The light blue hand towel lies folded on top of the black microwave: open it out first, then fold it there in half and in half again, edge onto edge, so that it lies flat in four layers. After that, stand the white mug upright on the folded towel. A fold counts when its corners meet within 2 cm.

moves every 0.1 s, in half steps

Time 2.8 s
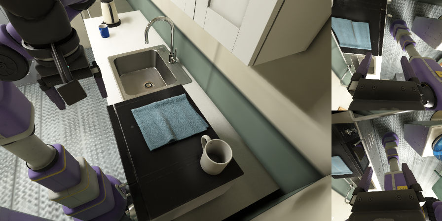C551 R405565261500600500408500460068e350528266 L460563308500600500408500460068e450530362

R495500503 L495498503500500500476
L510508500497496495500
L535522497492488490500
L560534494485478483500
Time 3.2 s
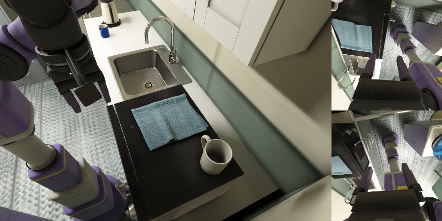C551 R405565262500600500408500460068e350528266 L466566308505600496411502454044e451532363

L579544492482472478500
L588548490481470475500
L590548490479470473500
R494498501 L588548490477468473500
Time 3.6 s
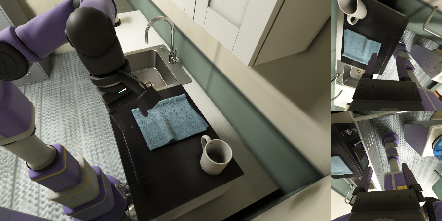C551 R406565262500600500408500460068e350528266 L486577305524596484425508435044e455541364

L588546492477468473500
L590546492480468471500
L589546494480468471500
L587546494477468473500e514540484
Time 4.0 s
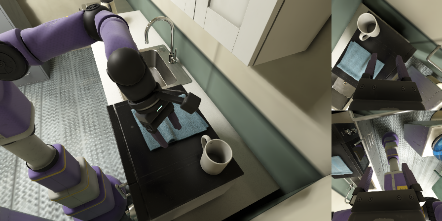C551 R405565261500600500408500460068e349528266 L507588302546586478444509417044e458550363

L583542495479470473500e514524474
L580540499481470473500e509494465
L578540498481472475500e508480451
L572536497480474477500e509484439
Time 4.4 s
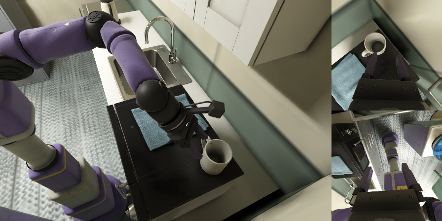C551 R406565261500600500408500460068e349528266 L526598301565573480466504406044e460550356

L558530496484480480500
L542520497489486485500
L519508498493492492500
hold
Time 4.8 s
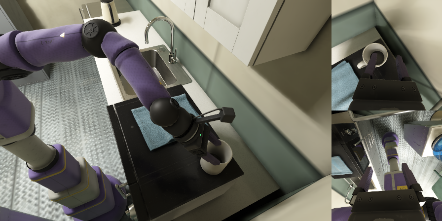C551 R406565261500600500408500460068e349528266 L534603300573566481475500403044e461550346

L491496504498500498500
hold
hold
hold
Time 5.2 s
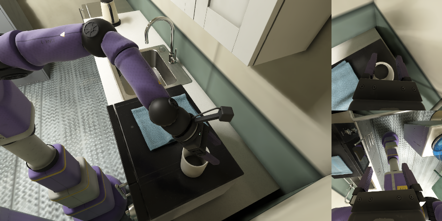C551 R405565262500600500408500460068e349528266 L534602300573565481475500403044e461550346

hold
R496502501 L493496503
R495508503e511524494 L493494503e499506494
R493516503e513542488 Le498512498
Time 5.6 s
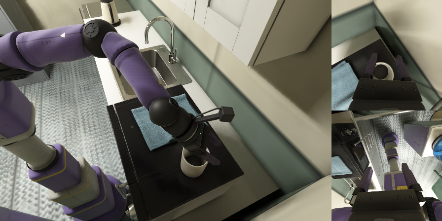C551 R406566261500600500408500460068e350529265 L534602300573566481475500403044e461551346

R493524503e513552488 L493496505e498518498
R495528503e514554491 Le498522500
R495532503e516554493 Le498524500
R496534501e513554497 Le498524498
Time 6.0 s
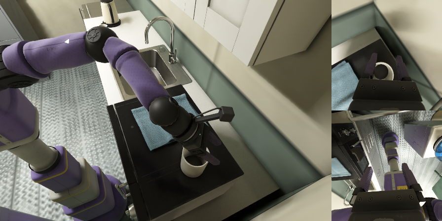C551 R405573261500600500408500460068e351541262 L534602300573566481475500403044e461555348

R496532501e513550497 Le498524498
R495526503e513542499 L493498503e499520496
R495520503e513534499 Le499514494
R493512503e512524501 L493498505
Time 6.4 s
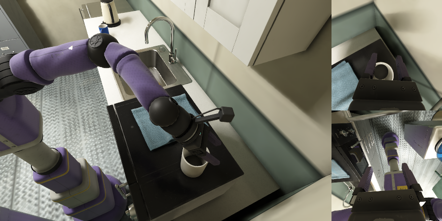C551 R406578261500600500408500460068e352550261 L534602300573566481475500403044e460560349

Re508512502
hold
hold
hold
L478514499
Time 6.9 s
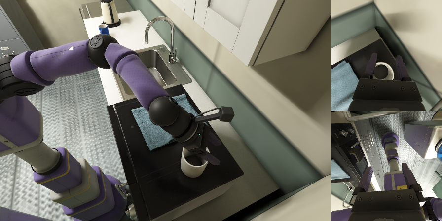C551 R405579261500600500408500460068e352551261 L534602300573566481475500403044e460561349

L460528496
L451536492
R495500503 L449540491
L462538494
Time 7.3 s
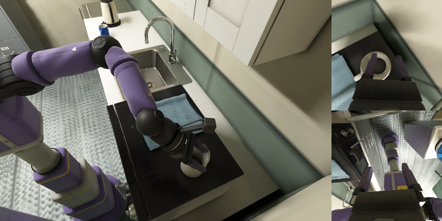C551 R405579261500600500408500460068e352551261 L526610297573565481475500403044e460563352

L482534498
L494528501
L498526502
L502526502
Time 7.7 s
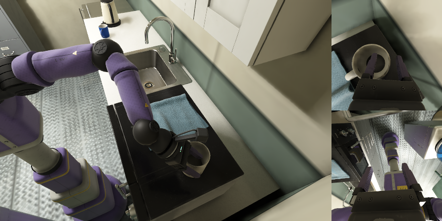C551 R405579261500600500408500460068e352551261 L524617296573565481475500403044e461564350

L502522500
L498510502
hold
hold
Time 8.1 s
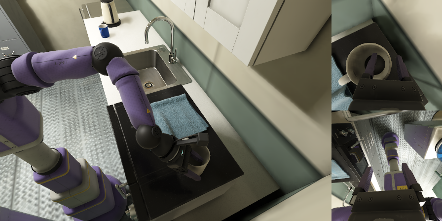C551 R405579261500600500408500460068e352551261 L525621296573565481475500403044e461565348

L495498505500500500460
L495498503500500500460
L495496503500500500460
hold
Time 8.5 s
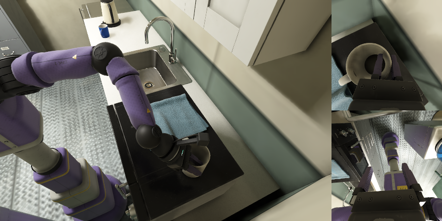C551 R405579261500600500408500460068e352551261 L525621296573566481475500403018e461565348

hold
L493498503
hold
hold
L495488503
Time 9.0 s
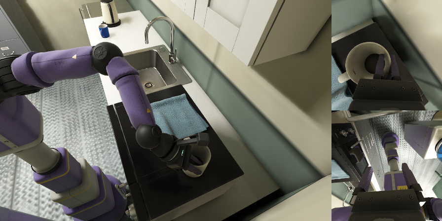C551 R405579262500600500408500460068e352551261 L525621296573566481474500403012e461565347

L495478505
L498474508
L504474511
L516474522
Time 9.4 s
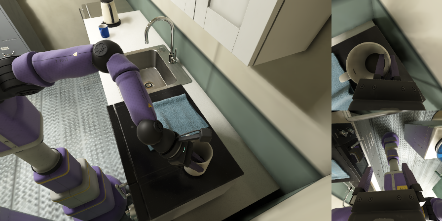C551 R406579261500600500408500460068e352551261 L526617297573566481475500403012e461564349

L526476532
L533482536500494498500
L535488536500486498500
L535494536502486500500
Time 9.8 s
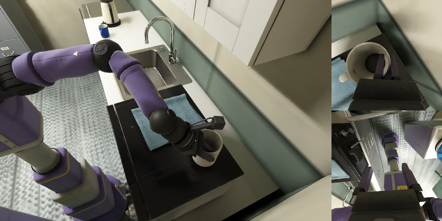C551 R406579262500600500408500460068e352551261 L534614303573566483477499403012e461564349

L535500538502492500500
L531504535
L524504532500498498500
L510500519
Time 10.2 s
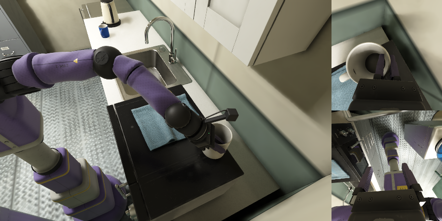C551 R406579261500600500408500460068e352551261 L544616310574566487483499402012e462567346

hold
L489496504
hold
hold
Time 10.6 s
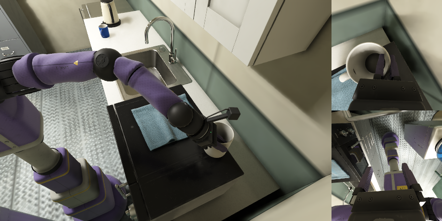C551 R405579261500600500408500460068e352551261 L545616311574566487483500401012e462567345

hold
L485506505505500505500
L481514502508500510500
L484514501507500508500
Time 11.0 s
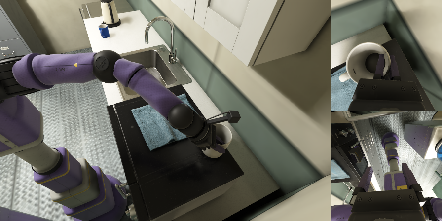C551 R406579262500600500408500460068e352551261 L544618311571569489483502401012e462568343

L485510501503500505500
L487508503
L489506506
hold
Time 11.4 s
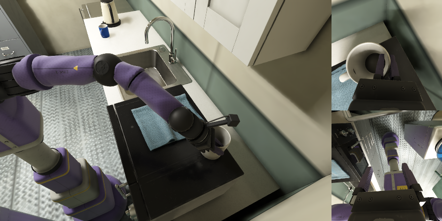C551 R405579261500600500408500460068e352551261 L543621311570571489483502401012e462569342

L489498504
hold
hold
L491498504500500500524
hold
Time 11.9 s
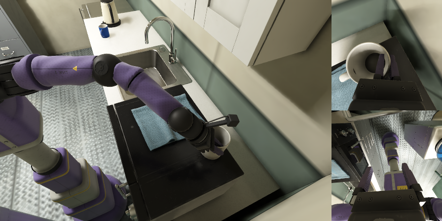C551 R405579261500600500408500460068e352551261 L543621311570570490483502401012e462569342

hold
hold
hold
hold
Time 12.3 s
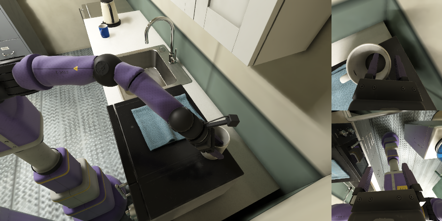C551 R406579261500600500408500460068e352551261 L544621311570570490483502401036e462569342

L485482503
L478460506
L472442508
L467432511502504502500
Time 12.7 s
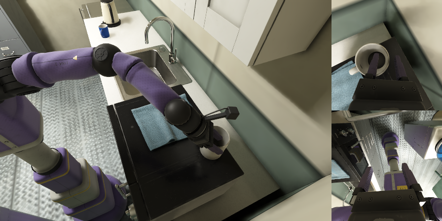C551 R405579261500600500408500460068e352551261 L540612311570571489482503402036e462565347

L459444518507514508509
L449474526511526515500
L444500531516536522500
L443510529517544524500
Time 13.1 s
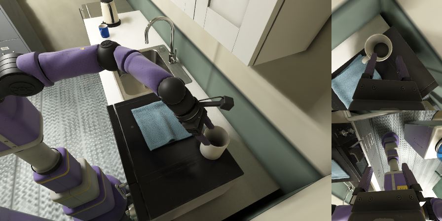C551 R405579262500600500408500460068e352551261 L531608316557580482461508408045e460571360

L441514528517544524500
L438516532517544524500
L437514536517544524500
L440512534517544524500
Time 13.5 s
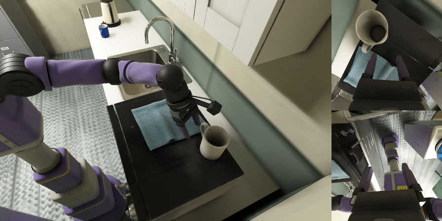C551 R406579261500600500408500460068e352551261 L521610321538590477434509425045e458586362

L442510535517544524500
L442510535519544525500
L444518533517540524500
L451526526514534521500
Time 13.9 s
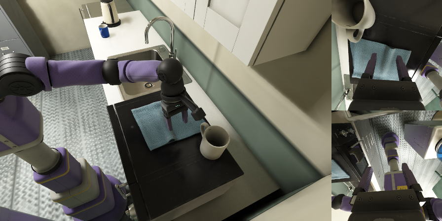C551 R405579262500600500408500460068e352551261 L509614329513597481412502453045e457588364

L466536517511524515500
L482544506
L492538500
L494518501
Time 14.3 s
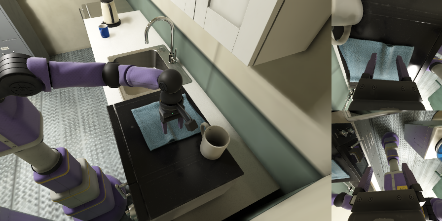C551 R405579261500600500408500460068e352551261 L507622330507599484408500460045e456592364

hold
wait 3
L493496503
L491496504
L489496504
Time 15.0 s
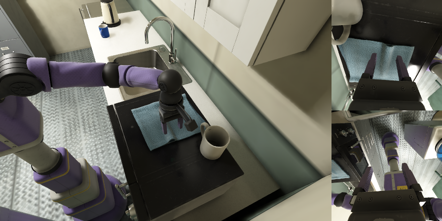C551 R405579261500600500408500460068e352551261 L506622330507599484408500460045e456592364

hold
hold
L493514503500502500500
L492530500
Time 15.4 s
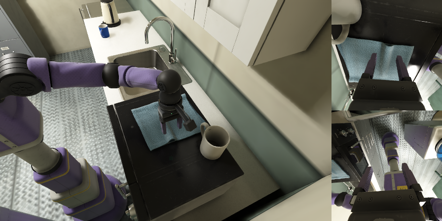C551 R405579261500600500408500460068e352551261 L506622330507598484408500460045e456593365

L492538500
L491536502
L489534502
L490532500e498506502
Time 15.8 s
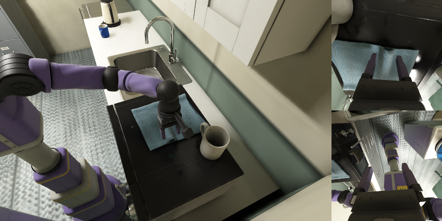C551 R405579261500600500408500460068e352551261 L505632330507599484408500461045e454597365

L492518500
hold
hold
L495498503500500500460
L495498503500500500460
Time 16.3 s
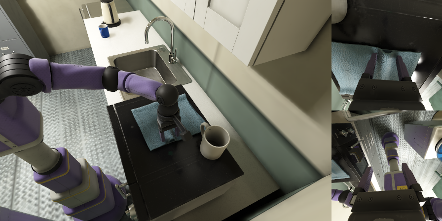C551 R405579261500600500408500460068e352551261 L505635329507599484408500461045e453597366

L496498501500500500460
L494498501500500500462
hold
hold
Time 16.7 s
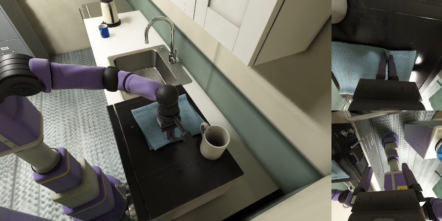C551 R405579261500600500408500460068e352551261 L505635329507599484408500461004e454597366

hold
hold
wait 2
L488474516
L483452531
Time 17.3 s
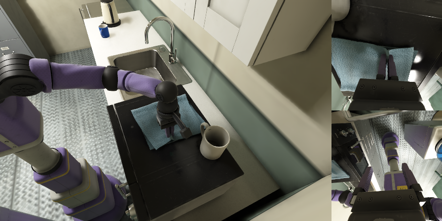C551 R406579261500600500408500460068e352551261 L504631331507598484408500460004e453597366

L474448546
L469454559503500503500e487490530
L465464570505500503500e481484541
L461472576507500504500e476482546
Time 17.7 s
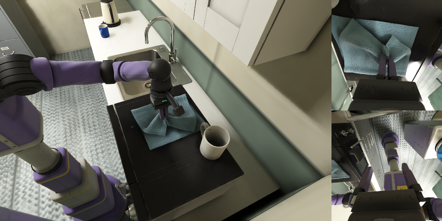C551 R405579262500600500408500460068e352551261 L498622345506599486408500460004e449597374

L461476580507500504500e472482547
L461478580507500504500e471490539
L461482580e471500533
L460486582505500503500e466498534
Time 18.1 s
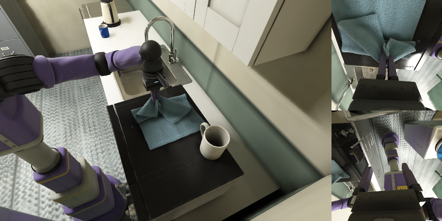C551 R405579261500600500408500460068e352551261 L491618362504599489408500460004e442596383

L460492582e462492537
L460498582e458490536
L460500582e456494532
L460502582502502500500e460494526
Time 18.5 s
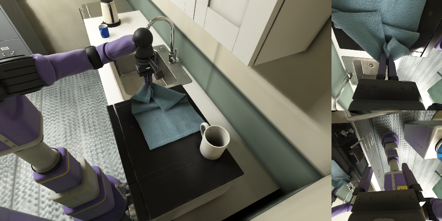C551 R405579262500600500408500460068e352551261 L483618380504600491408500460004e432595391

L463508578
L464514574502500500500
L466522573
L467528569
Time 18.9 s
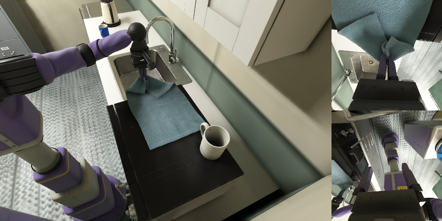C551 R405579262500600500408500460068e352551261 L476622396503600491408499460004e423595396

L472534553e477514503
L480538539e484518499
L486540526e488514498
L488538518502500500500e493514496
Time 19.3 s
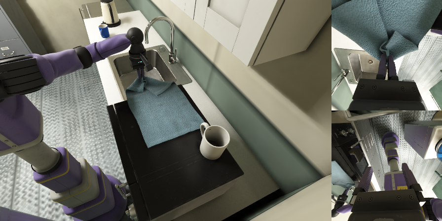C551 R405579262500600500408500460068e352551261 L473630403503600491408499460004e419598396

L492524510
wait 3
L496498501
hold
L498498500
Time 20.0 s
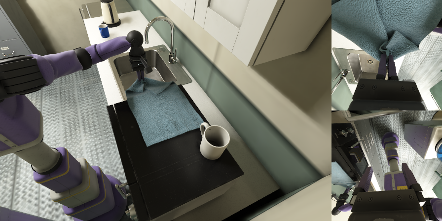C551 R405579262500600500408500460068e352551261 L472633404503600492408500460004e418599396

hold
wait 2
L496498501500500500540
L496498501500500500540
L496498501500500500540
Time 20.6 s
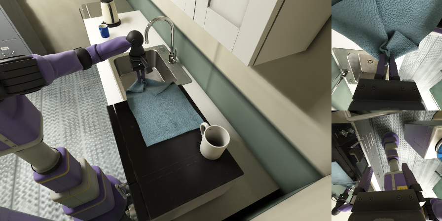C551 R405579262500600500408500460068e352551261 L473633404503600492408500460017e418599396

L498500502500500500540
L498500502500500500528
hold
hold
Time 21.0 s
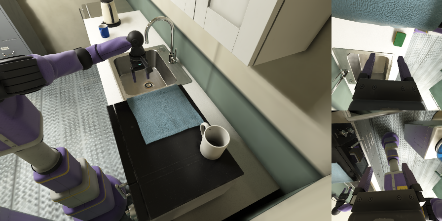C551 R405579262500600500408500460068e352551261 L473633404503600492408499460052e418599396

hold
L493482503
L488456508
L491442496
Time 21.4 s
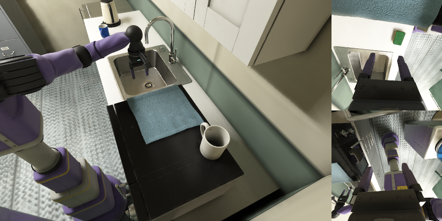C551 R405579262500600500408500460068e352551261 L472628405503600492408500460052e418597397

L504438470502500500500
L518446443504500501500e531476498
L531458421504500501500e540472494
L539472412503500503460e552476486
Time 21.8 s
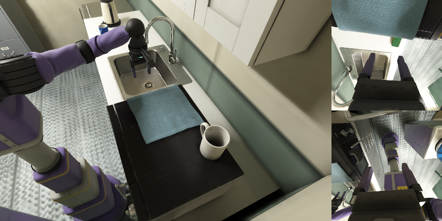C551 R405579261500600500408500460068e352551261 L477616391502600496408500460052e423592397

L544486409503500503500
L548498410
L549506412500500500500
L551512415500500500500
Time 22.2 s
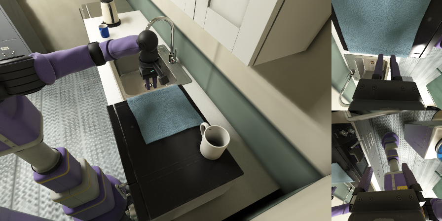C551 R406579261500600500408500460068e352551261 L488617371500600498408499460012e436590390

L551514413502500500500e567494445
L553514413
L553514413500500498500
L545512424500500498500
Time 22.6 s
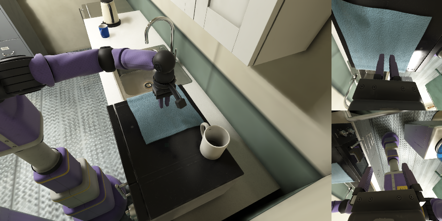C551 R406579261500600500408500460068e352551261 L500620352499600500408499460012e450587378

L535508440502500498500
L522502462
L507498485
L498498500
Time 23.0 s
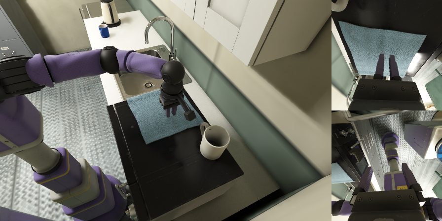C551 R405579261500600500408500460068e352551261 L505621345500600501408500460012e455582371

hold
hold
L503516495
L511532488
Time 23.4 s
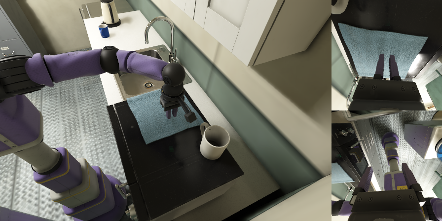C551 R405579262500600500408500460068e352551261 L506624344500600500408500460012e456582370

L510540492e511496478
L505544497e508500483
L500540500e505500487
L495532503
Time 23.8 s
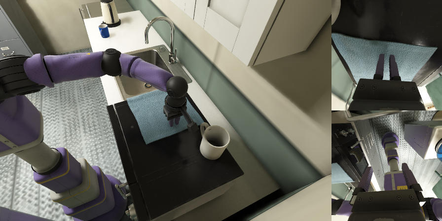C551 R406579261500600500408500460068e352551261 L509634343500600500408500460012e457582367

L493518503
hold
hold
hold
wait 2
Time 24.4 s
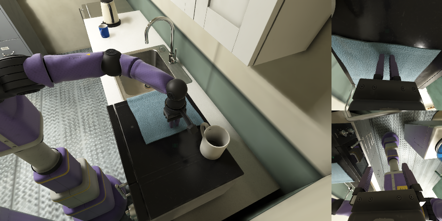C551 R405579261500600500408500460068e352551261 L509636343500600500408500460012e457582367

L489496502
hold
hold
hold
L493498503
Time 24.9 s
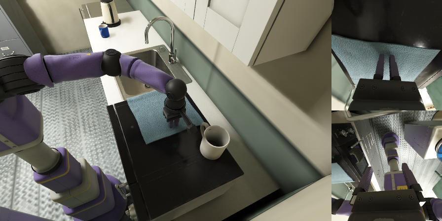C551 R405579262500600500408500460068e352551261 L508636343500600500408500460012e457583367

L493504503
L493508503
L493508503
L493506503
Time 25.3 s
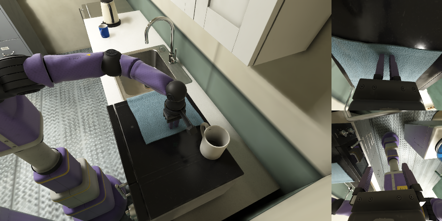C551 R405579261500600500408500460068e352551261 L508637343500600500408500460012e457582367

L491508502
L493496503
hold
hold
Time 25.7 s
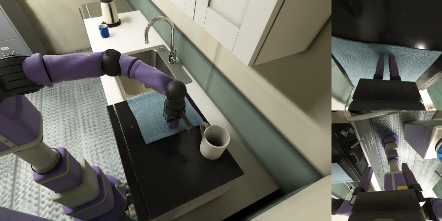C551 R406579261500600500408500460068e352551261 L508637343500600500408500460012e457582367

hold
hold
hold
L487498495
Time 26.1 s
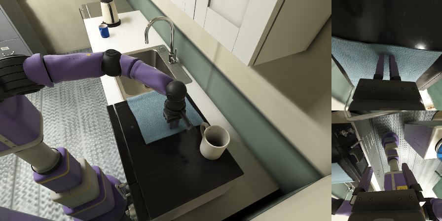C551 R405579262500600500408500460068e352551261 L508637343500600500408500460012e457582367

L472500478
L461500461
L455500452
L456500448498500502500
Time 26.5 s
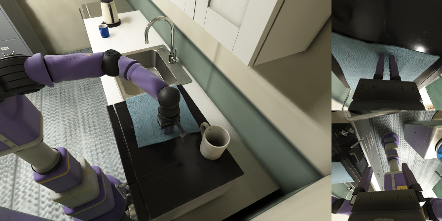C551 R405579262500600500408500460068e352551261 L502637335501600501408501460012e456584368

L461500445496500501500
L468500440
L479500436494500499500
L489500434492500498500
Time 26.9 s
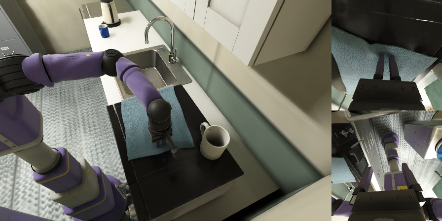C551 R405579262500600500408500460068e352551261 L496638322501600499408500460012e458580364

L502500435490500498500
L513498437489500496500
L519498439489500496500
L522498437489500496500
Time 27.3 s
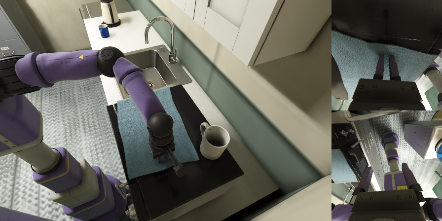C551 R405579261500600500408500460068e352551261 L499637308503600492408500460012e462571351

L523498438487500493500
L521498439487500493500
L516500446489502496500
L511500459493502496500
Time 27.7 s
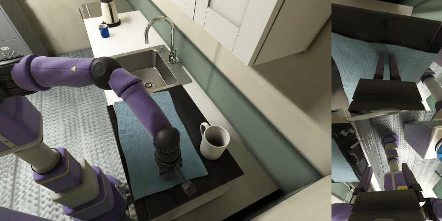C551 R405579262500600500408500460068e352551261 L504637295506599484408499460012e462569337

L507498479495500497500
L501498494
hold
hold
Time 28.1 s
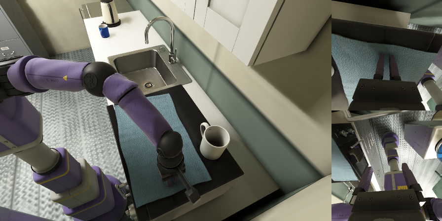C551 R405579261500600500408500460068e352551261 L506637291507598482408499461012e461567331

L493470505
L491442506502496498524
L483436511503480503500
L472442517504460509500e489456502
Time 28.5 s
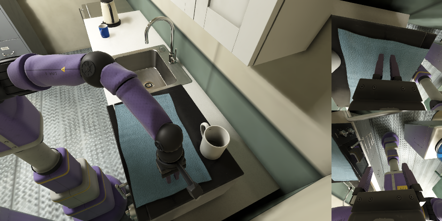C551 R406579261500600500408500460068e352551261 L506630292508598483409500458014e460561334

L464450523507446514500e491464504
L464458527509440516500e492474510
L464462527507436516500
L464464525507434516500
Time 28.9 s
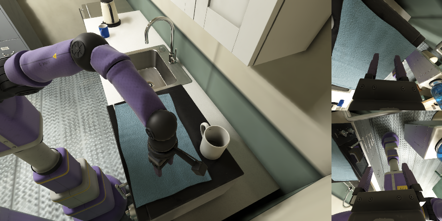C551 R405579261500600500408500460068e352551261 L499619297502599490439494421036e458552338

L464464525508436518500e494486511
L464462525508436518500e494486511
L462462525508436518500e493486513
L462462523507436516500e495488515
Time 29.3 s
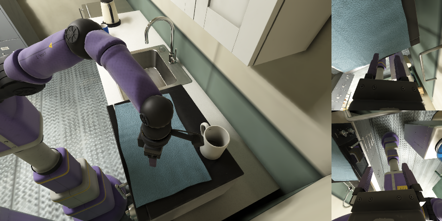C551 R406579261500600500408500460068e352551261 L493611301493600495484494401036e456548342

L464464523507438516500e493488515
L466466524507444516500e496494518
L472474518506458511500e499498514
L479482512505472507500
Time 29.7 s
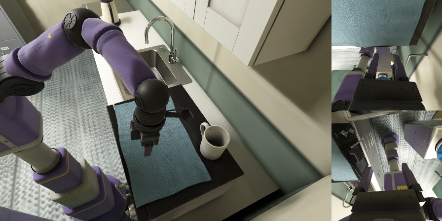C551 R405579262500600500408500460068e352551261 L487605305485599495525498403036e454545347

L486490507503484505500
hold
hold
hold
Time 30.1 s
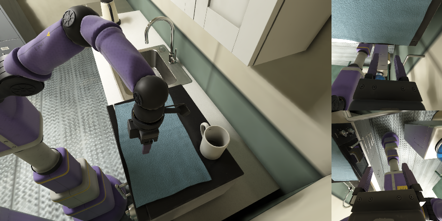C551 R405579261500600500408500460068e352551261 L486604306483598495532501405036e454545348

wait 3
L495498503
hold
hold
L495500503
R495510503e508516502 L495508503e511532506
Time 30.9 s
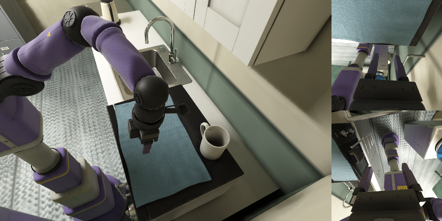C551 R405579261500600500408500460068e352551261 L486604306483598495531501405036e454545348

R495526503e510538500 L495524503e517564516
R495540503e511552498 L495540505e517578514
R496548501e509556498 L495548503e514576509
R496548501e507552497 L495546503e511570504
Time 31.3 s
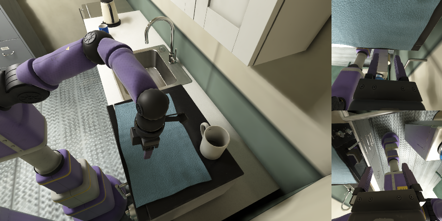C551 R406587262500600500408500460068e353561260 L486612306483598495531500405036e457560352

R494542501e508546500 L493538503e508562502
R493526503e511538504 L493526503e505550497
Le503528495
hold
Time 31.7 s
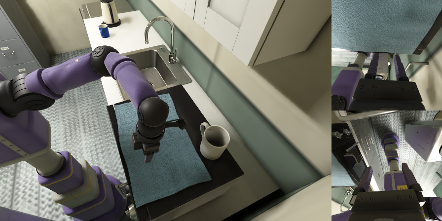C551 R405593261500600500408500460068e353569260 L486618306483598495532500405036e458571353

hold
hold
hold
L508504490504502489500
L525512477508502479500
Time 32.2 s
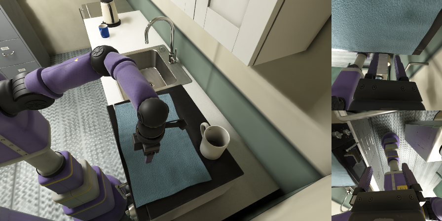C551 R405593262500600500408500460068e353568260 L487619305486599496531501405036e458569352

L541520462513502470500
L553524452517504461500
L559526445518506455500
L559528445518506455500
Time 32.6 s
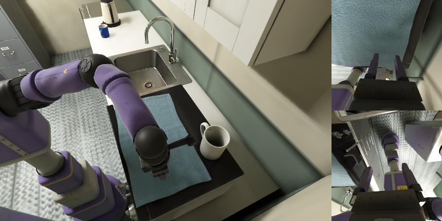C551 R405593261500600500408500460068e353568260 L499624295513599508529504404036e457566334

L546534455514504464500
L529538469508504473500
L513540486503502484500
L502538498
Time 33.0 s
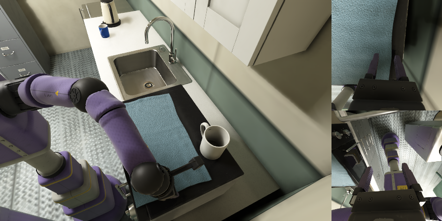C551 R405593261500600500408500460068e353568260 L507633287532593516528507404036e456572321

L497522503
L493506505
hold
hold
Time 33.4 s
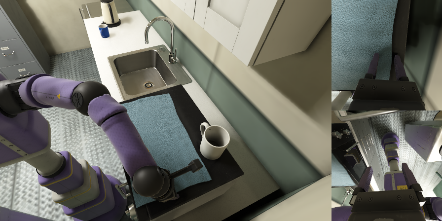C551 R405593262500600500408500460068e353568260 L507636287533593515528506404036e456573321

L495498503
L495502503
L493506503
L493508503
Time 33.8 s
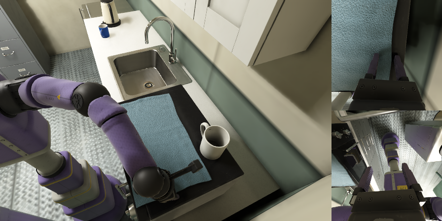C551 R405593261500600500408500460068e353568260 L507637287533593515528506404036e456574321

L493510505
L493498503
hold
L495498503
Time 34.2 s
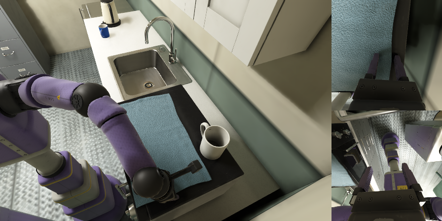C551 R405593261500600500408500460068e354568260 L507637287533593515528506404036e456574320

L495498505
hold
hold
L495500505500500498464
hold
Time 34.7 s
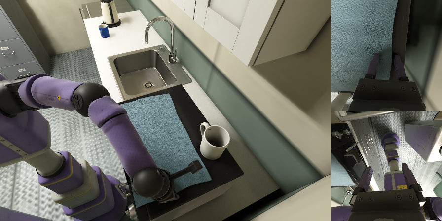C551 R405593261500600500408500460068e353568260 L507637287533593516528506404032e456574321

hold
hold
hold
hold
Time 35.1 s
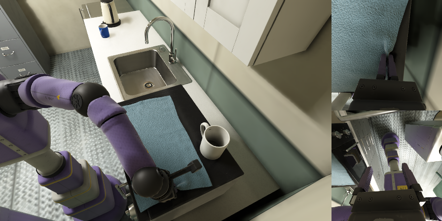C551 R405593262500600500408500460068e354568260 L507637287533593516528506404004e456574320

hold
L490484520
L483468539498500502500
L475466558496498507500
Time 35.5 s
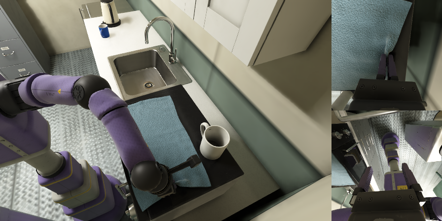C551 R406593261500600500408500460068e354568260 L507635289533593515528506404004e457570326

L470474573495498515500
L468484583492496521500
L465490587489496524500
L466492585488496526500e499520590
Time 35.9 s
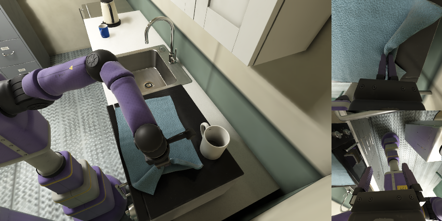C551 R405593262500600500408500460068e353568260 L501630307519598508529502404004e459569348

L466494583489496524500e492518578
L464494582492496521500e484504568
L462494584494498519500e473484558
L463494586498498512500
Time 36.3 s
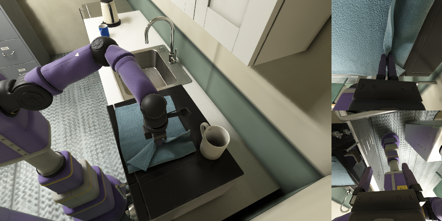C551 R405593262500600500408500460068e353568260 L495630322505600501531499405004e454568364

L465496589499498506500
L465494589
L465494589
L467494587
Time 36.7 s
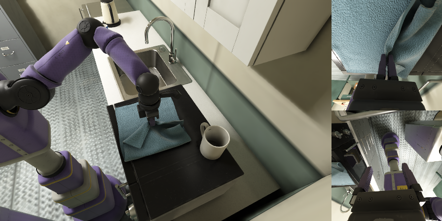C551 R405593262500600500408500460068e353569260 L488629343501600499531499405004e444561375

L468494585
L470496575
L475496562
L484496537
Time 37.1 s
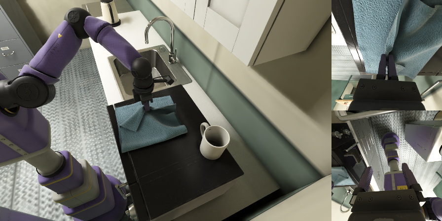C551 R405593262500600500408500460068e353569260 L482628359501600500531499405004e435559382

hold
L495498503
hold
hold
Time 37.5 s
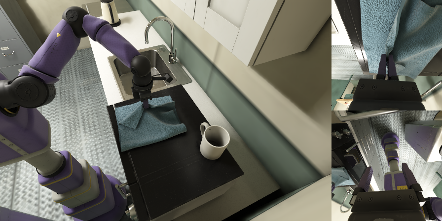C551 R405593261500600500408500460068e354569260 L481628361500600500531500405004e434558383

hold
hold
hold
hold
hold
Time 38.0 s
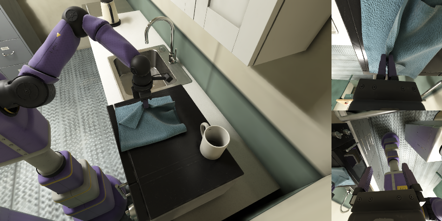C551 R405593262500600500408500460068e353569260 L481628361500600500531500405004e434558383

L496496507504500489500
L493492513507500477500
L491490514508500471500
L488490516511500470500e468484507
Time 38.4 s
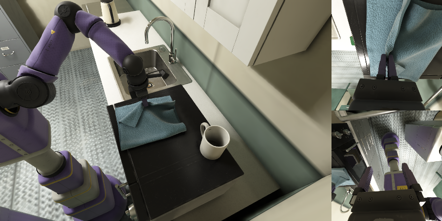C551 R405593262500600500408500460068e353569260 L481627363515599505531500405004e428554383

L486490516511500470500e463538547
L491490514511500470500e462604584
L497490516511500470500e474640576
L497490514510498473500e486638548
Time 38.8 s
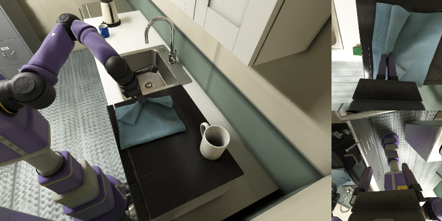C551 R405593262500600500408500460068e354569260 L479625366538592512531500405004e420572397

L496492507505498485500e498586518
Le505534503
hold
hold
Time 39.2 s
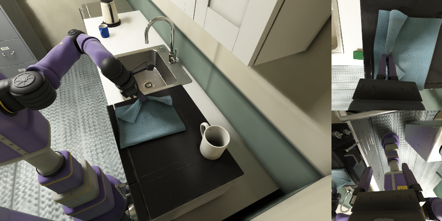C551 R405593261500600500408500460068e354569260 L479624366544589514531500405004e419584400

hold
hold
hold
L498500502
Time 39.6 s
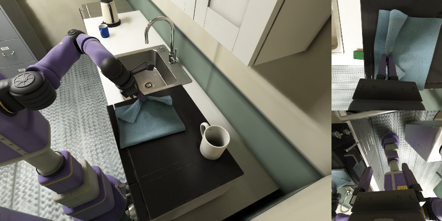C551 R405593262500600500408500460068e354569260 L479625367543589514531500405004e419584400

hold
hold
hold
hold
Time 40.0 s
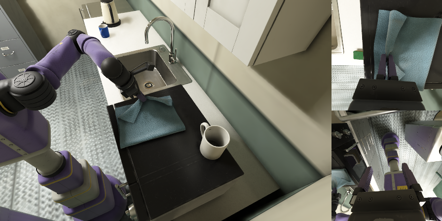C551 R405593262500600500408500460068e354569260 L480625367543589514531500405004e419584400

L495510505499500506500
L494520507495500513500
L494526507495500515500
L494526507495500515500
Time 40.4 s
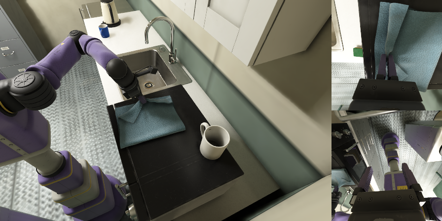C551 R405593262500600500408500460068e354569260 L479629368536593512531500405004e420584400

L495524505495500515500
L495520505495500515500
L495510505
L495502503
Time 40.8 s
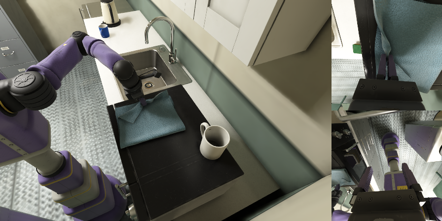C551 R405593262500600500408500460068e354569260 L479633369527596509531500405004e421585399

hold
hold
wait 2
L498498500
hold
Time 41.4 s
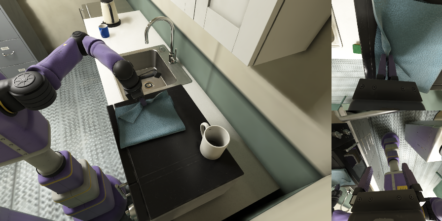C551 R405593262500600500408500460068e354569260 L479633369527596509531500405004e422585399

L498498500
hold
hold
L496500501500500500526
hold
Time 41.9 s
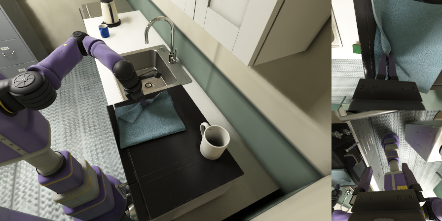C551 R405593262500600500408500460068e354569260 L479634368527596509531500405006e422585399

hold
hold
hold
hold
L498494502
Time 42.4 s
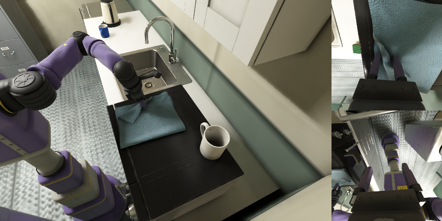C551 R405593262500600500408500460068e354569260 L479634368527596509531500405030e422585399

L496474501
L496452501
L497440497499504504500
L497438495498510510514
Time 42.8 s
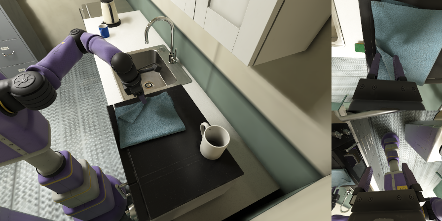C551 R405593262500600500408500460068e354569260 L479625368526596509530501405030e422582399

L497448487498522520500
L494460480498532528500e543490480
L494464478497536532500
L494464480497536532500e545476471
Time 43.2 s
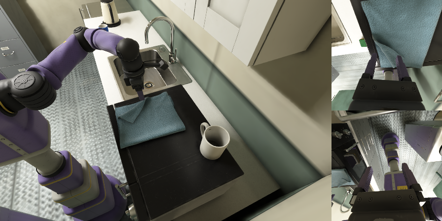C551 R405593262500600500408500460068e354569260 L479615364508600503509503400044e430579395

L492466480497536532500e540464468
L492468482498534530500e536460465
L493474486499526522500e529466467
L494482491499518516500e522476474
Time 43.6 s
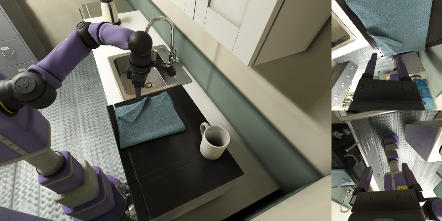C551 R405593261500600500408500460068e353569260 L478608360487599503484501401044e436571388

L495490497498510510500e514486484
hold
hold
hold
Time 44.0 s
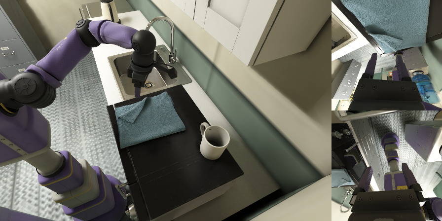C551 R405593262500600500408500460068e353568260 L478607360483598503480499402044e437569387

L497506505501490496500e496494499
L496516509501478494500
L495526513502466492500
L494532517502456490500
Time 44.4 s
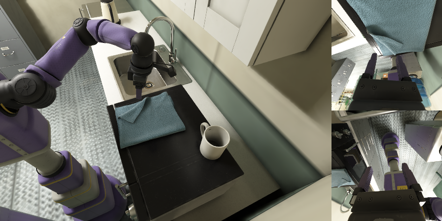C551 R405593261500600500408500460068e353569260 L478611361486599502495501400044e435568388

L493534521502450488500
L495536523503448486500
L495538522502448488500
L494536519502452488500
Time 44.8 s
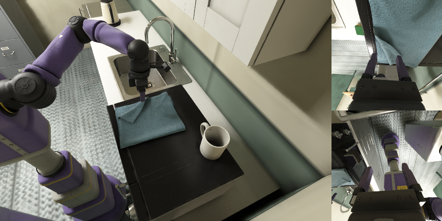C551 R405593262500600500408500460068e353569260 L477620366495600500534502406044e429568392

L494536517502462490500
L495534513499472494500
L496534507499484496500
L497536503500494498500
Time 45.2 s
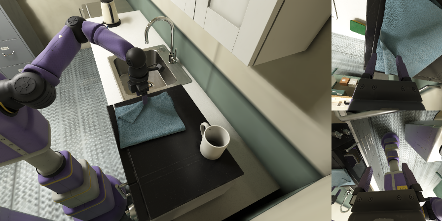C551 R405593262500600500408500460068e354569260 L477627368500600500554500416044e427570393

L496536501
L496532501500500500460
L496516501500500498460
L496504501500500498460
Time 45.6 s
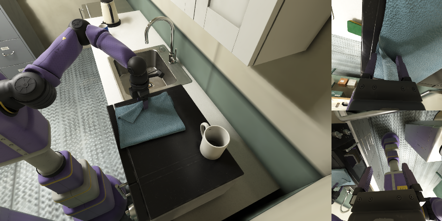C551 R405593262500600500408500460068e354569260 L477635369500600500555500416038e428571394

L496498501500500500462
hold
L498498502
hold
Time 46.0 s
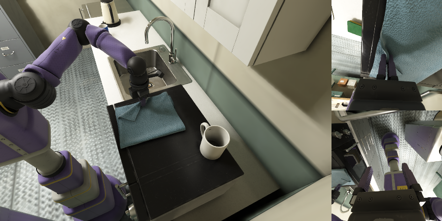C551 R405593262500600500408500460068e354569260 L477635369500600500555500416004e428571393

hold
hold
hold
L498482498
L500466490
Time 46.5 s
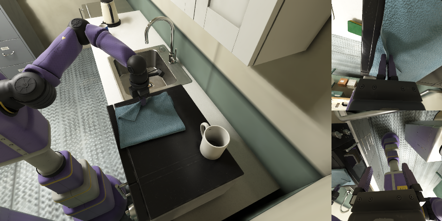C551 R405593262500600500408500460068e354569260 L477632368500600500555500416004e428571393

L503462484503500497500
L505464478504500493500
L506468473506500491500
L509470469506500489500
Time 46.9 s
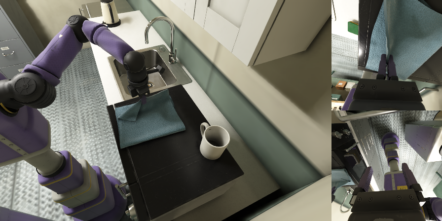C551 R405593261500600500408500460068e354569260 L479625362506600504555500417004e429568391

L509470469506500489500
L506474473506500489500
L501484484
hold
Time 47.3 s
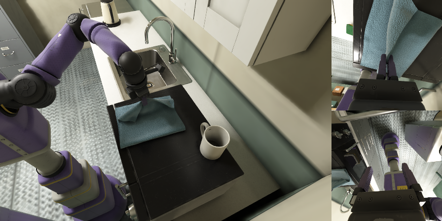C551 R405593261500600500408500460068e354569260 L481620357512599508555500417004e431565389

hold
L497498503500500498500
hold
hold
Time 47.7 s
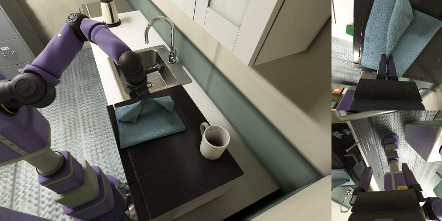C551 R405593262500600500408500460068e354569260 L481620358512599508555500417004e431565389

hold
hold
hold
hold
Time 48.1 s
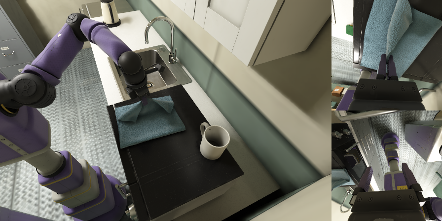C551 R405593261500600500408500460068e354569260 L481620358512599508555500417004e431565389

hold
L504484482
L510466461
L515458448
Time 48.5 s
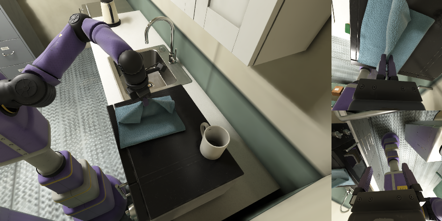C551 R405593262500600500408500460068e354569260 L483616352512599508555500417004e434564387

L518454443
L519452441
L519454441
L519460439
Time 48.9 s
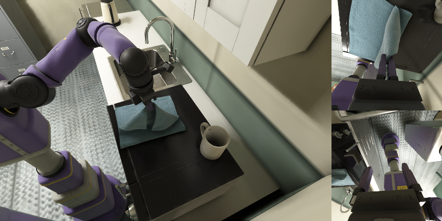C551 R405593261500600500408500460068e353569260 L488606338512599508555500417004e443564378

L518466436
L518472436
L520478437
L520480437
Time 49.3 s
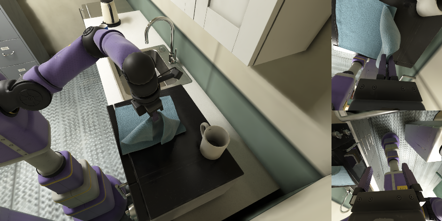C551 R405593261500600500408500460068e353568260 L493600324512599509555501417004e452564365

L519482439
L516484444
L512488453
L504492472
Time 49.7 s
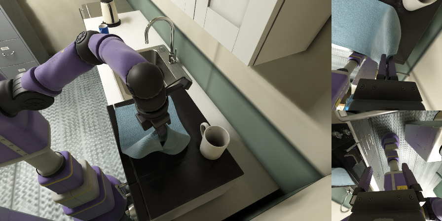C551 R405593261500600500408500460068e353568260 L497597312512599508555501417004e454559351

hold
L495498503
hold
hold
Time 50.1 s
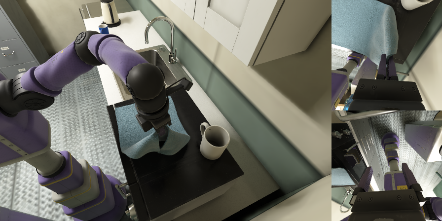C551 R405593262500600500408500460068e353568260 L497597312512599508555500417004e454559350

hold
L494498501
L491498502
hold
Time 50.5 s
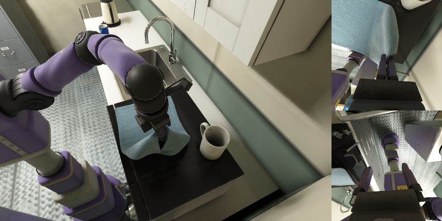C551 R405593261500600500408500460068e353568260 L497597312512599508555500417004e454559350

hold
hold
hold
hold
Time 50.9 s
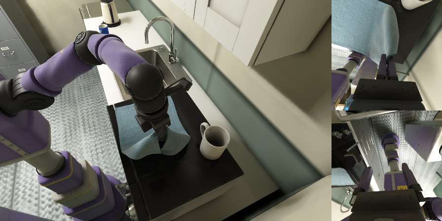C551 R405593262500600500408500460068e353568260 L497597312512599508555500417004e454559350

hold
hold
L492524509
L490550516
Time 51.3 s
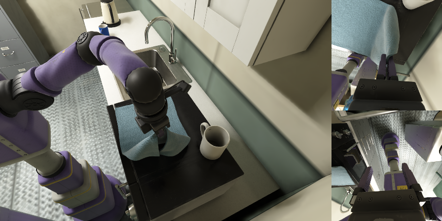C551 R405593261500600500408500460068e353568260 L497601313512599508555500417004e454560352

L489562522
L488564528
L484562537
L478558544e499536545
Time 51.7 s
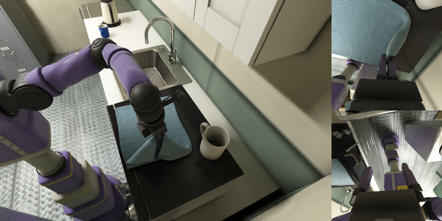C551 R406593262500600500408500460068e353568260 L495615319512599507555499416004e456570361

L474550556e484508546
L472542566
L468534573
L468526575
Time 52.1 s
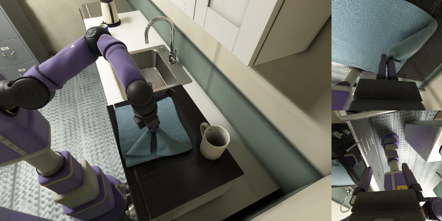C551 R405593261500600500408500460068e353569260 L489625333513599507555499417004e450567372

L470518575
L472512574
L472506572
L473502570
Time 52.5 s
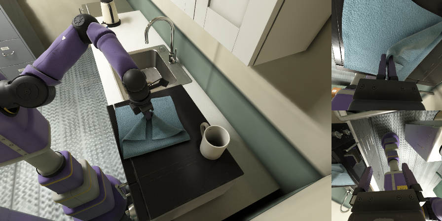C551 R405593262500600500408500460068e353569260 L484628349512599507555499417004e439562381

L474500564
L479500553
L487500530
hold
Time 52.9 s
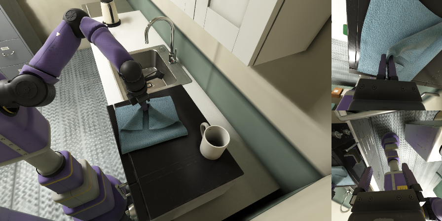C551 R405593262500600500408500460068e354569260 L481628358512599508555500417004e432561386

L498498502
hold
hold
hold
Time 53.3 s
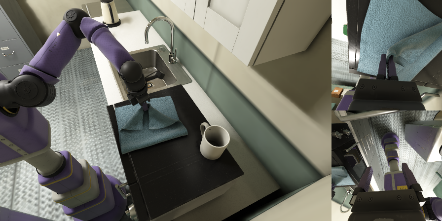C551 R405593261500600500408500460068e354569260 L481628358512599508555500417004e432561386

L497496503
hold
hold
hold
hold
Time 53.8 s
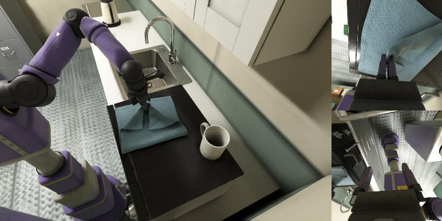C551 R405593261500600500408500460068e354569260 L481628358512599508555500417004e432561386

L494506511500500502500
L490514520498500502500
L489516524498502502500
L489514522
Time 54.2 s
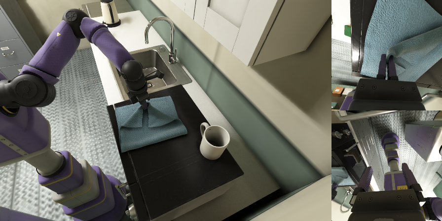C551 R405593262500600500408500460068e353569260 L480631362511599507555500416004e431561387

L492514521500500502500
L492514519499500504500
L493508513
hold
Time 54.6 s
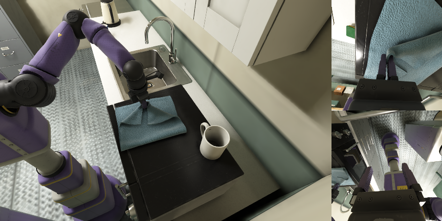C551 R405593262500600500408500460068e354569260 L479633365509599506555500416004e430562388

hold
hold
L496498501498500500526
hold
hold
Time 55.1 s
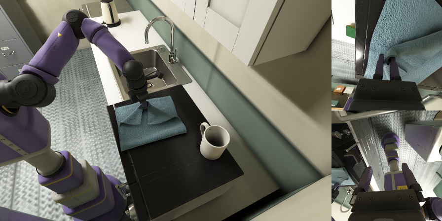C551 R405593262500600500408500460068e354569260 L479633365509599505555500416020e430563388

hold
hold
hold
L496486501
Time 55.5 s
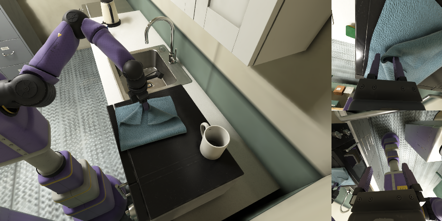C551 R405593262500600500408500460068e354569260 L479633365509599505555500416030e430563388

L496462501
L496446499500502500500
L497440497500508502500
L497446493499522506479
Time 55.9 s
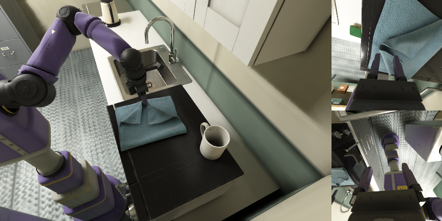C551 R405593262500600500408500460068e353569260 L479622364508600505550500414030e427560388

L498462491500536510500
L499474487499546514500
L497476485497548514500
L497476487497548514500
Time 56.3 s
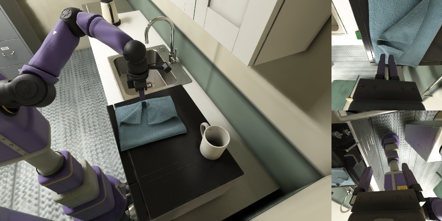C551 R406593262500600500408500460068e354569260 L479616361499600502518503402007e429561388

L494478489497548514500
L494478489497548514500
L496478489498546512500
L496482489499538512500
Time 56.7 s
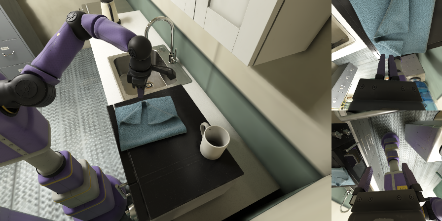C551 R405593262500600500408500460068e353569260 L479611358490599503483501402007e434562386

L496486491500528508500
L495490495499518504500
L496496501498508502500
hold
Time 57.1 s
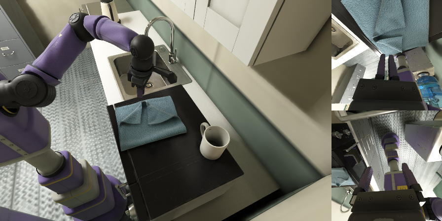C551 R405593261500600500408500460068e353569260 L479610358487599503471499404007e436563385

L496498501500500500500
hold
hold
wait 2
L496500501
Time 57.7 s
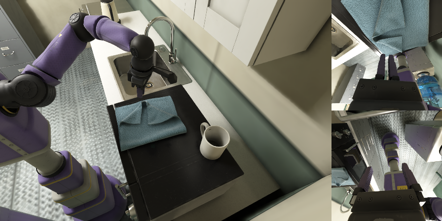C551 R405593262500600500408500460068e353569260 L479610357487599503471500404007e436563385

hold
hold
hold
L497504493500488498500
L499510485501472496500
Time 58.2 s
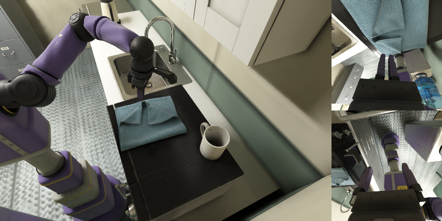C551 R405593262500600500408500460068e353569260 L479610356487599503478500403007e436563385

L498516479503458497500
L499520475503448495500
L500522471502444492500
L500522471502442492500
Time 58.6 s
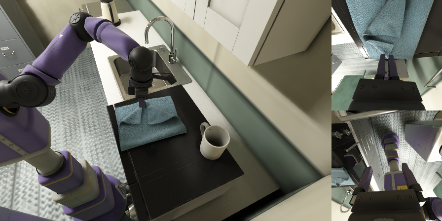C551 R405593261500600500408500460068e353569260 L480615350491600501517502402007e437562383

L500522471501440494500
L500522471501438494500
L500522471502440492500
L500524471502440492500
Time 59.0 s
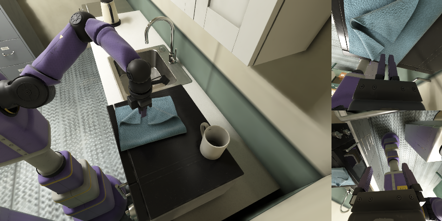C551 R405593261500600500408500460068e353569260 L480621343496600500560503420007e439560379

L500524471501440494500
L501524474501442494500
L500528482501454494500
L500536490501470496500
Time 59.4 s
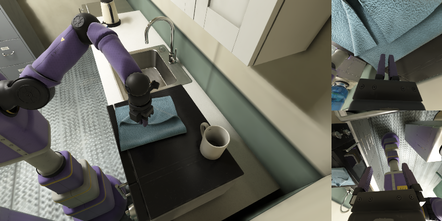C551 R405593261500600500408500460068e353569260 L481626338499600501584501446007e443559375

L500542500498484498500
L502542511
L511524527
L518506541
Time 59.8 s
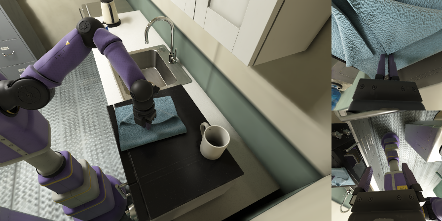C551 R405593261500600500408500460068e353569260 L483635340500600500588500452007e445562374

L519498547
L521496547
L521498547
L521498547
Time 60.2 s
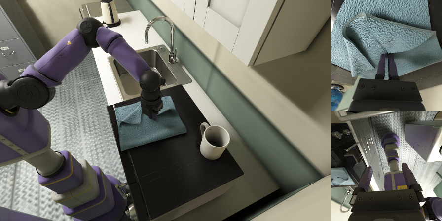C551 R405593262500600500408500460068e353569260 L488635351500600500588500452007e444563377

L521498547
L521498547
L521496547
L521492545
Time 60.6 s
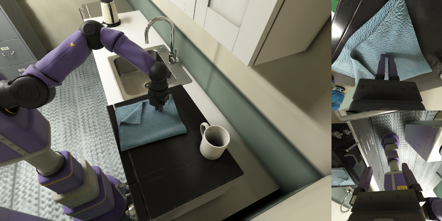C551 R405593262500600500408500460068e353569260 L495634362500600500588500452007e444566378

L516474540502500498500
L512454529502502498500
L502452511500516498500
L489460494500532500500
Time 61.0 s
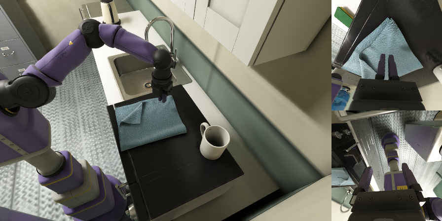C551 R405593262500600500408500460068e353569260 L497626366500600500583500445007e443565379

L479474481500548500500
L475488472500560500500
L474494468500566500500
L474494468500566500500
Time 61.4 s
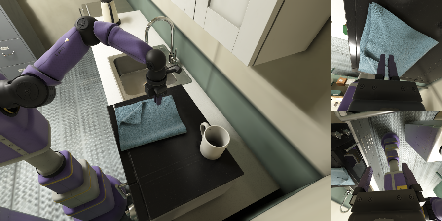C551 R405593261500600500408500460068e353569260 L493623360501600500550500413007e441564381

L474494468500564500500
L474494470500564500500
L474494470500566502500
L474494470500566502500
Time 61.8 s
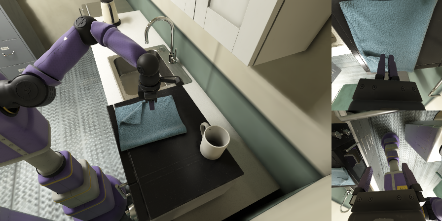C551 R405593262500600500408500460068e353569260 L488622354501600500508500400007e440564382

L474496468500564500500
L474496468498564500500
L474494470498562502500
L477494475500554500500
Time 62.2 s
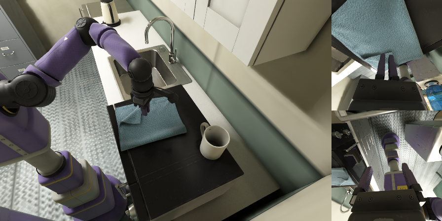C551 R405593261500600500408500460068e353569260 L483621346500600500456500410007e440565383

L482496480500540500500
L485496485500528500500
L490498492500514500500
L494498499
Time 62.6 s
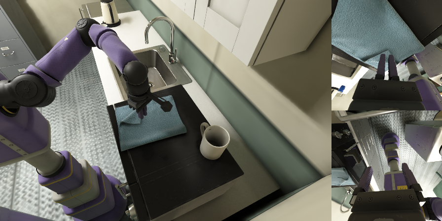C551 R405593261500600500408500460068e353569260 L481621343500600500440500420007e440566383

hold
hold
L501520494
L503544486
L500552492500500500500
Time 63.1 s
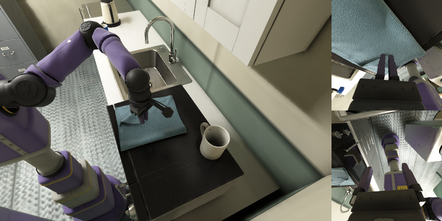C551 R405593261500600500408500460068e353569260 L481627341500600500441500420007e442568382

L491548502
L479534512
L469520522
L459508528
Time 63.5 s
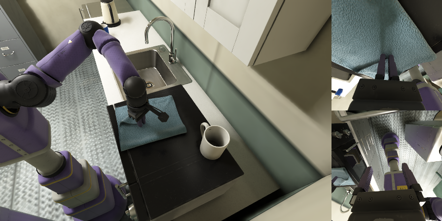C551 R405593262500600500408500460068e353569260 L477635344500600500440500420007e441568383

L455500531
L455498531
L456498532
L455498531
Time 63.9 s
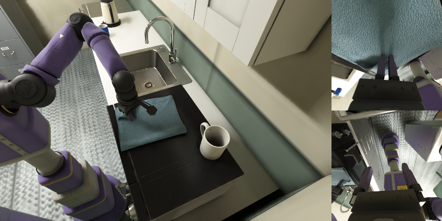C551 R405593262500600500408500460068e354569260 L468635351501600500441500420007e433564388

L456492532
L464468527
L473446521502504502537e459518528
L489442514503514503500e484540527
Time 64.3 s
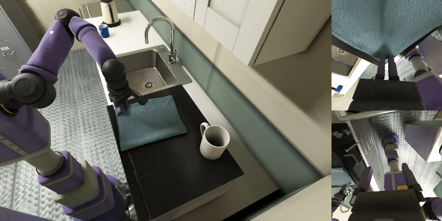C551 R405593261500600500408500460068e354569260 L461627356500600500438500421010e422564393

L506448509505524505500e509522508
L517458506507530506500e527502489
L522466503509534506500
L522470503509536506500
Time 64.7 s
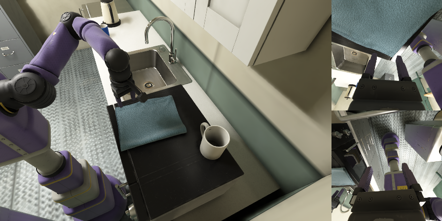C551 R406593262500600500408500460068e354569260 L465619357497600505424501435044e425566393

L520470502509534506500
L520468502509534506500
L520470504507534506500
L520474504507530506500
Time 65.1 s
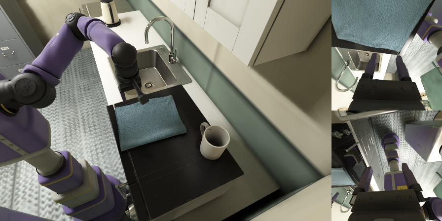C551 R405593261500600500408500460068e354569260 L470613357494599512410500457044e431565389

L516478503505526503500
L508486502504514501500
L500494502502504500500
L496498501
hold
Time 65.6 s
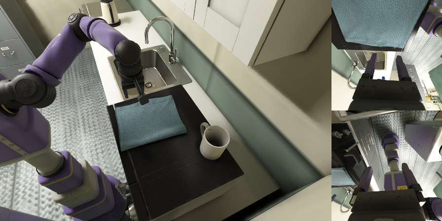C551 R405593261500600500408500460068e353569260 L473610358494598516405499469044e433565388

L494502499
L483518484501502496500
L468536469501504494500
L456552456502504492500
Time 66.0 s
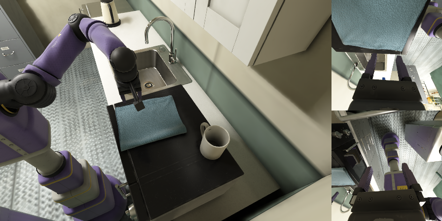C551 R405593262500600500408500460068e354569260 L470614354496598517405502470044e433565388

L450562446502504490500
L453564451502506492500
L461562463501504494500
L476558479498502498500
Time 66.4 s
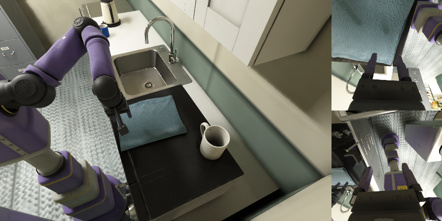C551 R405593261500600500408500460068e354569260 L461628344503598519404508473044e438567385

L489550494
L496528501
hold
L496498501
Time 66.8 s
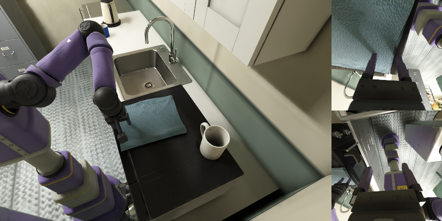C551 R405593262500600500408500460068e354569260 L460635343503598518404508474044e440568384

hold
L496500501
L498504502
L498508502
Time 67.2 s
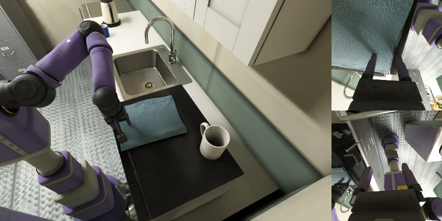C551 R405593261500600500408500460068e354569260 L460636343503598518404508474044e441568383

L498510502
L496510501
L496510501
L496510501
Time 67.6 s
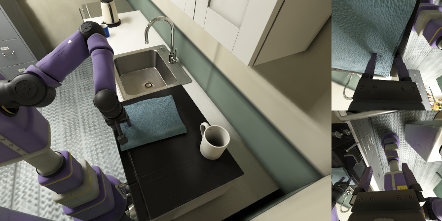C551 R405593262500600500408500460068e354569260 L460638343504598518404508474045e441568383

L498498502
hold
hold
hold
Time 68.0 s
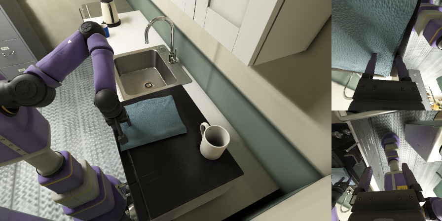C551 R405593262500600500408500460068e354569260 L460637343503598518404508474044e441568383

hold
hold
L496500501502500500460
L496500501502500498460
L496502501500500500460
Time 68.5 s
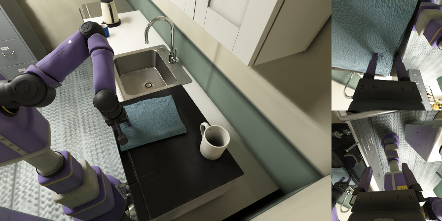C551 R405593262500600500408500460068e354569260 L460637343504598519404509474033e442568383

L495500503500500500460
hold
hold
hold
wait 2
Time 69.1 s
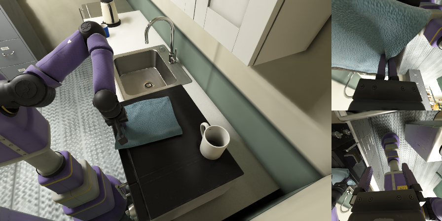C551 R405593261500600500408500460068e354569260 L460637343504598519404509474006e441568383

hold
hold
L507484504
L521464508
L525456509
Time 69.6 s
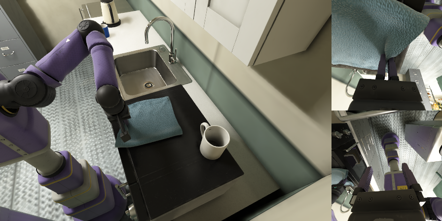C551 R405593262500600500408500460068e354569260 L463632344504598519404509474006e440568383

L521460508500500500500
L509474506
hold
hold
hold
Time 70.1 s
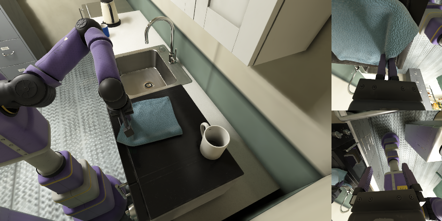C551 R405593261500600500408500460068e354569260 L466628344504598519404509474006e439567384

L519494508499500504500
L540488513496500509500
L552486517496500511500
L555488518498500512500
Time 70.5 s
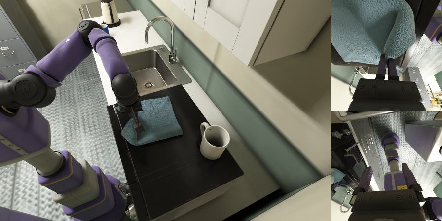C551 R405593262500600500408500460068e354569260 L474626346498598517404502474006e441568383

L554496517498500512500
L552502517498500510500
L552506517496500509500
L552508517496502511500
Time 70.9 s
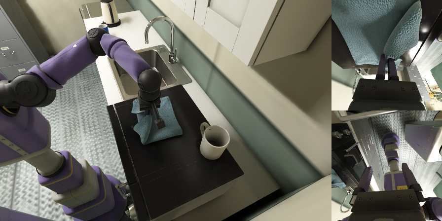C551 R405593261500600500408500460068e353569260 L486626350489598515404493473006e448572378

L546506516498502510500
L536506514498500508500
L519504508
L501500504500500502500
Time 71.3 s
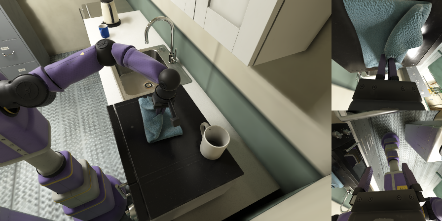C551 R406593261500600500408500460068e353569260 L495628352483598513404487474006e453577373

L493498503
hold
hold
hold
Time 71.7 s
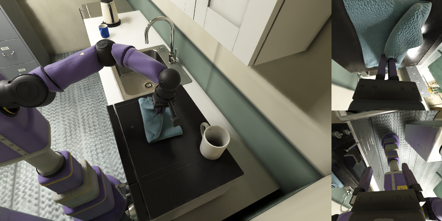C551 R405593262500600500408500460068e353569260 L495628352482598513404486474006e453577373

hold
L509500506500500502500
L522500511497500503500
L526506512497500505500
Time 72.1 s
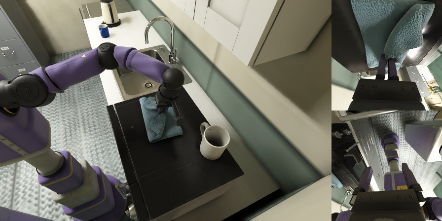C551 R405593262500600500408500460068e353569260 L498628353481597512405485474006e455579370

L522514511
L512522509500500502500
L503524505
L497516503
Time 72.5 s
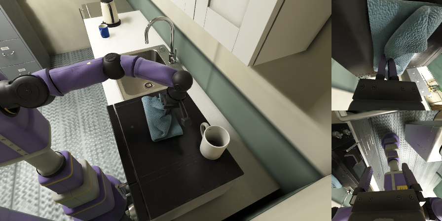C551 R406593261500600500408500460068e353569260 L503632355479597511405482474006e458585365

hold
hold
hold
hold
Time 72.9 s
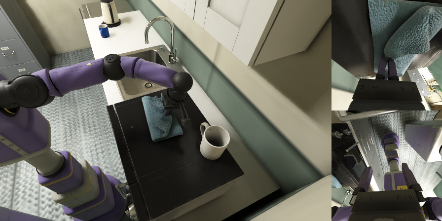C551 R405593261500600500408500460068e353569260 L503633355479597512405483474006e458585365

hold
L489500502
L487500501
hold
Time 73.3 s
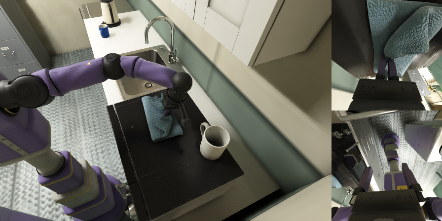C551 R405593261500600500408500460068e353569260 L503633355479597512405483474006e458584366

L491500502
hold
hold
hold
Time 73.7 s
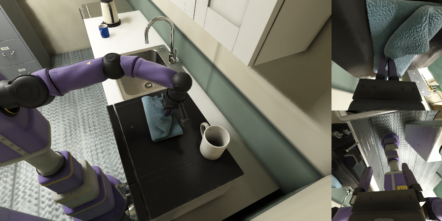C551 R405593261500600500408500460068e353569260 L503633355479597512405483474006e458584366

L491500502500500500524
hold
hold
hold
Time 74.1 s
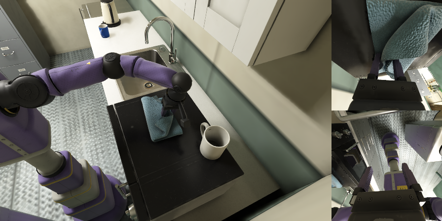C551 R405593262500600500408500460068e353569260 L502633355479597512405483474030e458584366

hold
hold
L493486503
L493462503
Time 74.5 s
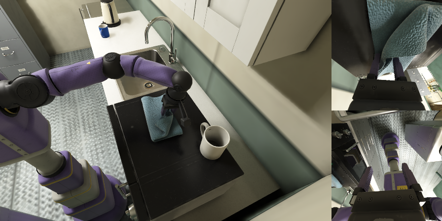C551 R405593261500600500408500460068e353569260 L502631355479597512405482474030e458584366

L489446502500500498500
L483438505501498496500
L471436510501492488510
L455442517502486480500
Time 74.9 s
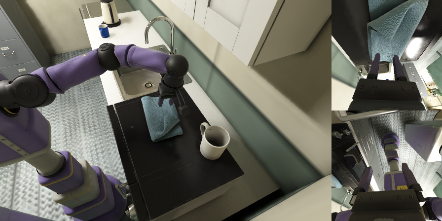C551 R406593261500600500408500460068e353569260 L499618356485598512405489470035e455579370

L447452519504482480500
L452462516503484484500e457460538
L467474509502490490500
L483490505501494496500
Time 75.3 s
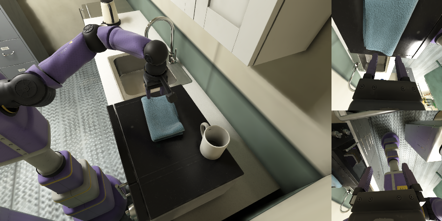C551 R405593262500600500408500460068e353568260 L491611359495599513408500461040e445569380

hold
hold
hold
hold
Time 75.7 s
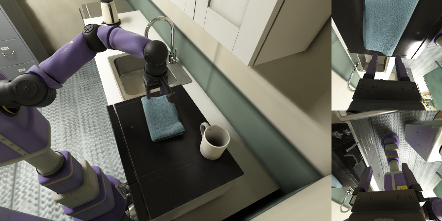C551 R406593261500600500408500460068e353569260 L491611359494599513408500460040e444569381

hold
L496496501
L498496502
hold
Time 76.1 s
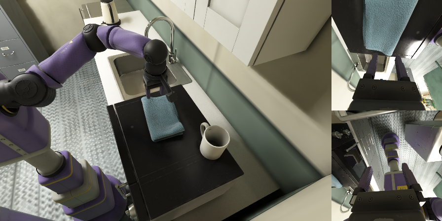C551 R405593261500600500408500460068e353569260 L491611359494599513408500460040e444569380

hold
hold
L512496484493492492504
L530494465487482483500
L548494447483472476500
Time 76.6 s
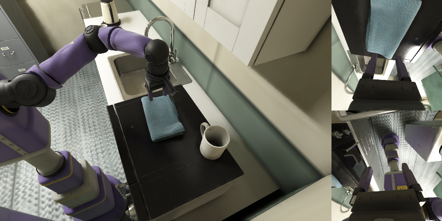C551 R405593262500600500408500460068e353568260 L495610355499600508411503454044e446570379

L561492433478464471500
L568492429475460466500
L569490427473458466500
L568488429473458466500
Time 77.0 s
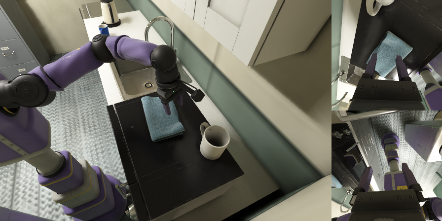C551 R406593261500600500408500460068e353568260 L510609340522597494430511429044e452574372

L568488431473458464500
L563488436475462464500
L558488441476466466500
L559490445478464471500
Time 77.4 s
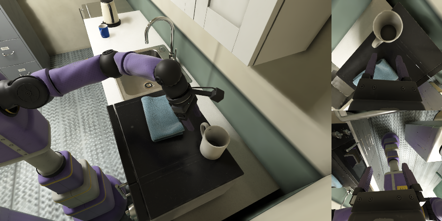C551 R405593261500600500408500460068e353568260 L525606325548587487456510411044e459584363

L561492443476462470500
L552488439480466471500
L538488455485474476500
L522488474489484483500
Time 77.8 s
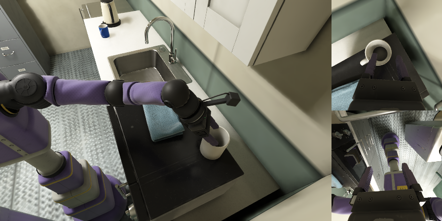C551 R406593261500600500408500460068e353568260 L537605313565575488481501402044e462595345

hold
L496496501
hold
hold
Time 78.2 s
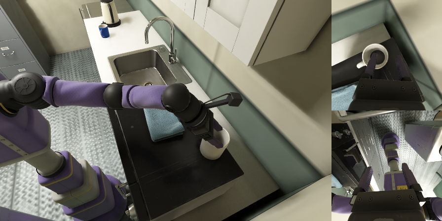C551 R405593262500600500408500460068e353568260 L539604312568572489483500401044e462595343

hold
L500524500
L504546499
L506548501
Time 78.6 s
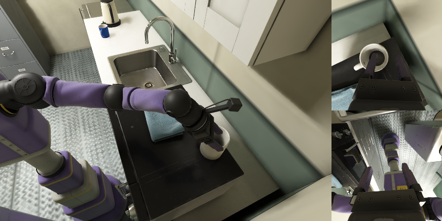C551 R405593261500600500408500460068e353568260 L540609311568572489483500401044e462597343

L504540501
L502534500
L500530500
L500528502
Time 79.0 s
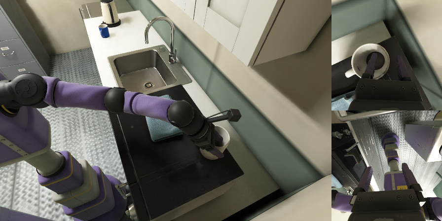C551 R405593261500600500408500460068e353568260 L542617311568572489483500401044e462599343

L502526502
L497516503
L493504503
hold
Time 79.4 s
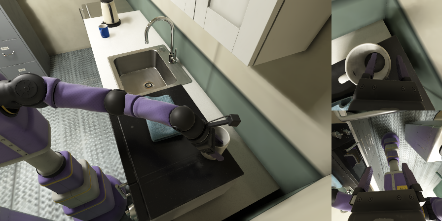C551 R405593261500600500408500460068e353568260 L543622311568572489483500401044e462600342

L491496502500500500460
L491496502500500500460
L493498505500500498460
hold
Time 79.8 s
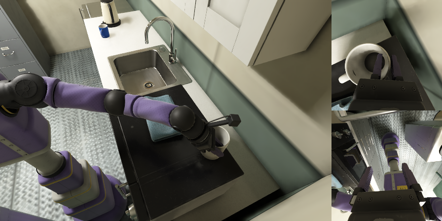C551 R405593261500600500408500460068e353568260 L543621311568572489483500401014e462600342

L491498502500500500500
hold
hold
L493500503
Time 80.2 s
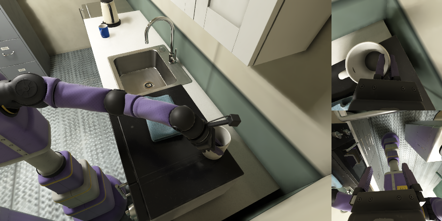C551 R405593261500600500408500460068e353568260 L543621311568572489483501401012e462600342

hold
hold
hold
hold
Le497510485
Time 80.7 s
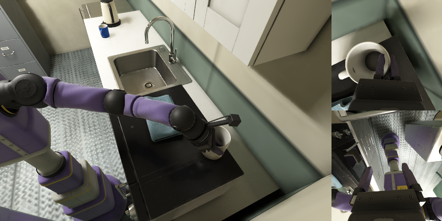C551 R405593261500600500408500460068e353568260 L543621311568572489483501401012e462600341

Le495518474
Le494518468
Le493516466
Le493512464
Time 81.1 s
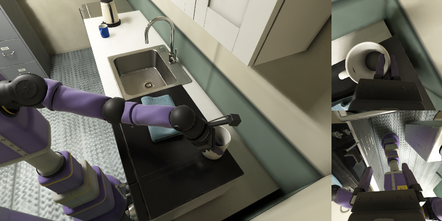C551 R405593261500600500408500460068e353569260 L543621311568572489483501401011e461604336

Le492508461
Le492504460
Le492500460
Le492496461
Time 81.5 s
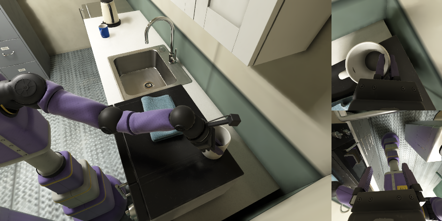C551 R405593261500600500408500460068e353569260 L543621311568572489483501401011e459606329

Le492490461
Le491486463
Le493482466
Le492480470
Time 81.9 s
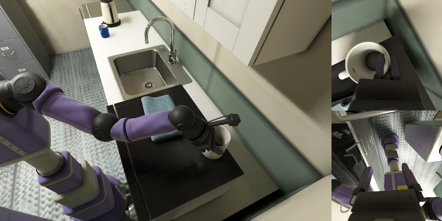C551 R405593261500600500408500460068e353568260 L543621311568572489483501401011e457604321

L494498501e493478474
L494488501e497478485
L494478501
L489470504
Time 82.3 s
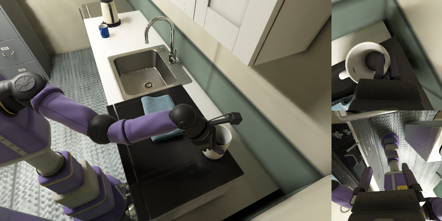C551 R406593261500600500408500460068e353568260 L544619311568572489483500401011e456600317

L485464505
L476452507
L468446514500498500500
L465448519500494500500
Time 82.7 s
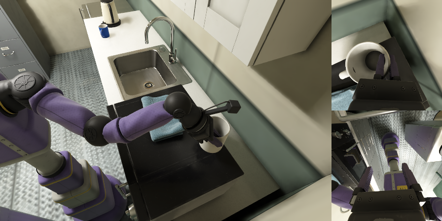C551 R405593261500600500408500460068e353568260 L540610312568572489484500401011e455598314

L464454525500486498500
L464472535500474498500
L466490544500464500500
L468496546502458500500
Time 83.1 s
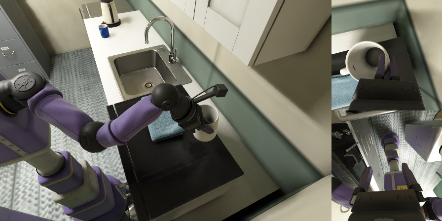C551 R405593261500600500408500460068e353568260 L533604319570572501502500400009e453600311

L466496544502458500500
L466496544500458500500
L466498546500458500500
L466498546502458500500
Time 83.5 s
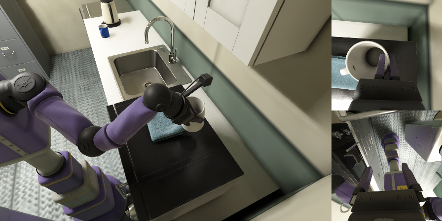C551 R405593261500600500408500460068e353568260 L526604330564572526537500407009e451603309

L464496545502458500500
L464496544500458500500
L464496544500456500500
L464496545502456498500
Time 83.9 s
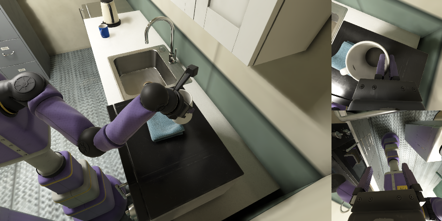C551 R405593261500600500408500460068e353568260 L520604338554573542562500421009e451604310

L461500547502460500500
L459508549502472500500
L457516548502484500500
L460520543500492500500
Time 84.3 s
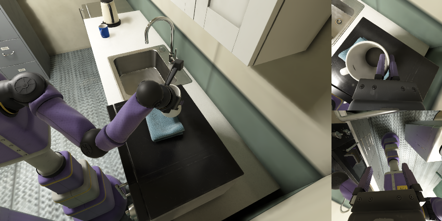C551 R405593262500600500408500460068e353568260 L511607349544572554577500437009e450609311

L466518536
L479510522502498502500
hold
L496498501
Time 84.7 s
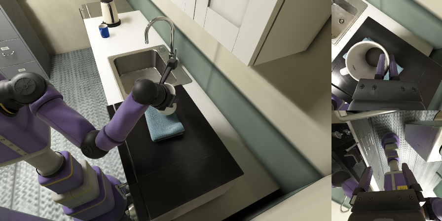C551 R405593261500600500408500460068e353568260 L508609353543572554578500438009e449612312

hold
hold
hold
L498498502
hold
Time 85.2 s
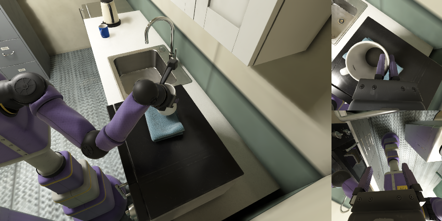C551 R405593261500600500408500460068e353568260 L509609352543572554578500438009e449612312

hold
L496498501500500502500
L493504494494500509500
L490510490486500516500
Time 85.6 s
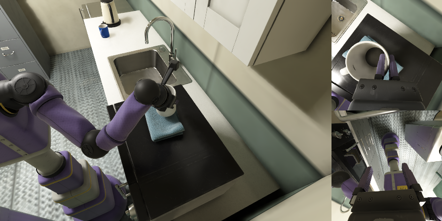C551 R405593261500600500408500460068e353568260 L508611351539576552578502438009e449611312

L490512490486500516500
L491514492491500512500
L493514496
L496514501
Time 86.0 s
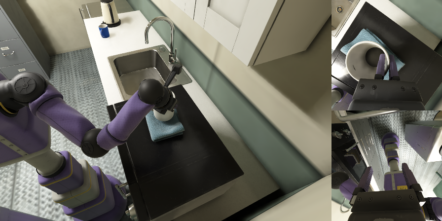C551 R405593261500600500408500460068e353568260 L508614350534581547578504438009e450609311

L496512501500500502500
L496512501
hold
hold
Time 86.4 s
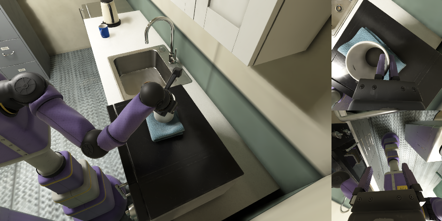C551 R405593261500600500408500460068e353568260 L508617350533582547578504438009e450611311

hold
L495498503500500498527
hold
L494498501
hold
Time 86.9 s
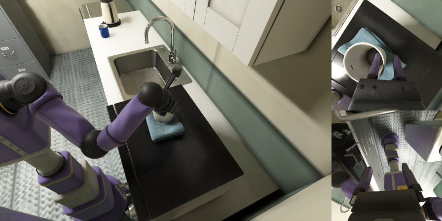C551 R405593261500600500408500460068e353568260 L508617350534582547578504438029e449611311

hold
hold
L494484499
L489460494
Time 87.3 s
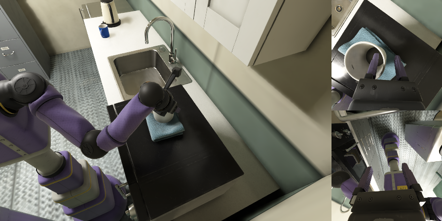C551 R405593261500600500408500460068e353568260 L507616350534582547578504438036e450610311

L482440488498502502500e504454480
L477430485e498438469
L463428484495504503500e489430463
L443434488491510506500e478428459
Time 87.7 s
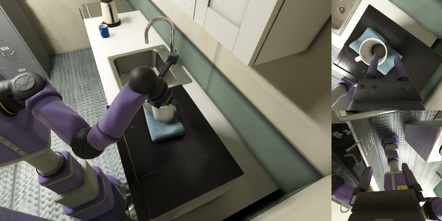C551 R405593261500600500408500460068e353568260 L504603347533583545577504436036e449598305

L431440489488514508500e469418455
L424444490486516509500e459416461
L430450491486514509500e463426474
L442460494490512508500e468440485
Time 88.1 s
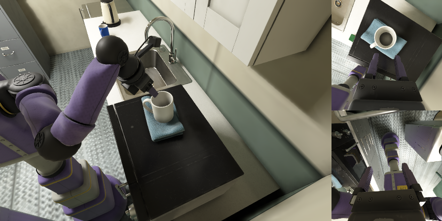C551 R405593261500600500408500460068e353568260 L488589344533589532569500427036e441580297

L462474498495508505500e475460491
L482488500
L494496501500500502500
hold
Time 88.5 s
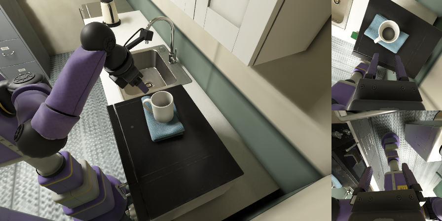C551 R405593261500600500408500460068e354568260 L483586343532591528566500425036e438575296

hold
hold
hold
hold
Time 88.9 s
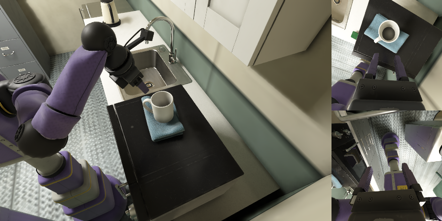C551 R405593261500600500408500460068e354568260 L483586343531591528566500425036e438575296

hold
hold
hold
hold
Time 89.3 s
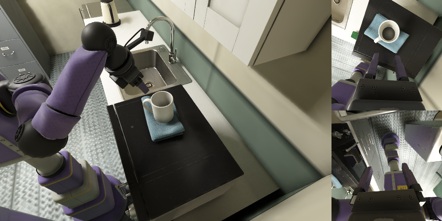C551 R405593261500600500408500460068e354568260 L483586343531591528566500425036e438575296

hold
hold
hold
hold
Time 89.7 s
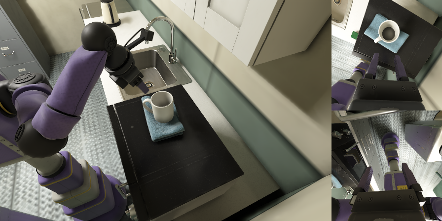C551 R405593261500600500408500460068e354568260 L483586343531591528566500425036e438575296

done
